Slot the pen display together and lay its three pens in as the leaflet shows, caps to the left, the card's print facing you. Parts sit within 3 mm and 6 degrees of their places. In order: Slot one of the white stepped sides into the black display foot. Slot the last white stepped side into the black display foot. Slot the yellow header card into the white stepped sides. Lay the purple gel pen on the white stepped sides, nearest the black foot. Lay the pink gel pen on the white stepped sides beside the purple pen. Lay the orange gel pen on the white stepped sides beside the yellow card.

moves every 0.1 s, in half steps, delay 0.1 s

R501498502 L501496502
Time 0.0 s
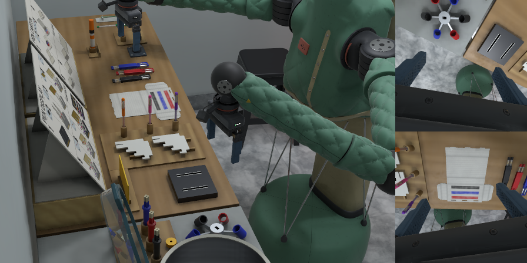C535 R450749729500600499450501587110e468747842 L525751583500600500449500586110e639748563

L497500510e488498502
L492506518501502497500e484486502
L482518537502504495500e475474503
L468530557503504490500e455466506
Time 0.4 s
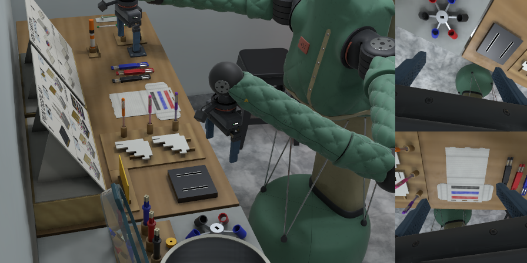C535 R450749729500600499450501587110e468746842 L523752586502600501450500587110e638746563

Re496506491 L455534574504506488500e440454510
L451544587507506485462
L449546592507508485500e422440521
L447550592507508485500e420416526
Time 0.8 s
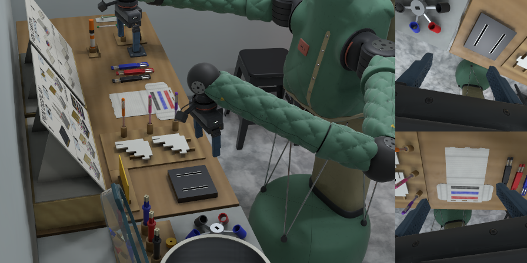C535 R449749729500600499450501587110e468747842 L512763604513599505455502589071e624735566

R505496502 L449542587507506485500e411440531
L447550592509508484500e394494537
L444548589507508485500e389514541
L445548587507508485500e393498546
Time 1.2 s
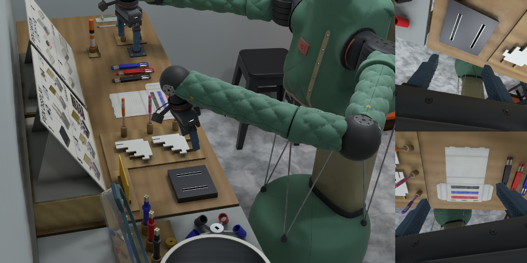C535 R449750729500600499450501587110e468747842 L501773623526596508460503592072e606728573

L447544586508508486500e397496549
L451548591508508486500e396516554
L449546592507506485500e393530561
L444544591507506485500e393530568
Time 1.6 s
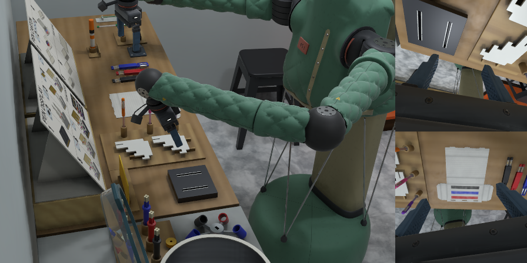C535 R449749729500600499450501587110e468746842 L491782639535593511465502594072e591727580

L446542589507508485500e396506575
L452542588507508485500e403510577
L461542585506508487500e409524577
L470540575507506489500
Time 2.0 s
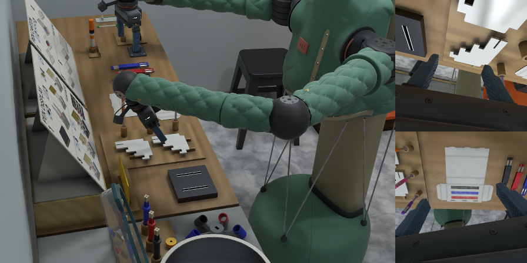C535 R449749730500600499450501587110e468746842 L479792658547587513470502595072e571729595

L481536558505504492500
L493530539502502495500
L503524520
L507514508500500500500
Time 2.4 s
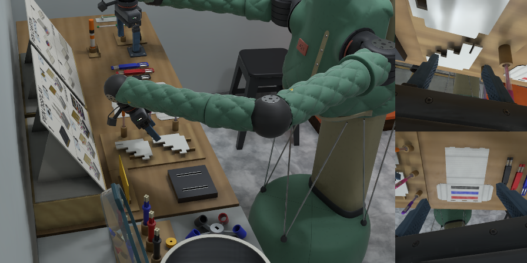C535 R449749729500600499450501587110e468747841 L476800669553584514473501596072e560736604

hold
L504500500
hold
hold
hold
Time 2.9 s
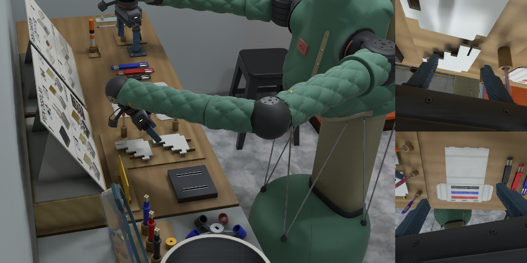C535 R449749730500600499450501587110e468747841 L476801670553584514473501596072e560737604

hold
hold
L506494498
hold
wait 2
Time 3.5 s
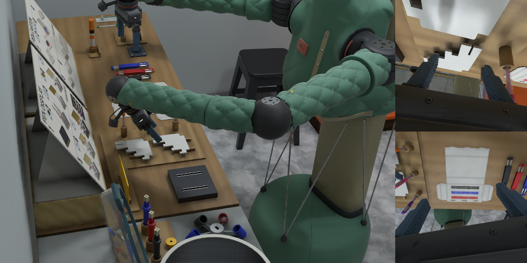C535 R449749729500600499450501587110e468747841 L477801670553584514473501596072e561736604

L507506502
L511516502
L518526504
L521530505502500499500
L521530505e498520501
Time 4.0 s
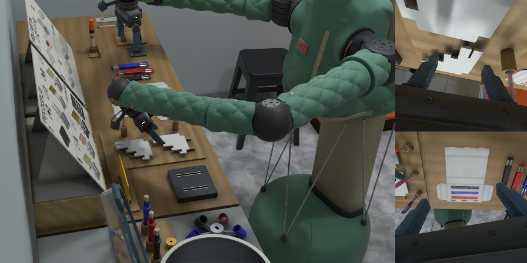C535 R449749729500600499450501587110e468747841 L478805670553584514473501596072e562738603

L518526504
L513514501
L511510500
hold
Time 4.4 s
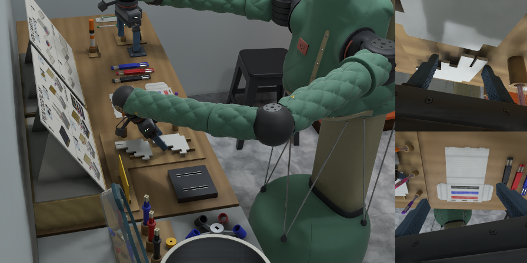C535 R449749729500600499450501587110e468747842 L482810671553584515473500596072e563741602

hold
L502498499501500502473
hold
hold
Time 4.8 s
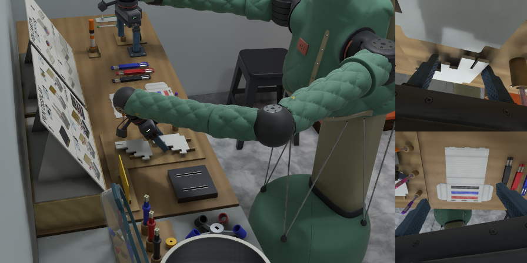C535 R449749729500600499450501587110e468747842 L482811671552584515473500596064e563741601

hold
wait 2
L504492499
L504488499
L504478499498500501500
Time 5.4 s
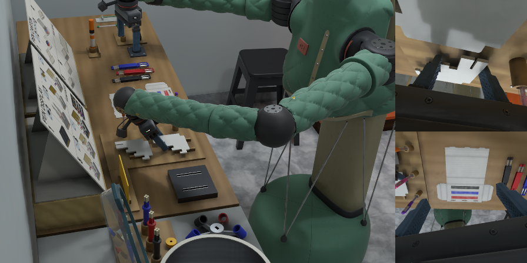C535 R449749729500600499450501587110e468747842 L482811671552584515473500596061e564741601

L503470497496498501500
L505462485491492505500
L510462471483484511500
L518466451470472518500
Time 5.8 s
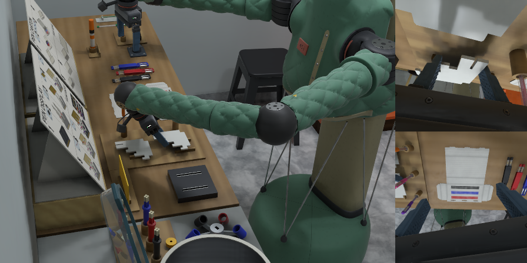C535 R449750729500600499450501587110e468747841 L483805669550586513469504595061e567735598

L522474438461464521500e538448471
L521476430456458525500e541440472
L519476431454458526500
L522474428452456526500
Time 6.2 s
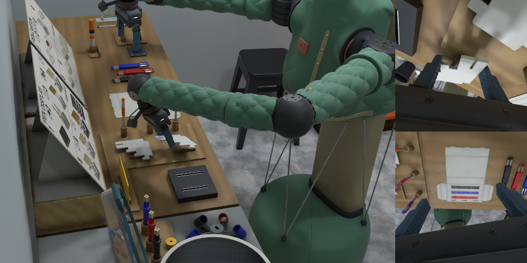C535 R450749729500600499450501587110e468746842 L486800658535594500447520582061e574725592

L525472424452456526500
L527470424453456528500
L528472426452456526500e526452495
L531472422450456527500e521454499
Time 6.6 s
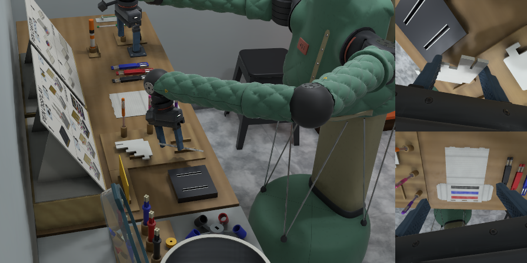C535 R449749729500600499450501587110e468747842 L491795640519595473417530547061e586710587

L531472422450456527500e517460500
L530470420452456526500e511468502
L530468420452456526500e508474504
L533470423454456526500e504480505
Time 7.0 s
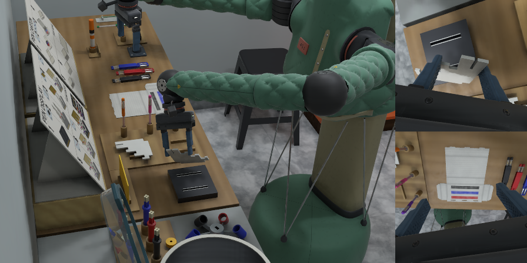C535 R449749730500600499450501587110e468746842 L496790625514585450404523513061e590703586

L534476430455458523500e500488504
L526486445464468518500e488496509
L519500461473478514500
L513512478486488507500
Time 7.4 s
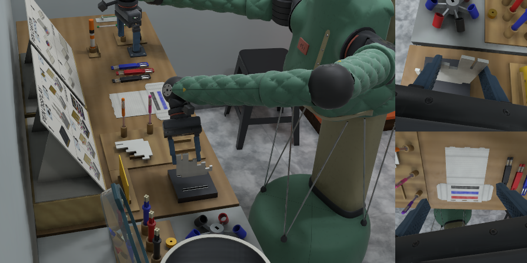C535 R449749729500600499450501587110e468746842 L502786611518570431402505480061e593699587

L507518491494494502500
L505516496
L504510499
hold
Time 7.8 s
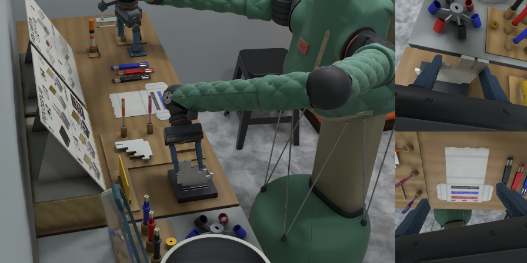C535 R449749729500600499450501587110e468746842 L503789608520565427403500474061e592700587

hold
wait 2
L502498499
L502502499498500501500
L504506499
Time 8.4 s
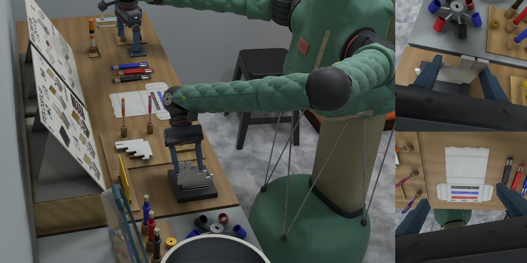C535 R449749729500600499450501587110e468746842 L503790608520565427403500474061e591701587

L504508499
L504506499
L502504499
L502502499
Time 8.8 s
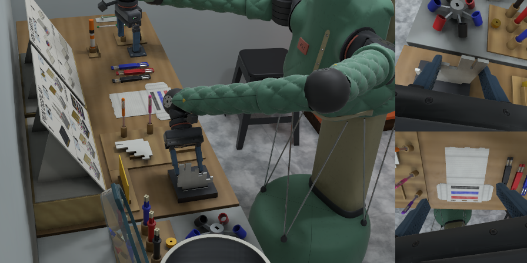C535 R449749729500600499450501587110e468746842 L503792607520565427403500474061e591702586

L502498499
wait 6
L504498499
L505498496
L505500492
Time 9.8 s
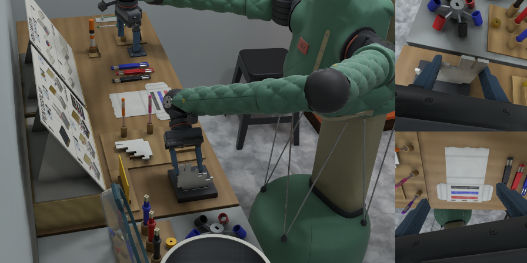C535 R449749729500600499450501587110e468746842 L503792607520565427403500474061e591702586

L504498492498500501500
L502498499494500500500
L500500504489500498500
L498502507486502497500
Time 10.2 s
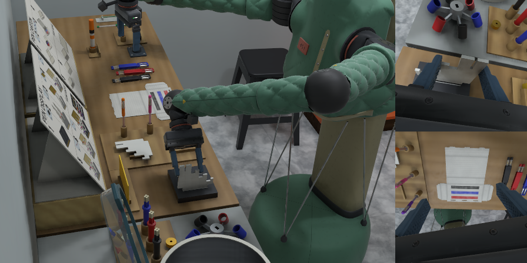C535 R449749730500600499450501587110e468746842 L503792607520562424404500474061e589702587

L499502509486502497500
L501506508486500497500
L500508506489500500500
L501508504494500500500
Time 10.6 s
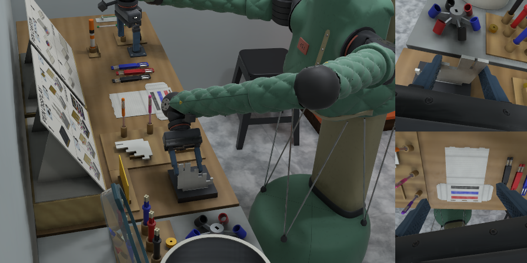C535 R449750729500600499450501587110e468746842 L503793609522555419403500474061e585702590

L503506501
L504504499
hold
hold
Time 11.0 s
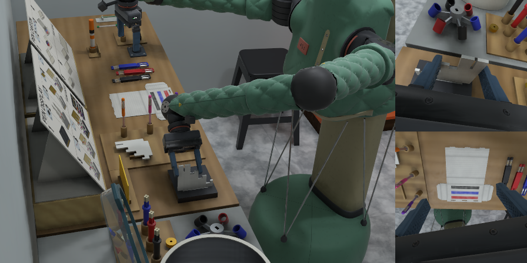C535 R449749729500600499450501587110e468746842 L503795609522553418403500474061e583704591

hold
L502498499500500500515
L502498499500500500512
hold
hold
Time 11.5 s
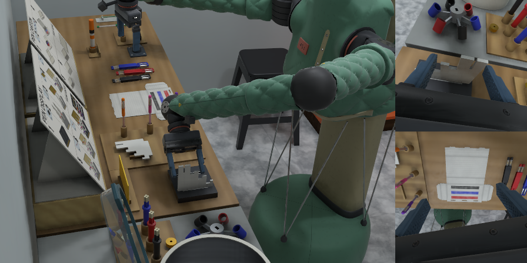C535 R449749729500600499450501587110e468746842 L503795609522553418403500474076e583704591

hold
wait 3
L501494504
L501490508
L497486516
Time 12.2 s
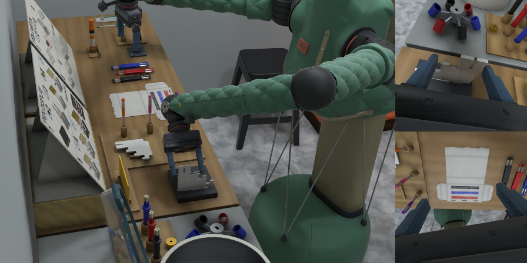C535 R449749729500600499450501587110e468746842 L503794609522553418403500474073e583704591

L494482524502502499500e478496517
L489480532504504499500
L482480537509508495500
L465490539519516489500
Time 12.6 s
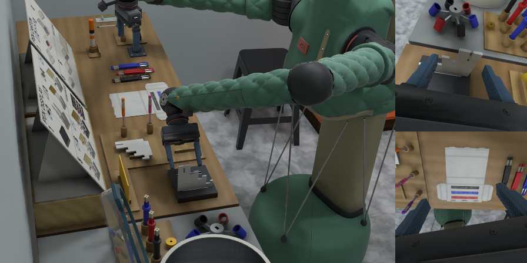C535 R449749730500600499450501587110e468746842 L501791615521555419403501476073e581701593

L451498540530526484500e478510515
L442504545541534478500e477516513
L437508549546540474503e478526508
L434510552550542473500e475536507
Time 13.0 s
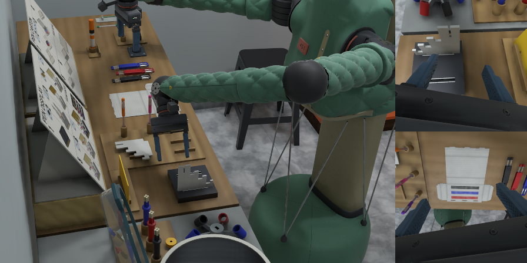C535 R449749729500600499450501587110e468746842 L488792626514573433402521502073e578703596

L432512553552544472500e471544509
L430510552553544471500e464550513
L429508550552544472503e459554517
L433506551550544473503e452560525
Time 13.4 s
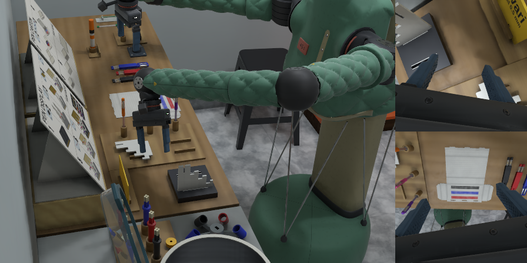C535 R449749729500600499450501587110e468747842 L475794636513589456413532537073e574708597

L436506556552544472503e444566534
L437508555552542472495e438568545
L437506554552544472500e429572556
L438506551550542473500e425574569
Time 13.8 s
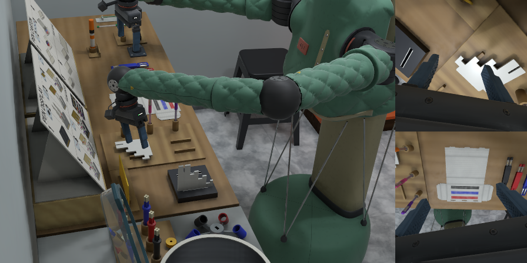C535 R449750729500600499450501587110e468746842 L459796649526596488440526576071e561722605

L439506555550542473500e417574587
L450508549544538475500
L462510540537534480500
L481512524525522486500
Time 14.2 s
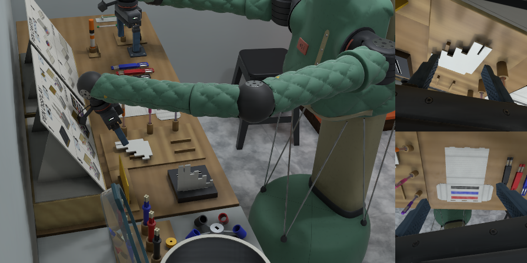C535 R449750730500600499450501587110e468747842 L448798658541591508465508593071e550731617

L495514515516514492500
L504512505
L509508501
hold
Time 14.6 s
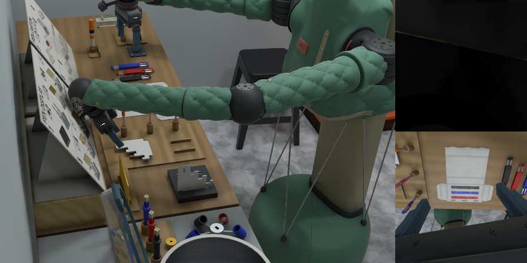C535 R449749729500600499450501587110e468746841 L447801661547587513474500596071e545738624

hold
hold
L504498499
L504498499
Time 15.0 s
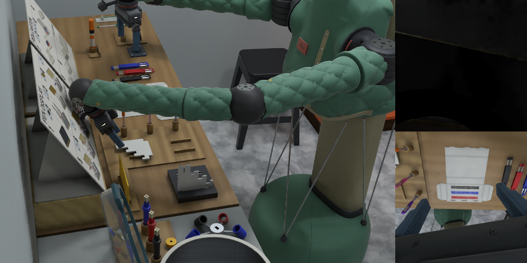C535 R449749730500600499450501587110e468746842 L447801661547587513474500596071e545738623

hold
L505500502
L510508503
L515518505
L521526505
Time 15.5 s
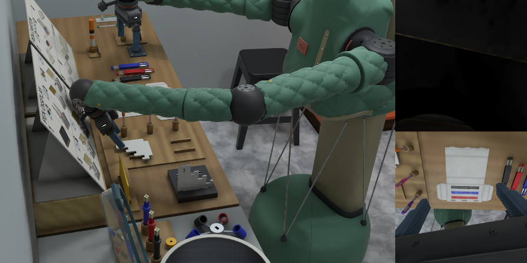C535 R449749729500600499450501587110e468746841 L448802661547587513474500596071e546739623

L523530504e499524503
L520528503e498520505
L516520503
L511512502
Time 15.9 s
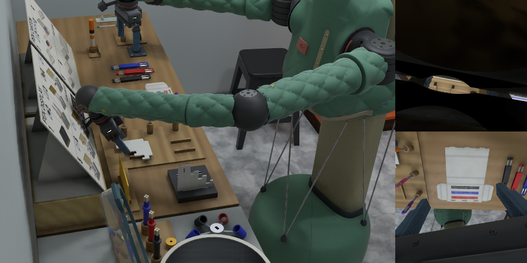C535 R449749729500600499450501587110e468746842 L452809662547587513474500596071e548741619

L507504502
hold
hold
L502496499500498500473
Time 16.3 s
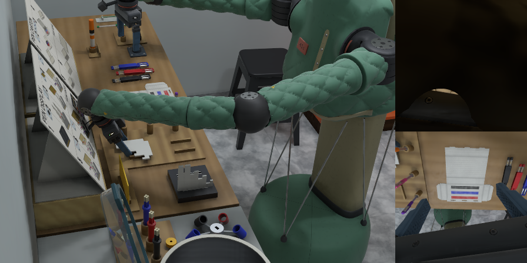C535 R449749729500600499450501587110e468746842 L452811662547587513474500596071e548742619

hold
hold
hold
hold
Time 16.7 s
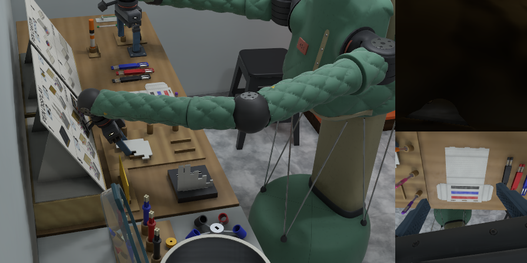C535 R449749729500600499450501587110e468746842 L452811662547587513473500596061e548742619

hold
L504492499
L504486499
L504476499
L505470496499498503500
L511466489489492506500
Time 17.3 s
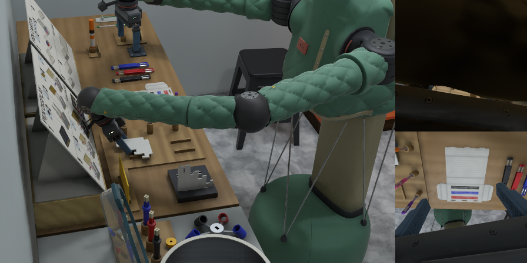C535 R449749729500600499450501587110e468746842 L452809662547587513473500596061e549741618

L522468483481484511500
L536470471470472518500e532460460
L546476464463462522500e542450452
L549474460458458524500
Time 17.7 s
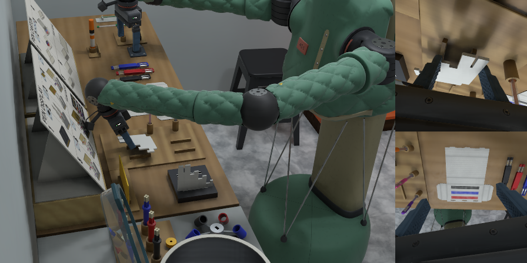C535 R449750729500600499450501587110e468746842 L458802658536593504458513590061e558730607

L550474458454456526500
L553474454452456526500
L558472450453454528500
L559472452455454528500
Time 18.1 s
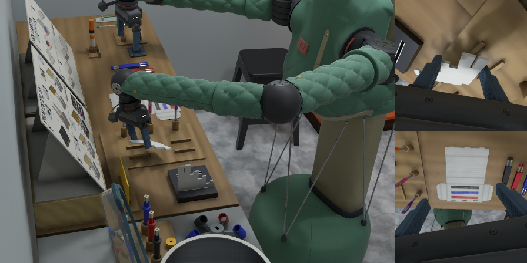C535 R449749730500600499450501587110e468746842 L467798649522596484432527568061e567720600

L563472451452454526500e528448489
L562472453452454526500e519448499
L560470456452454526500
L562470455452454526500
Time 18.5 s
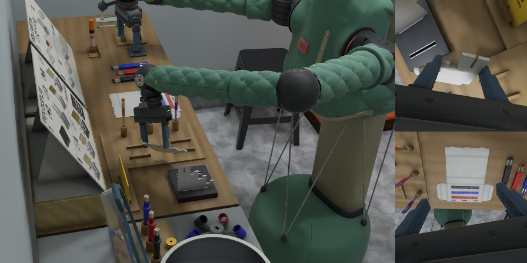C535 R449749729500600499450501587110e468746842 L480792638512588454407526527061e576705596

L562470453452454526500
L560474456454456526500e498476511
L559476459455458523500e494480513
L549488471466468517500e489494511
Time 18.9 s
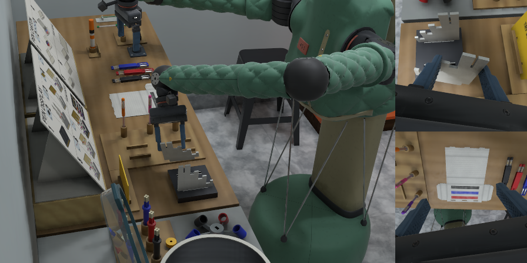C535 R449749729500600499450501587110e468747842 L493787628515571431401509489061e579697596

L536500482475476514500
L522512490486486507500
L511518496494494502500
L506518498
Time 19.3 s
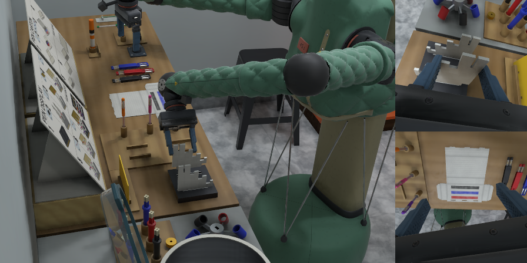C535 R449749729500600499450501587110e468746842 L499787625520561423404498474061e579697597

L502510499
hold
L503498501
hold
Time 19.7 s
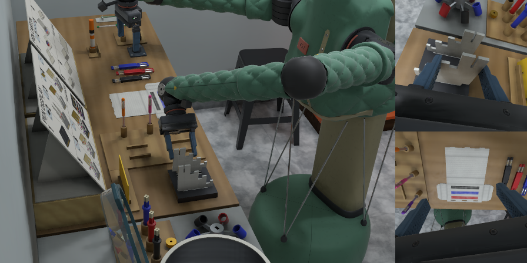C535 R449749729500600499450501587110e468746842 L499790625520561423404498473061e578699597

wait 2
L504500499
L503502497
L501504497
L502504499
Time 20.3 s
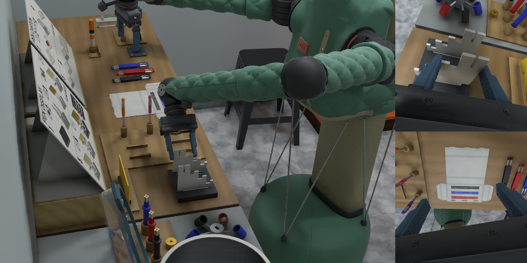C535 R449749729500600499450501587110e468746842 L499791624520561423404498473061e577700597

L502504499
L502504499
hold
L502498499
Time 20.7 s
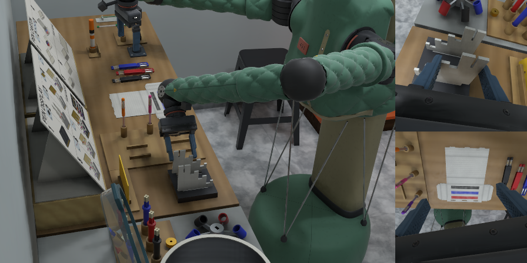C535 R449749729500600499450501587110e468746842 L499792624520560423404498473061e577701597

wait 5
L504498499
L505498496
L506500493
hold
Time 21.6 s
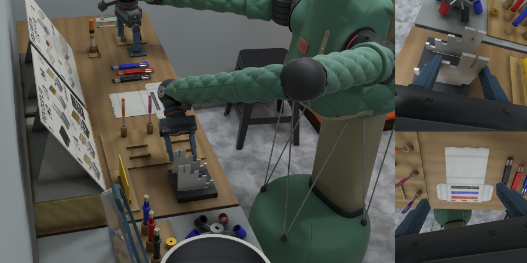C535 R449749729500600499450501587110e468746842 L499792624520561423404498473061e577701596

L503498501496500500500
L500498506489500498500
L499500509486500497500
L499502509485500495500
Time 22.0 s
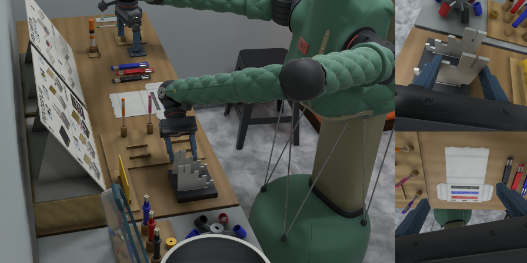C535 R449749729500600499450501587110e468746842 L499792624521558421404498473061e576701598

L501504508486502497500
L503506507490500497500
L501508504496500500500
L501508502
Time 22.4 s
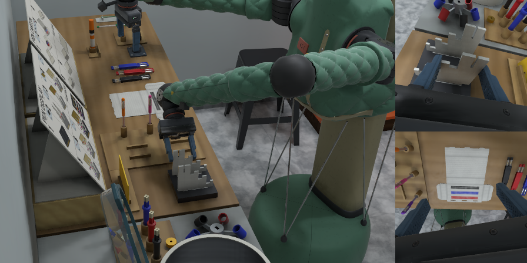C535 R449749729500600499450501587110e468746842 L498794626523549416404498473061e570702602

hold
hold
hold
L502498499500500500514
L502498499500500500511
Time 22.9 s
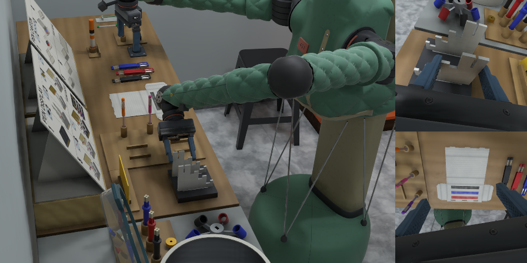C535 R449749729500600499450501587110e468746842 L498795626522549416404498473061e570702602

hold
hold
hold
L504498500
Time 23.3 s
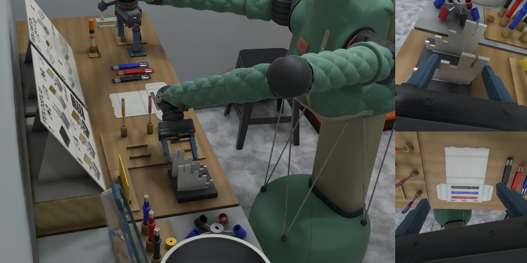C535 R449749729500600499450501587110e468746842 L498795626522549416404498473072e570703602

hold
hold
hold
L501494504
L501492508e486500514
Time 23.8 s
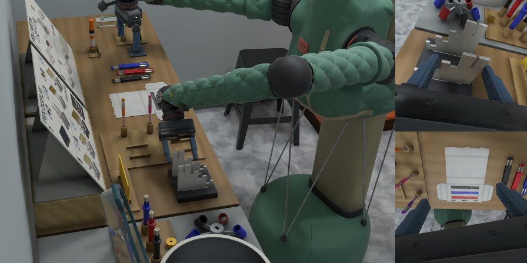C535 R449749729500600499450501587110e468746842 L498795626522549416404498473072e570703602

L498486518e477482530
L495480526503500501500e474468540
L486472526507500502500e481474530
L474466516515500505500e497488510
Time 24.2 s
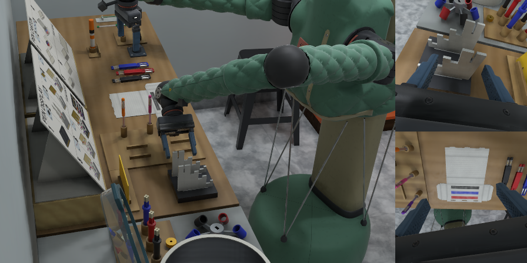C535 R449749730500600499450501587110e468746842 L496791631522551417404498473072e567695608

L456460497529500508500e515502484
L438454478543500512460e532510465
L424456462555500516460e539526451
L410460453566500518460e540542447
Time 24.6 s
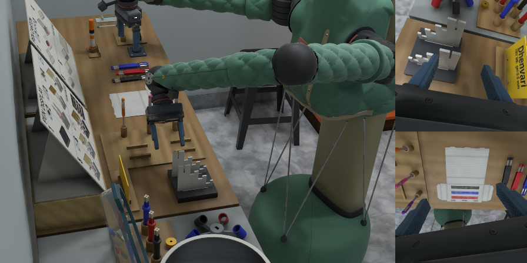C535 R449749729500600499450501587110e468746841 L486784629519569430404499473058e572694604

L402474449571500518478e529564451
L395488447574502521500e514580458
L405508450567502520500
L417518454558500519500
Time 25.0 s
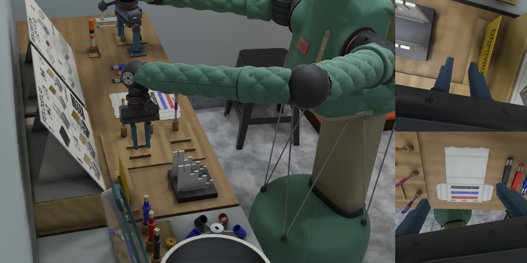C535 R449749730500600499450501587110e468746842 L465780619508596473404500473026e580704593

L441528469542500514500
L467526485524500508500
L485520495512500504500
L497512499
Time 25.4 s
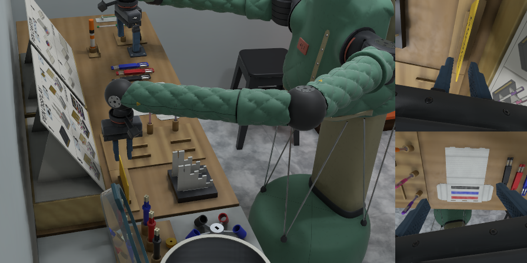C535 R449750729500600499450501587110e468746842 L454785613501600499404501473026e579718590

hold
L504500499
hold
hold
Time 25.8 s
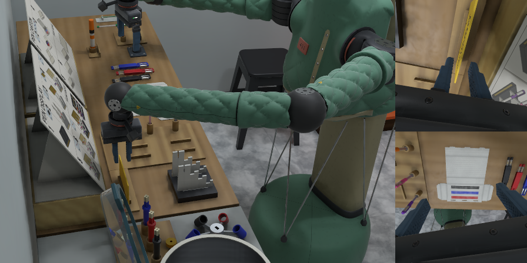C535 R449749729500600499450501587110e468746842 L454787613500600500404500473026e579719590

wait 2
L504508500
L504520499
L504536499500502500500e484528508
L504544499e482528509
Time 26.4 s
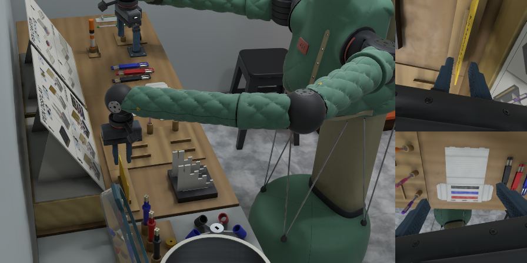C535 R449749730500600499450501587110e468746842 L454789613500600500404500473026e579721589

L502544499e480532510
L502532499e480530510
L502520499e483522511
L502510499
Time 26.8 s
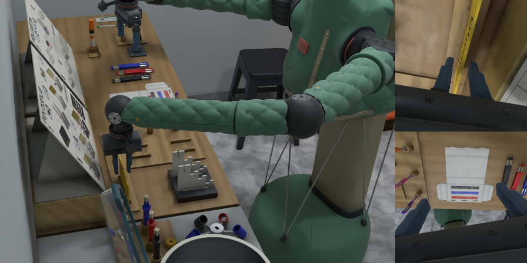C535 R449749729500600499450501587110e468746842 L453799613500600500404500474026e578725589

hold
hold
L504496500501500502474
hold
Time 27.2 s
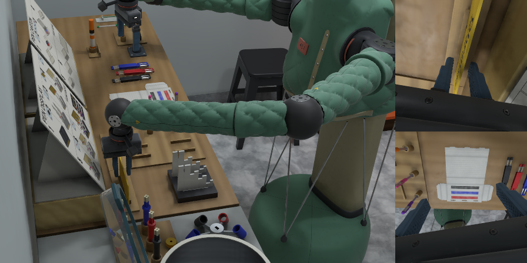C535 R449749729500600499450501587110e468746842 L453800613500600500404500473026e578725589

hold
hold
hold
L502498499
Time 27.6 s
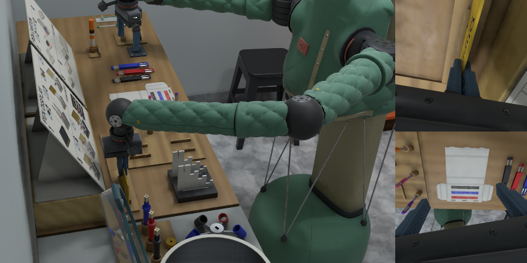C535 R449749729500600499450501587110e468746842 L454800613500600500404500473002e579725589

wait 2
L502492499500500500500
L502486499
L503474501
L504466500
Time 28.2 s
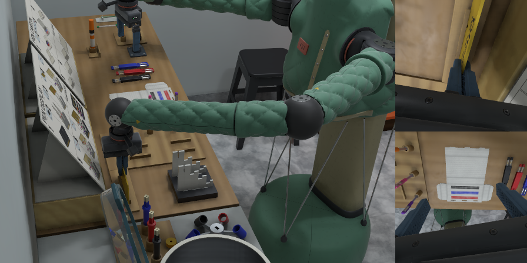C535 R449750729500600499450501587110e468746842 L453798613500600500404500473002e578724589

L511456500
L520452503
L540446509499500503500e522476490
L558444512500500504500
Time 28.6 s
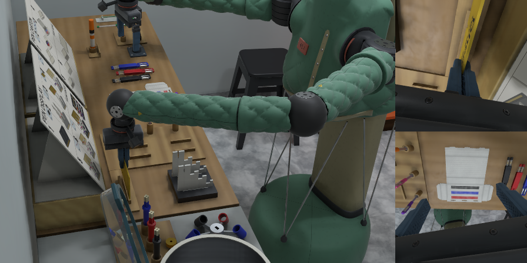C535 R449749729500600499450501587110e468746842 L455791613500600500404500473002e581721588

L580440513498500507500
L596442517498500507500
L601444520499500509500e578478462
L599444520499500509500e575478468
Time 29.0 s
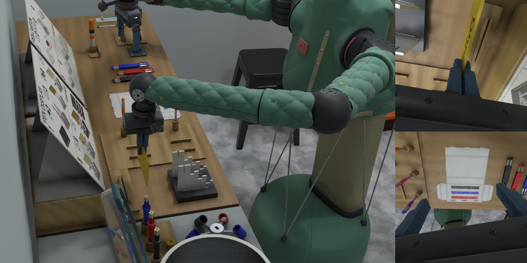C535 R450749729500600499450501587110e468746842 L473778617494600498404494474002e601712578

L593448521498500507500e571480473
L586454519500500506500
L570470515500500504500
L553488510
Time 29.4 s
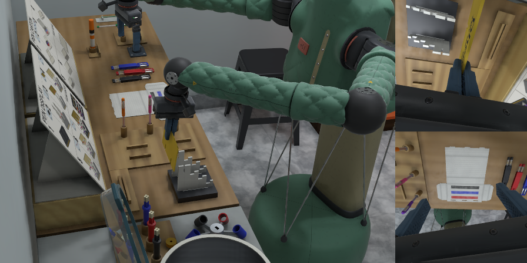C535 R449749730500600499450501587110e468747842 L490769621488599497404488474002e614708574

L531504508500500500500
L510512505
L501514504
L501510502
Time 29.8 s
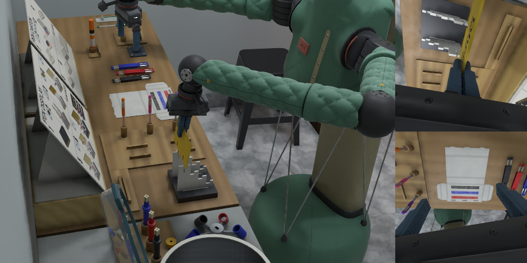C535 R449749729500600499450501587110e468747842 L496769622487599497404487474002e619709571

hold
hold
hold
hold
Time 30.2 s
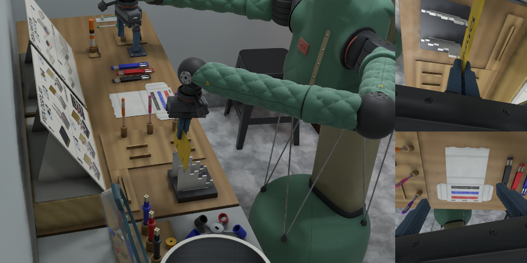C535 R449749729500600499450501587110e468747842 L496771623487599497404487474002e619710571

hold
hold
L501498502
hold
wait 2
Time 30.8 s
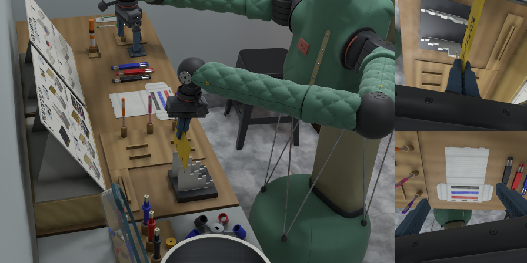C535 R449749729500600499450501587110e468747842 L496771623487599497404487474002e619710571

L502500499
L502506499501498502500
L503510497
L503510497
L502508499
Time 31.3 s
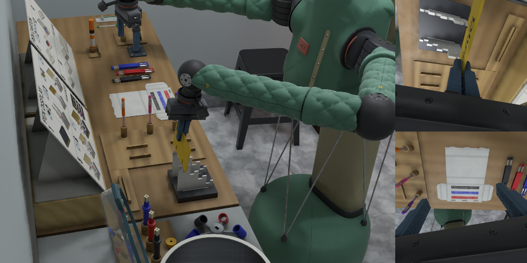C535 R449749729500600499450501587110e468747842 L496773622487599497405486473002e619711571

L503508501e488504502
L503508501
L503508501
L504510500
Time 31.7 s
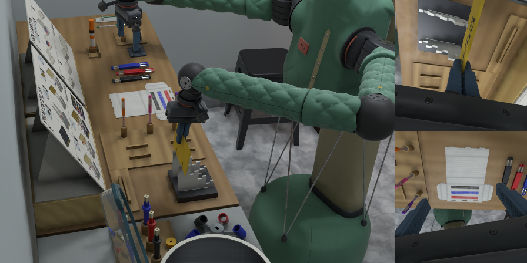C535 R449749729500600499450501587110e468746842 L496775622487599497405486473002e619711571

L502508499
L502508499
L502506499
L503504501
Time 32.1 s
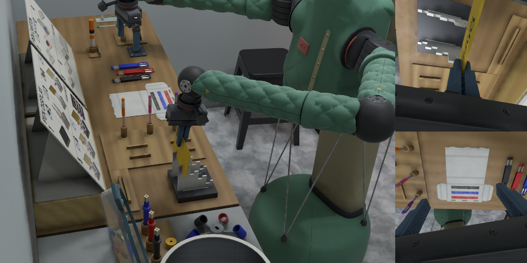C535 R449749729500600499450501587110e468746842 L496778622487599497405486473002e619712571

hold
L503502501
hold
L503498501
L502498499
hold
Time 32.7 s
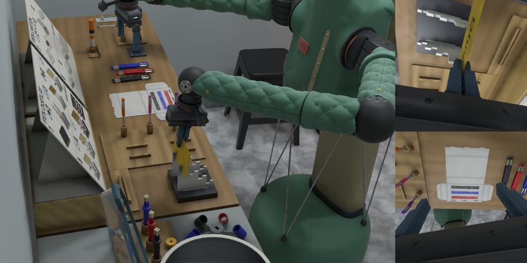C535 R449749729500600499450501587110e468746842 L496778622487599496405486473002e619713571

hold
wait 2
L505498502
L509500501
L511500500
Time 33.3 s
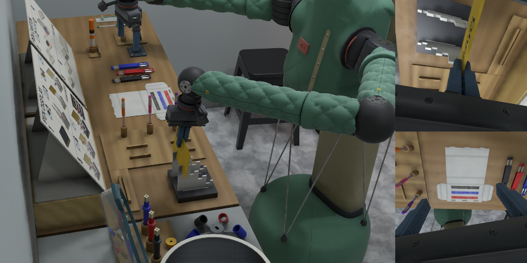C535 R449749729500600499450501587110e468746842 L496778622487599497405486473002e619713571

L509500501
L503500503502500495500
L499502503503500490500
L496502500503500486500
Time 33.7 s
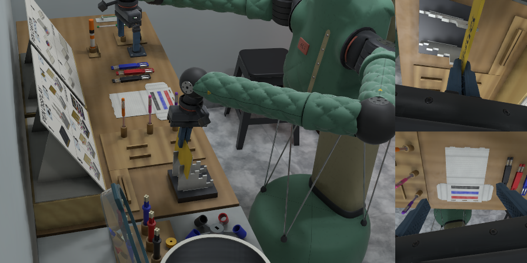C535 R450749729500600499450501587110e468746842 L497779623489599498404488473002e618713571

L496502500503500486500
L496504500504500488500
L498506501503500490500
L500512500
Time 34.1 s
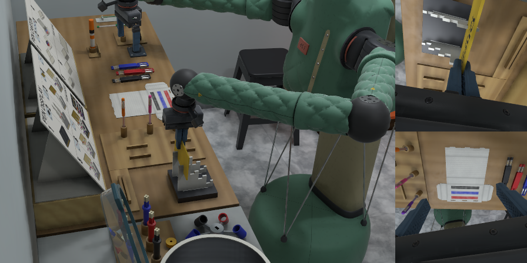C535 R449749729500600499450501587110e468746842 L496780622497600500404497473002e614713572

L504516499
L504516499
L504514499
hold
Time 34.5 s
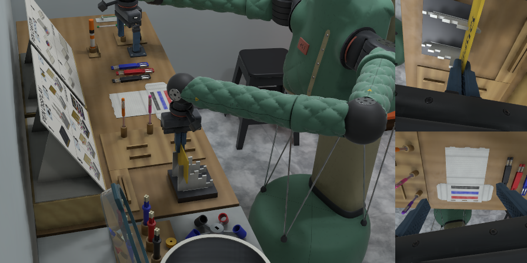C535 R449749729500600499450501587110e468746842 L496784622499600500404500473002e613715572

hold
hold
hold
L502500499500500500520
hold
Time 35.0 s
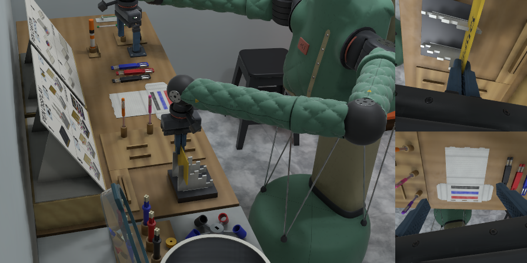C535 R449749729500600499450501587110e468746842 L496784622499600500404500473002e613716572

hold
hold
hold
hold
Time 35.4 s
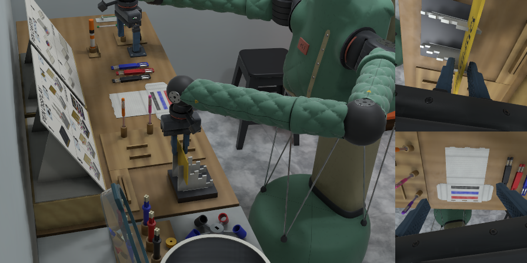C535 R449749729500600499450501587110e468746842 L496785622500600500404500473022e613716572

hold
R509502496499506496500e499502496 L502490499
R516510492495516491500e500496500 L502482499
R529520487490530485500e504488511 L502470499
R541528483487542477500e507486523 L502462499
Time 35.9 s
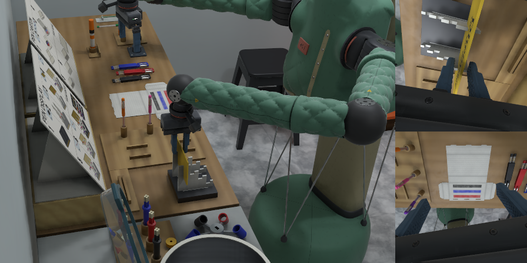C535 R451751728503600498454504589110e469746843 L496783622500600500404500473022e613715572

R554538478482554470500e511506528 L505452496e494486507
R559548474481562467460e512538532 L510454486
R559544469478564465460e515542535 L511448462
R563548468478564463460 L519464435
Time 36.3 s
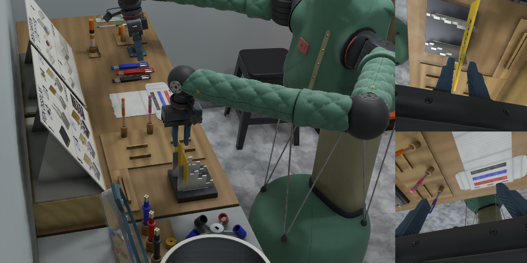C535 R462760723521596479498521598092e472748852 L496773620499600500404499473022e616710572

R560546467478564463460 L525472407
R556546468480564463460 L533480387e541512485
R554546467480566463500 L535484376e546510485
R549544467478566463500 L534482379e538510488
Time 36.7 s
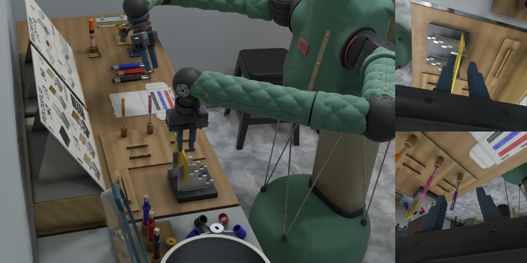C535 R474771716529584454548529583030e478756863 L502768600500600500404500473022e628711569

R550544468478566463500 L535484378e534514489
R547542472478564463500 L538482379e535510491
R547544472478566463500 L537484377e530510493
R545542472478566465500 L534484380e519510495
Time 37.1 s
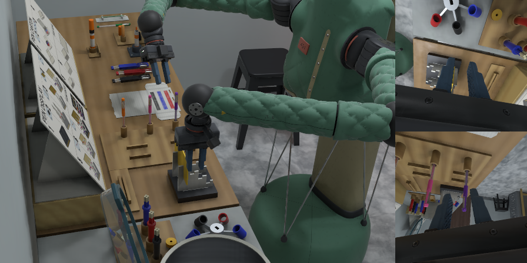C535 R482779710523571433582523552030e483761870 L508766577500600501404500473022e636713567

R542538476480558469500 L528486398e507510497
R540536475481552473500 L526484409e499506498
R527530475487536481500 L517488438
R517524477491520488500 L511490462
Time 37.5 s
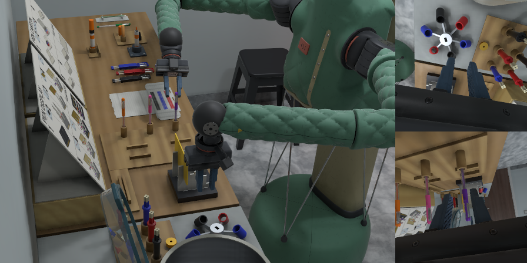C535 R491788704505557418599506510030e487767875 L514763555500600501404500473022e642714565

R510518481495510493500 L504496483
R506508487
hold
L503494503
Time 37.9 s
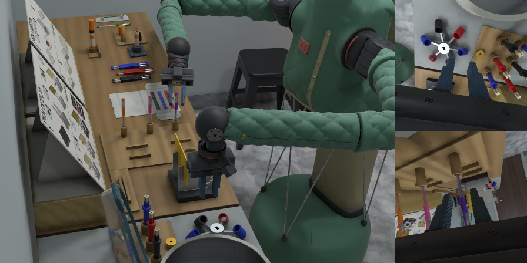C535 R493792700500554416600500500030e486772872 L515762549500600501404500473022e642714565

hold
hold
hold
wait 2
R501496504 L500496504
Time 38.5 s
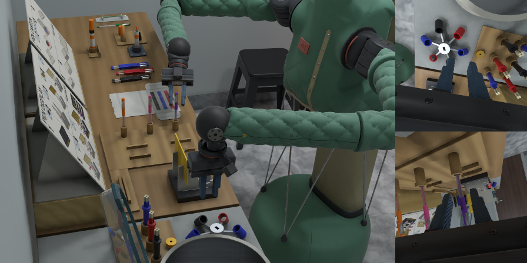C535 R493792700500554416600500500030e486772872 L515762549500600500404500473022e642714565

hold
R503496501
hold
hold
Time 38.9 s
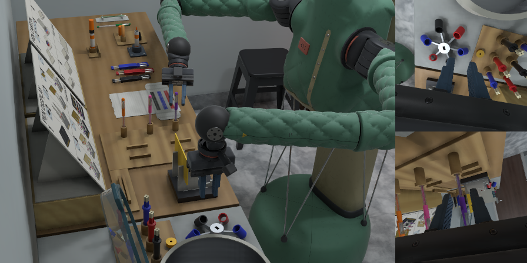C535 R493792700500554416600500500030e486772872 L515762549499600500404500473022e642714565

R498504494
R497510486
R499516479502500499500
R501518474
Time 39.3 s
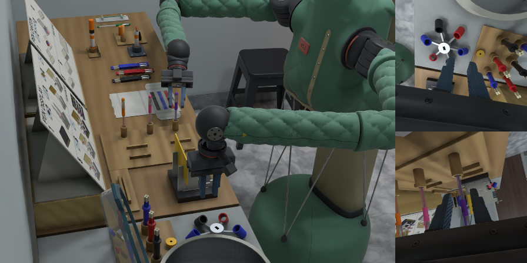C535 R493794698500554416600500500030e486773870 L515762549499600500404500473022e642714565

R500518472
R500514477
R501506485
R502502493
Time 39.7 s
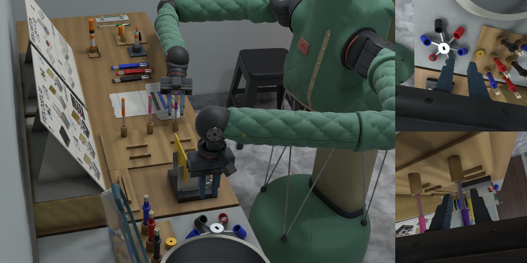C535 R493797692500554416600500500030e483778864 L515762549500600500404500473022e642714565

hold
hold
R501498502500500500470
hold
hold
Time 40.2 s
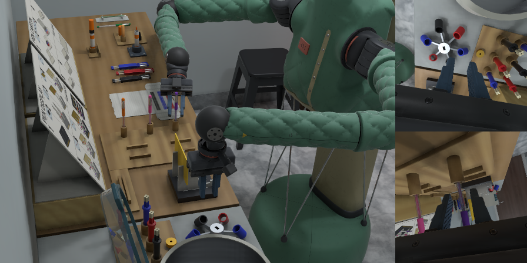C535 R493798691500554416600500500020e483778863 L515762549499600500404500473022e642714565

hold
hold
hold
R503492501
R502484499
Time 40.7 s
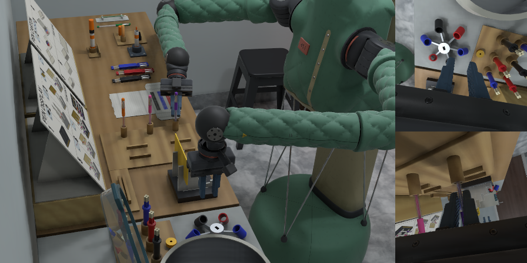C535 R493798691500554416600500500008e483778863 L515762549499600500404500473022e642714565

R503468501
R503456501
R503444501e488476490
R506440498503500501500e482472481
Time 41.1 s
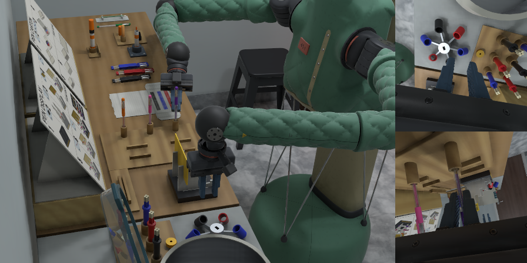C535 R493791691500555416600500500008e482777862 L515762549499600500404500473022e642714565

R514436491510500505500
R524438478524500506500
R534440464540500511500
R541444455552500515500e432426340
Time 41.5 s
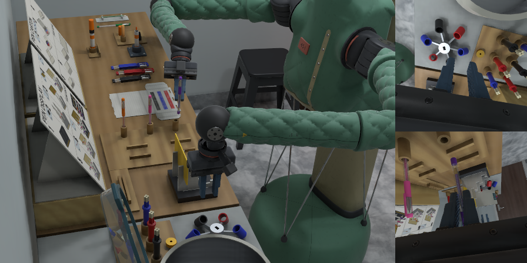C535 R497778687497567426600504500008e473767848 L515762549500600500404500473022e642714565

R549450448562500517500
R549456448565500519500
R547462444565500519500
R545472438563500519500
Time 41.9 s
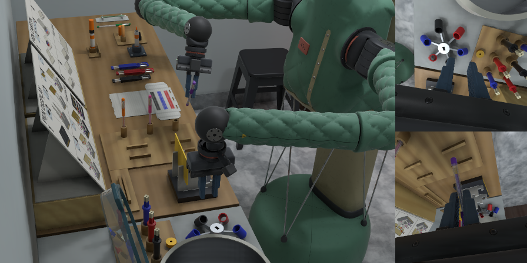C535 R505770677489589457599514504008e464752819 L515762549500600500404500473022e642714565

R544484434562500517500
R539496428558500517500
R536506420556500518500e543432311
R533522411553500516500e562402317
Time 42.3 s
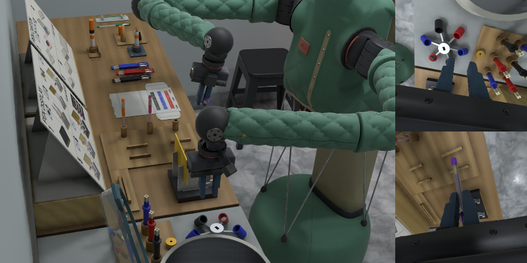C535 R513768661477597499597523512008e465734778 L515762549500600500404500473022e642714565

R526534409548500514500e575390335
R518550406541500512500e590394340
R511566408534500511500e601412349
R503578416526498507500e611424358
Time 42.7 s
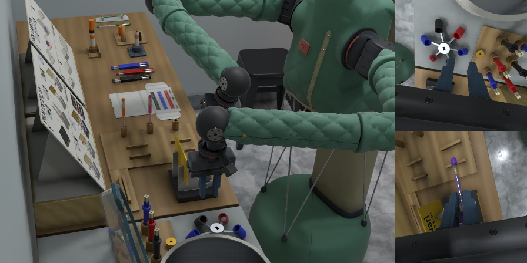C535 R518777642468589532594526521008e479711742 L515762549499600500404500473022e642714565

R495580423520498508500e602468372
R492574439513500506500e568526402
R495572457510500503500e542562424
R495558476e524558450
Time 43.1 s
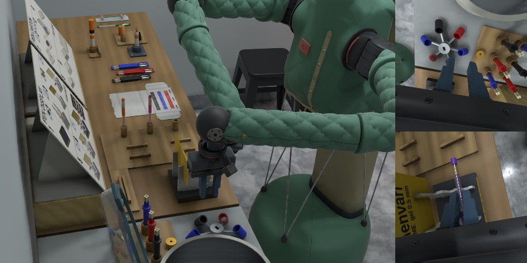C535 R517793627464582545593527525008e499702718 L515762549499600500404500473022e642714565

R498542488500498500500
R499524498
R503512501
R501502502500500500500
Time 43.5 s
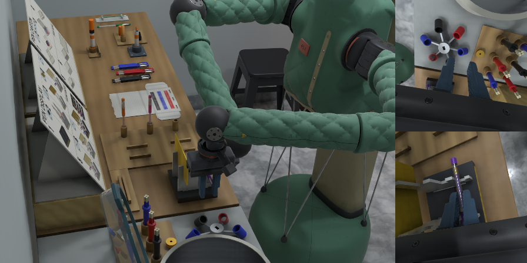C535 R517802624464581546593527526008e501709712 L515762549499600500404500473022e642714565

hold
R501498502
hold
hold
hold
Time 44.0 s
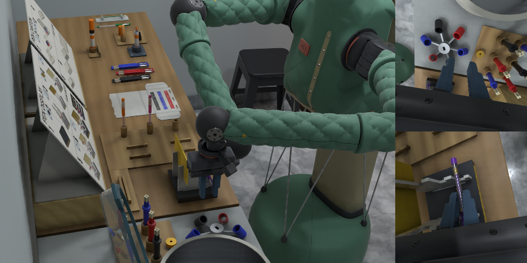C535 R517802624464581546593527526008e501709712 L515762549499600500404500473022e642714565

R501496504
hold
R501496504
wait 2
R500500506
R501506508
R500512506
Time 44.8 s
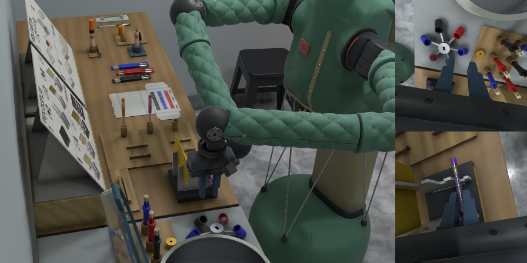C535 R517803624464581546593527526008e501709712 L515762549499600500404500473022e642714565

R500516504
R499514503
R501510502
R501506504
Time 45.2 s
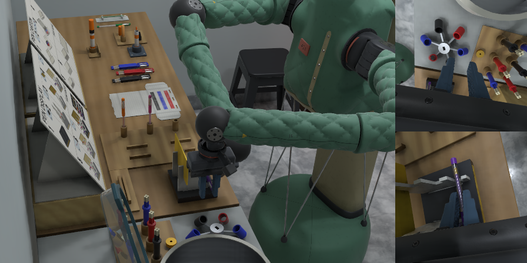C535 R517806625464581546593527526008e501711712 L515762549499600500404500473022e642714565

hold
hold
hold
R501498502500500500514
R501498502500500500510
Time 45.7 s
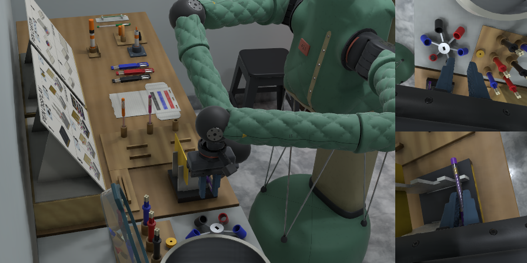C535 R517807625464581546593527526008e501712712 L515762549499600500404500473022e642714565

hold
hold
hold
hold
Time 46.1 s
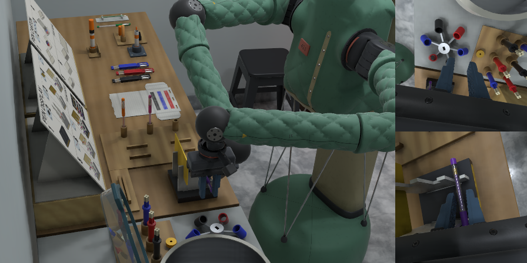C535 R517807625464581546593527526018e501712712 L515762549499600500404500473022e642714565

hold
R503492501
R504488499
R508480493
R510474488
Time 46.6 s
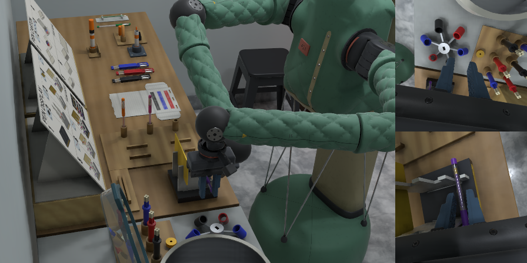C535 R517806624464581546593527526018e501712712 L515762549499600500404500473022e642714565

R512466491496500500500
R511462502489500498500
R504456528479500495500
R496454553469498492500e446462578
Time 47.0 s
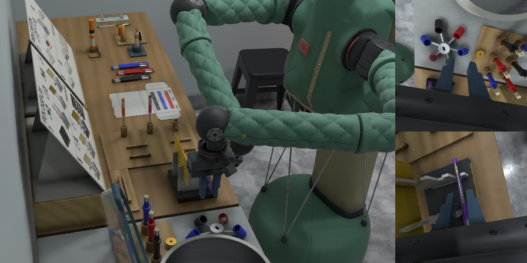C535 R519799623464584542593527524018e501708713 L515762549499600500404500473022e642714565

R488454575459498488500e429448614
R485458587455500487512e424452639
R480460591450500487500e425462654
R478464585450500487500e429484659
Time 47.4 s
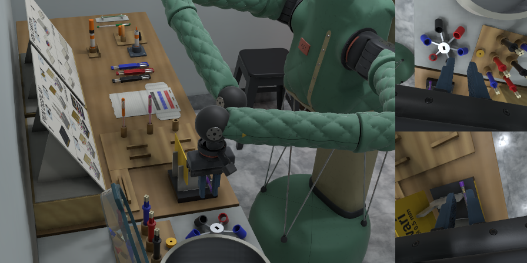C535 R516790641472595510595526516019e484693746 L515762549499600500404500473022e642714565

R471470583452500486500e433508664
R466476585452500486500e435530674
R461480583454498485500e444546675
R457484578454498485500e454558675
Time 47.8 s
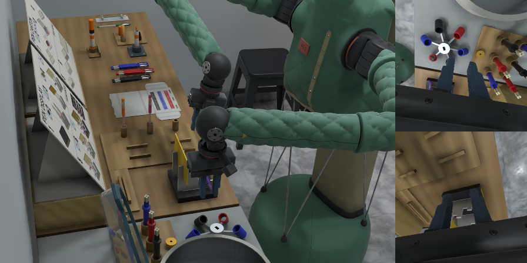C535 R511785655480596480597522509030e474694773 L515762549499600500404500473022e642714565

R453492575455500487500e466572671
R449498575455500487500e477584673
R446500573455498489500e492586667
R438506574455498487500e505594673
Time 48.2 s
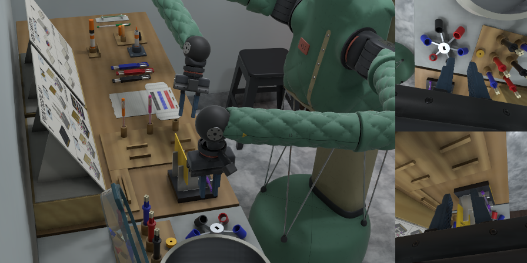C535 R500783671488586450599515504030e467706811 L515762549499600500404500473022e642714565

R433510572455500487500e518600662
R427516572453500488500e531596651
R422520570453500488500e539584639
R423520563455498489500e541568609
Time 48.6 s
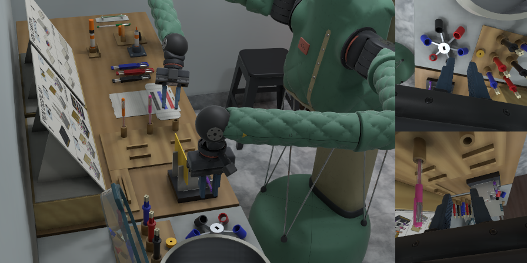C535 R485786686495565424600507500030e471725847 L515762549499600500404500473022e642714565

R433520549460498489500e532542574
R447518530469500492500
R464518511479500495500
R482516498489500498500
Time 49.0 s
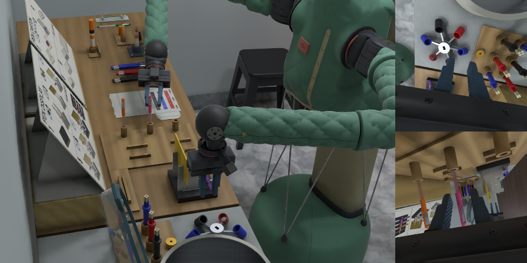C535 R472791695500544410600501500030e479735866 L515762549499600500404500473022e642714565

R495508491
R504502492
hold
hold
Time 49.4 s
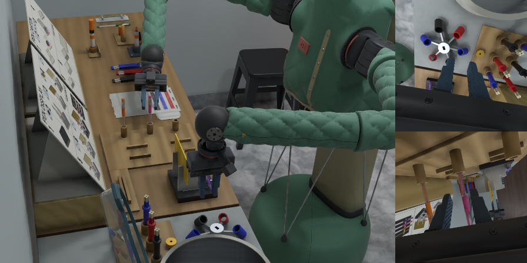C535 R470793694500541409600500500030e478736866 L515762549500600500404500473022e642714565

R506504493
R510508486
R510514475
R508514469500502500500
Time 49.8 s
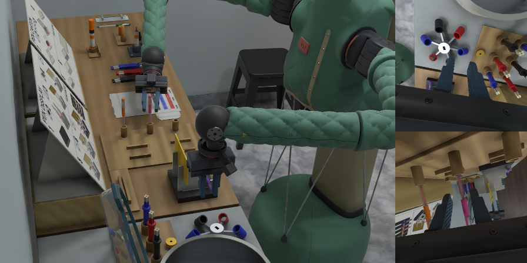C535 R471794692500541409600500500030e478738865 L515762549499600500404500473022e642714565

R508514469
R504510477
R503504484
R503500490
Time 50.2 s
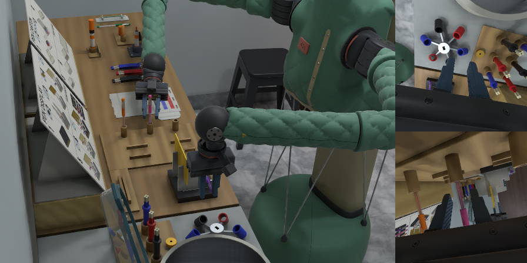C535 R471797686499541409600500499030e475745860 L515762549500600500404500473022e642714565

hold
hold
R503498501500500500470
hold
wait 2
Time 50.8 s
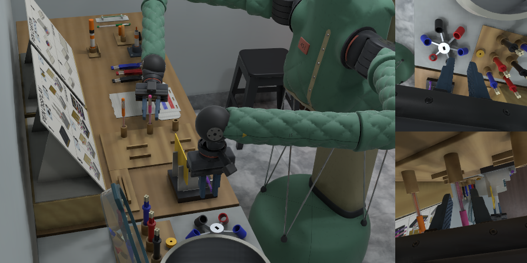C535 R471797685499541409600500499030e475746858 L515762549499600500404500473022e642714565

hold
hold
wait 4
R506500500
hold
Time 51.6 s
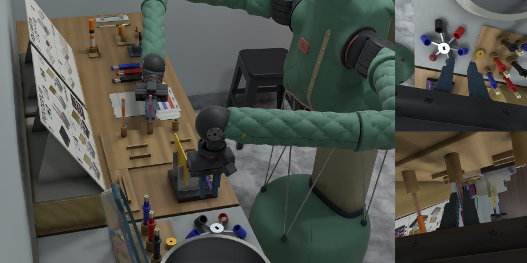C535 R471797685499541409600500499008e475746859 L515762549499600500404500473022e642714565

hold
R506494500e493484486
R506484500
R506468500
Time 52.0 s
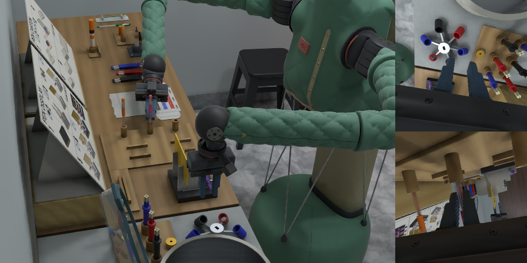C535 R471797685499541409600500499008e475746858 L515762549500600500404500473022e642714565

R507456502
R507446502e495458491 Le482502503
R507440497e494456485
R513442484509500501500e488454473
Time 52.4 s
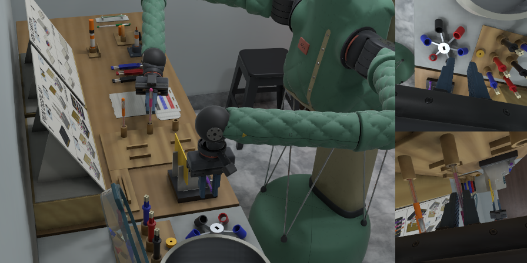C535 R472788685499541409600500499009e475738859 L515762549499600500404500473022e643714565

R519444471519500506500e480450448
R534448447534500511500e468432409
R545454427546500515500e462420369
R550462417555500516500e460438342
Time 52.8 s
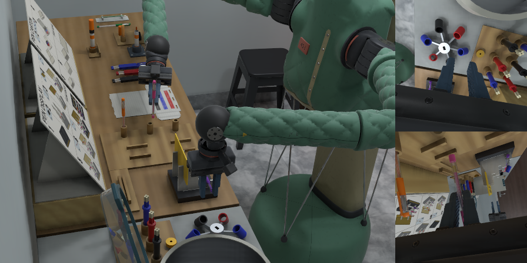C535 R475778679498552415600504500008e472729850 L515762549500600500404500473022e643714565

R550472417557500515500e468446324
R552486421557500515500
R549496426555500516500
R549504431553500516500
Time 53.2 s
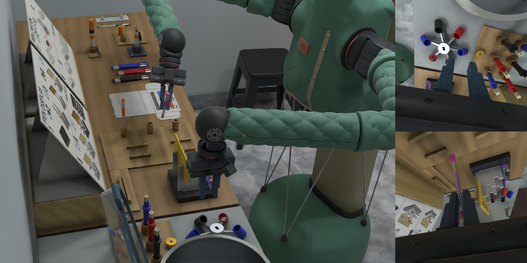C535 R485773661491581442599513504008e466715817 L515762549500600500404500473022e642714565

R549510431553500516500
R548518435551500515500e539446313
R548524435551500515500
R549528432551500515500
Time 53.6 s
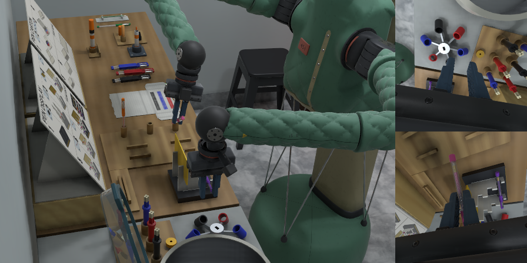C535 R495776646481595476597522511008e471700779 L515762549499600500404500473022e642714565

R549536431550500513500
R548544433548500514500
R547550438545500513500
R539550449537500512500
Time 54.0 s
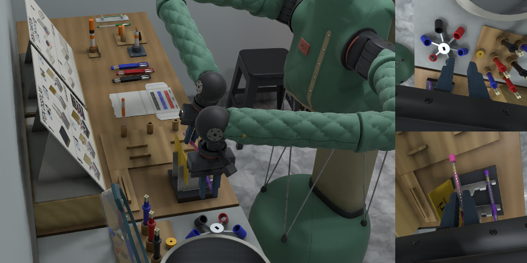C535 R506786629471594516594526521008e489698734 L515762549499600500404500473022e642713565

R527544464527500509500
R515536482515500505500
R505528492505500502500
R502518499
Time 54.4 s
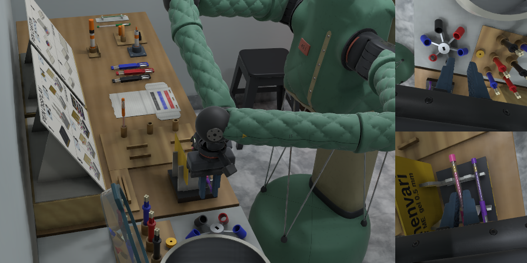C535 R511794622466589532593526525008e496703721 L515762549499600500404500473022e642713566

R503510501
R503502501
hold
hold
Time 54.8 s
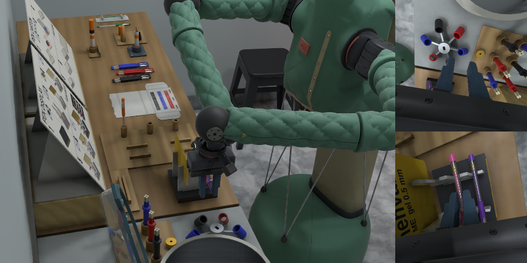C535 R512798622466588532593527525008e496705720 L515762549499600500404500473022e642713565

hold
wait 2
R500496504
R498496505
hold
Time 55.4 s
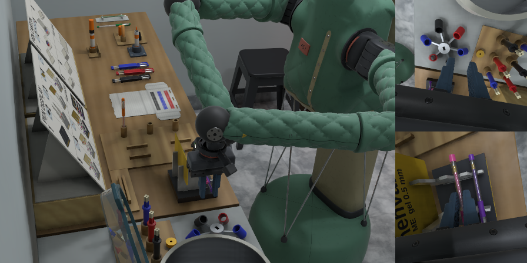C535 R512798622466588532593527525008e496705720 L515762549499600500404500473022e642713565

hold
hold
R499498503503500501500
R497502503
R497508503
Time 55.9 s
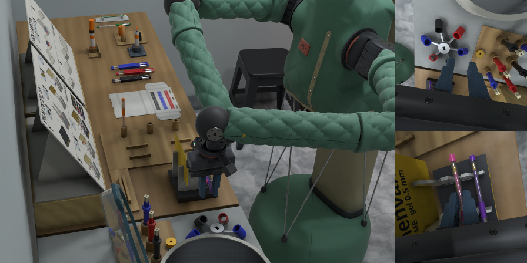C535 R511798622466588533593527525008e496705720 L515762549499600500404500473022e642713565

R500514504
R499514503
R501512502
R501506502
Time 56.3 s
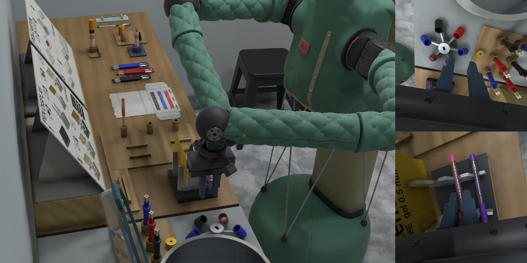C535 R510801622466588533593527525008e496707719 L515762549499600500404500473022e642713565

R501502504
hold
hold
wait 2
R501498502500500500515
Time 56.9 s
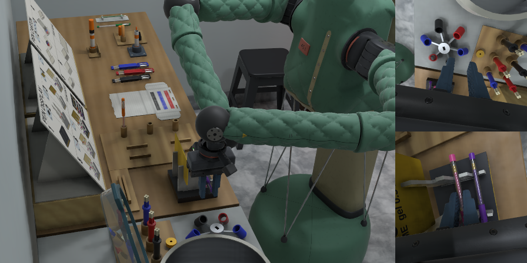C535 R510802622466588533593527525008e496707719 L515762549499600500404500473022e642713565

R501498502500500500510
hold
hold
hold
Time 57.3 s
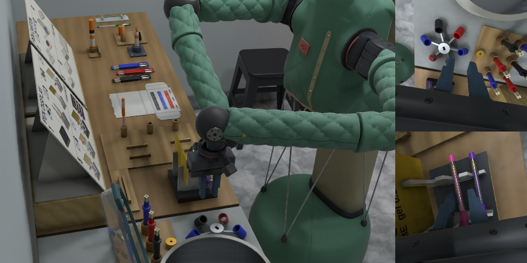C535 R510802622466588533593527526018e496707719 L515762549499600500404500473022e642713565

hold
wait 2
R503492501
R504486499
R506476493
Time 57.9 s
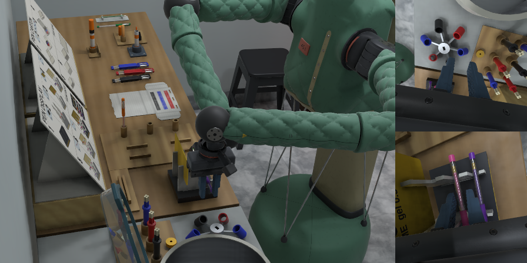C535 R511801622466588533593527526018e496707719 L515762549499600500404500473022e642713565

R509468495
R511460500495498498500
R507454512488498496500
R496446534478498491500e464474558
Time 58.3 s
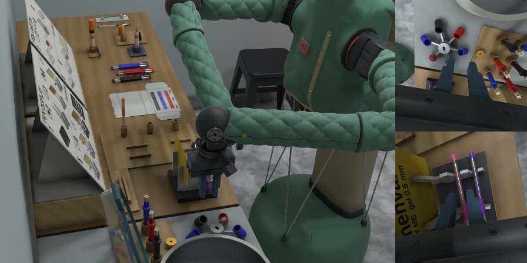C535 R512796621466588532593527526018e497704719 L515762549499600500404500473022e642713565

R484442555470496488500e447466592
R475442571464496484500e436464624
R472444579459494481512e430478644
R466448581456494480500e433486657
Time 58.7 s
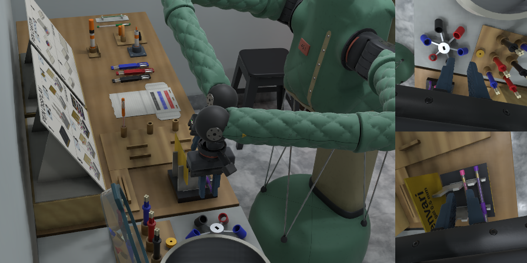C535 R509784632474596509595524523018e483693748 L515762549499600500404500473022e642713565

R462454580456494480500e438506664
R453462580456494480500e441532667
R443466577456494480500e444558670
R438472574456494480500e455570666
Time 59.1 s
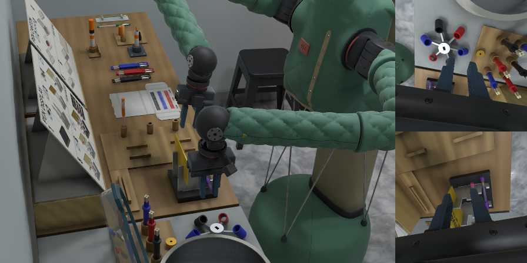C535 R500775649487596477596518521030e471696786 L515762549499600500404500473022e642714565

R432476575456494480500
R426478577454494481500
R425484573454494481500
R419488569454494481500e502604642
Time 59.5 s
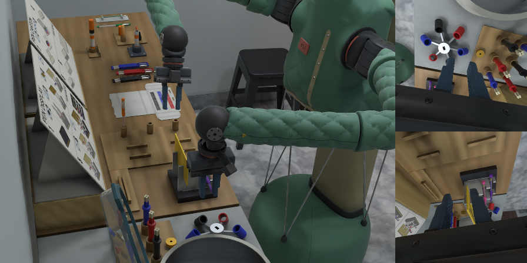C535 R487770662500587451597512520030e467708814 L515762549499600500404500473022e642714565

R409494570454494481500e512610634
R407502571456494480500e519614619
R407512571457494482500
R411518565460494483500e524614574 L501496502
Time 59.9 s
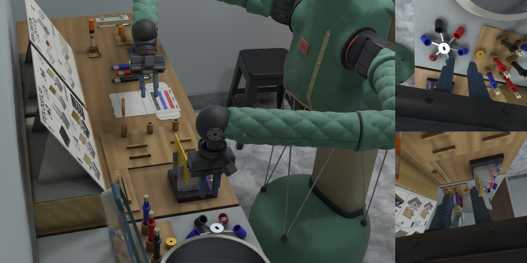C535 R467770679515563424597504522030e471735849 L515762549499600500404500473022e643714565

R416518555462494484500e521604550
R424516541467496485500e515596524
R442518522474496488500e508584504
R467516504483498494500e501570485
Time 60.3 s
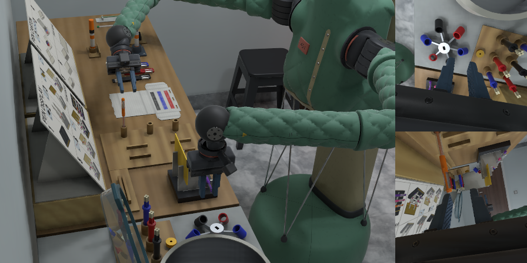C535 R450774689523540411597500525030e475753859 L515762549500600500404500473022e643714565

R488508492
R500504489497500499500
R505498492
hold
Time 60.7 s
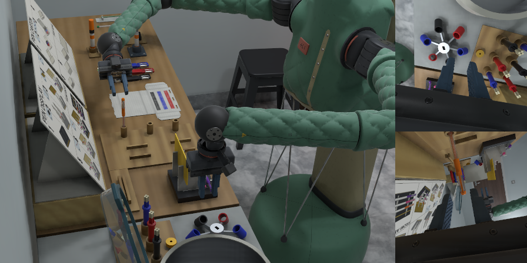C535 R447776688524535410597499526030e475757857 L515762549499600500404500473022e642714565

hold
hold
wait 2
R502498499
R504498499
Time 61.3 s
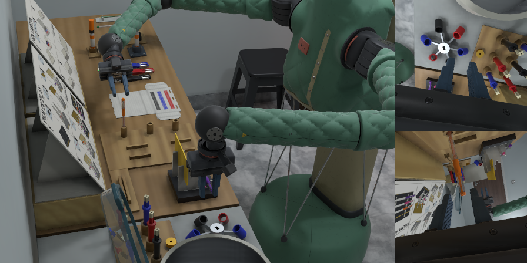C535 R447776688524535410597499526030e475757857 L515762549500600500404500473022e642714565

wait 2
R501496502
hold
R502498495
R506502487
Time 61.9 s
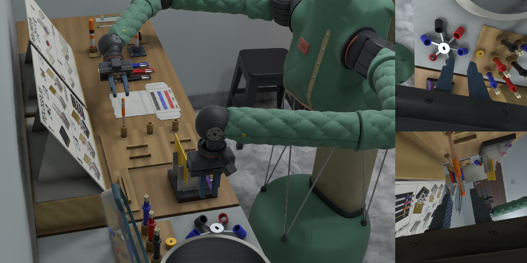C535 R447776687524535410597499526030e475757856 L515762549499600500404500473022e643714565

R509506479
R512508474
R513508472
R512508476
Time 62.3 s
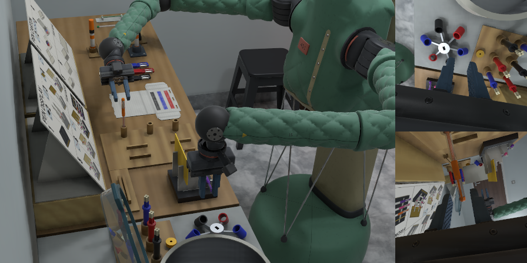C535 R449778682524535410597499526030e474758853 L515762549500600500404500473022e642714565

R507504485
R502500493
hold
hold
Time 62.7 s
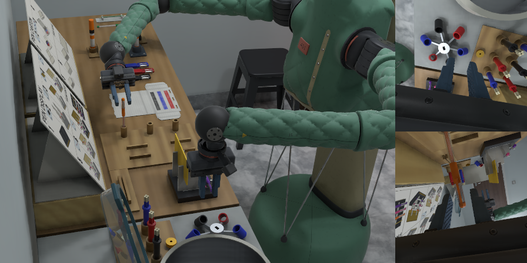C535 R450779679524535410597499526030e472759850 L515762549499600500404500473022e643714565

R501496502500500500470
hold
R503498501
hold
hold
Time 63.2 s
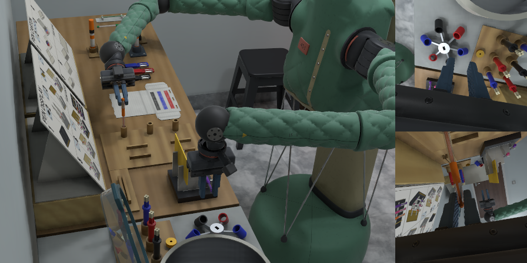C535 R450779679524535410597499526010e472759850 L515762549499600500404500473022e643714565

hold
R501492502
R500484500
R500468500
R501456502
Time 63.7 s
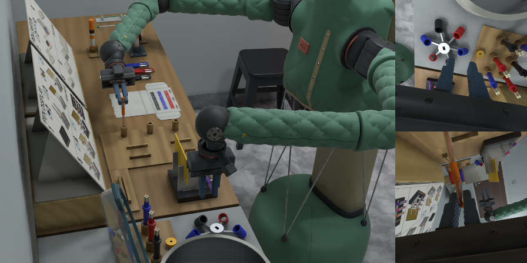C535 R450777679525535410597499526010e472758850 L515762549500600500404500473022e643714565

R501444504
R503442503e493476488
R513446495505502502500
R528462483510502505500
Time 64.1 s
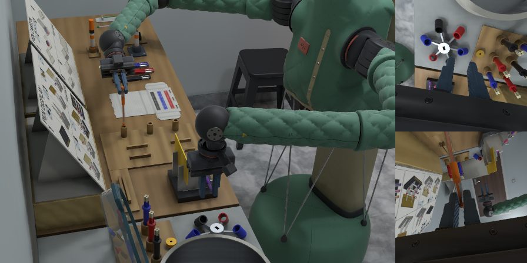C535 R450767679524535410597499526009e472753850 L515762549499600500404500473022e643714565

R554478467521502509500
R578494456530504512500
R594498443536506516500e476412419
R595500441539506518500e478416401
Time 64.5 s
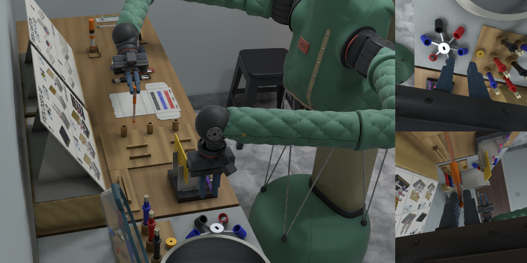C535 R462764671519551416597502523009e469738844 L515762549500600500404500473022e643713565

R594506433543506518500
R589510428546506519500
R589520424546506519500
R586524421546506521500
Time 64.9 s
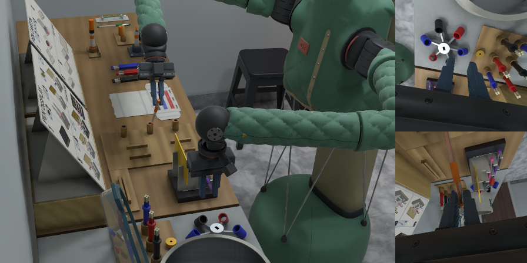C535 R482766656508576436597508521009e465718821 L515762549499600500404500473022e643714565

R573526421546508521500e510462317
R566524420546508521500e518492308
R557528419544506520500e525522309
R553524420543506518500e541508314
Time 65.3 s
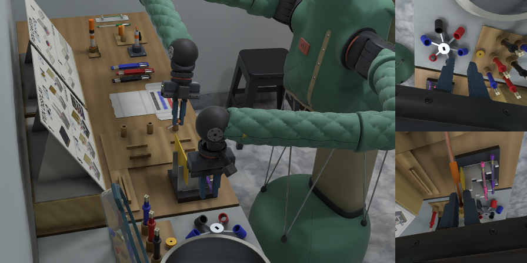C535 R496772638492593465597515520009e468707785 L515762549499600500404500473022e642714565

R546526423543506518500
R542524418544506520500
R534526419541506519500
R526530420541506519500
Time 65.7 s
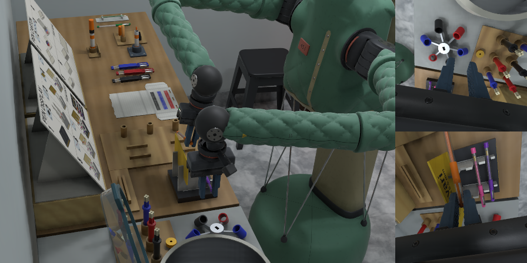C535 R506779618478597500595522522009e483704739 L515762549499600500404500473022e642714565

R520532422539506519500
R514534435533504515500
R510534452523502511500
R504530477513502506500
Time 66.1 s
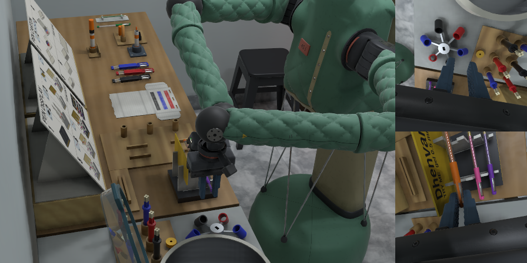C535 R509786605468592523593526524009e498706717 L515762549499600500404500473022e642713565

R502524493
R501516502501500502500
R500510504
hold
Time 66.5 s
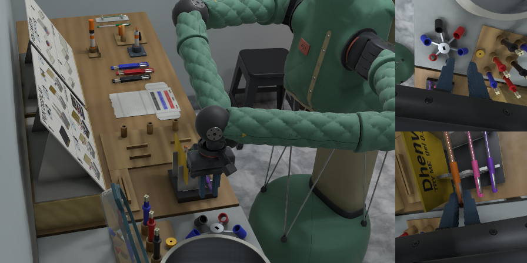C535 R510791603466590527593527525009e503710710 L515762549499600500404500473022e642713566

hold
hold
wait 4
R500496504
hold
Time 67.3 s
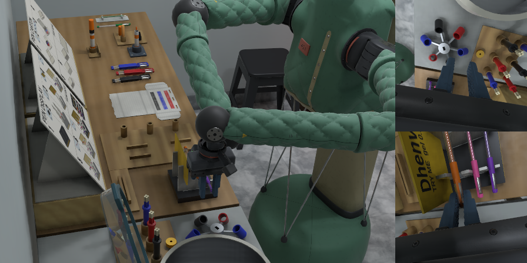C535 R510792602466590527593527525009e503711710 L515762549499600500404500473022e642713565

hold
R501498504
R500502504
R500508504500498500500
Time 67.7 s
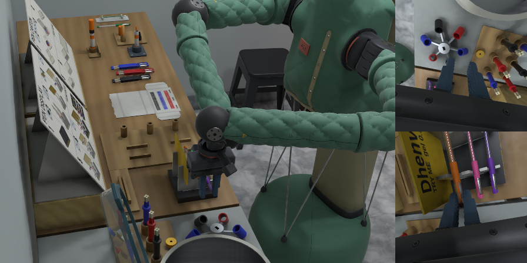C535 R509792603466590527593527525009e503711710 L515762549499600500404500473022e642713565

R497514503
R496516501
R497514499
R500510500
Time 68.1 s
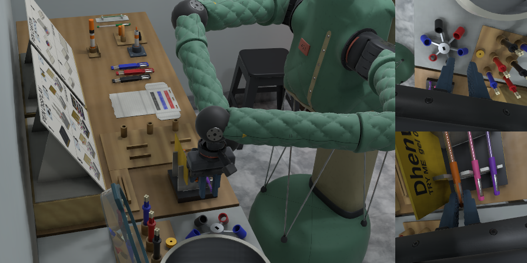C535 R509795603466590527593527526009e503712710 L515762549499600500404500473022e642713565

R501506504
hold
hold
hold
hold
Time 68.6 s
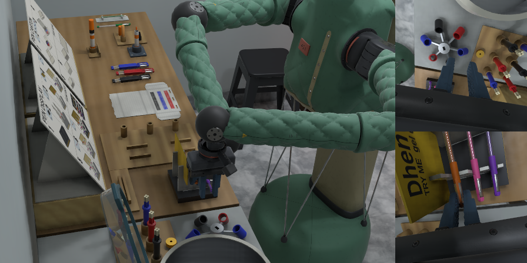C535 R509797603466590527593527526009e503713709 L515762549499600500404500473022e642713565

R501498504500500500514
R501498504500500500509
hold
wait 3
R501490502
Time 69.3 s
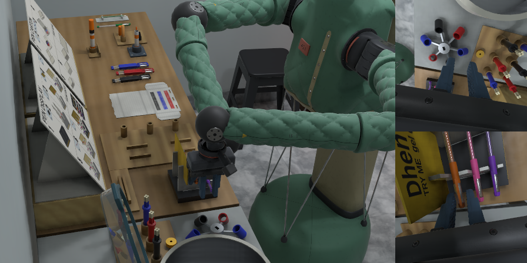C535 R509797603466590527593527526018e503714709 L515762549499600500404500473022e642713565

R502484499
R506476498
R510472498
R513464500
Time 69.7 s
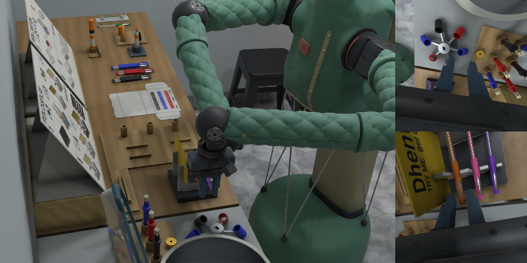C535 R509794602466590527593527526018e503713709 L515762549499600500404500473022e642713565

R515460507
R517452528
R517446551
R517436575
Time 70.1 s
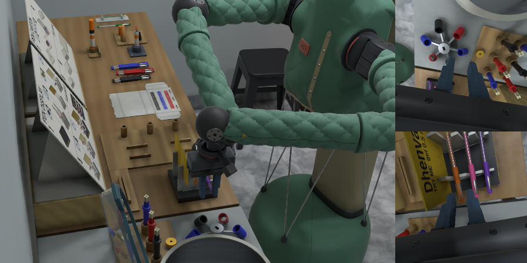C535 R512786605466590527593527526018e503708711 L515762549499600500404500473022e642713566

R520432589
R519432596
R521436595
R518442589e476462556
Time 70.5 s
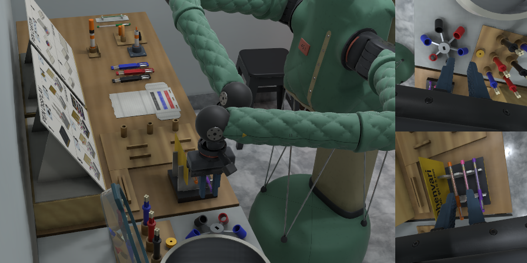C535 R517771625466590526593528526018e494694729 L515762549499600500404500473022e642713565

R514450578e481470548
R513460557e489482532
R508474533e494496513
R504486516e499504498
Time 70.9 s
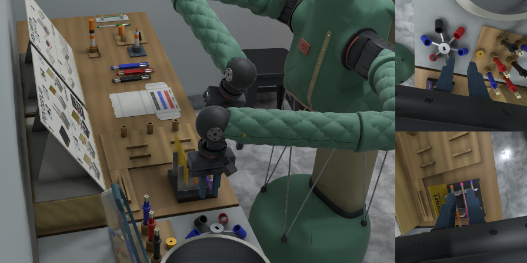C535 R519764637466590526593528526018e491688737 L515762549499600500404500473022e642713565

hold
hold
hold
hold
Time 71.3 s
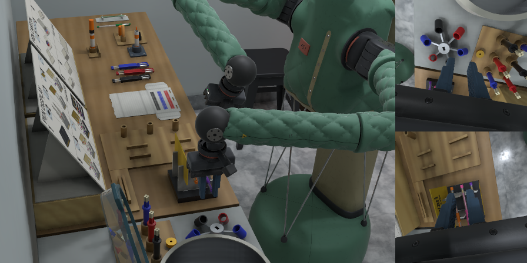C535 R519763638466590527593527526018e491687739 L515762549499600500404500473022e642714565

hold
hold
hold
hold
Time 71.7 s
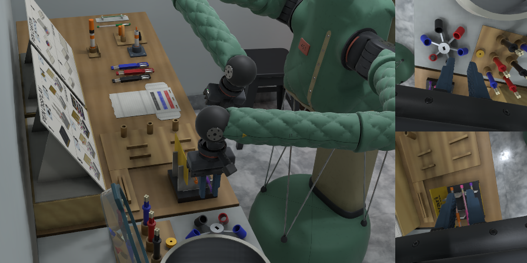C535 R519763638466590527593527526018e491687739 L515762549499600500404500473022e642713565

hold
hold
hold
hold
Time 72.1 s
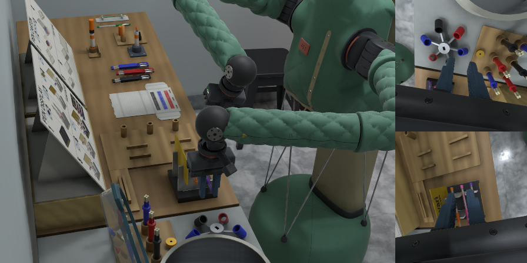C535 R519763638466590527593527526018e491687739 L515762549499600500404500473022e642713565

done
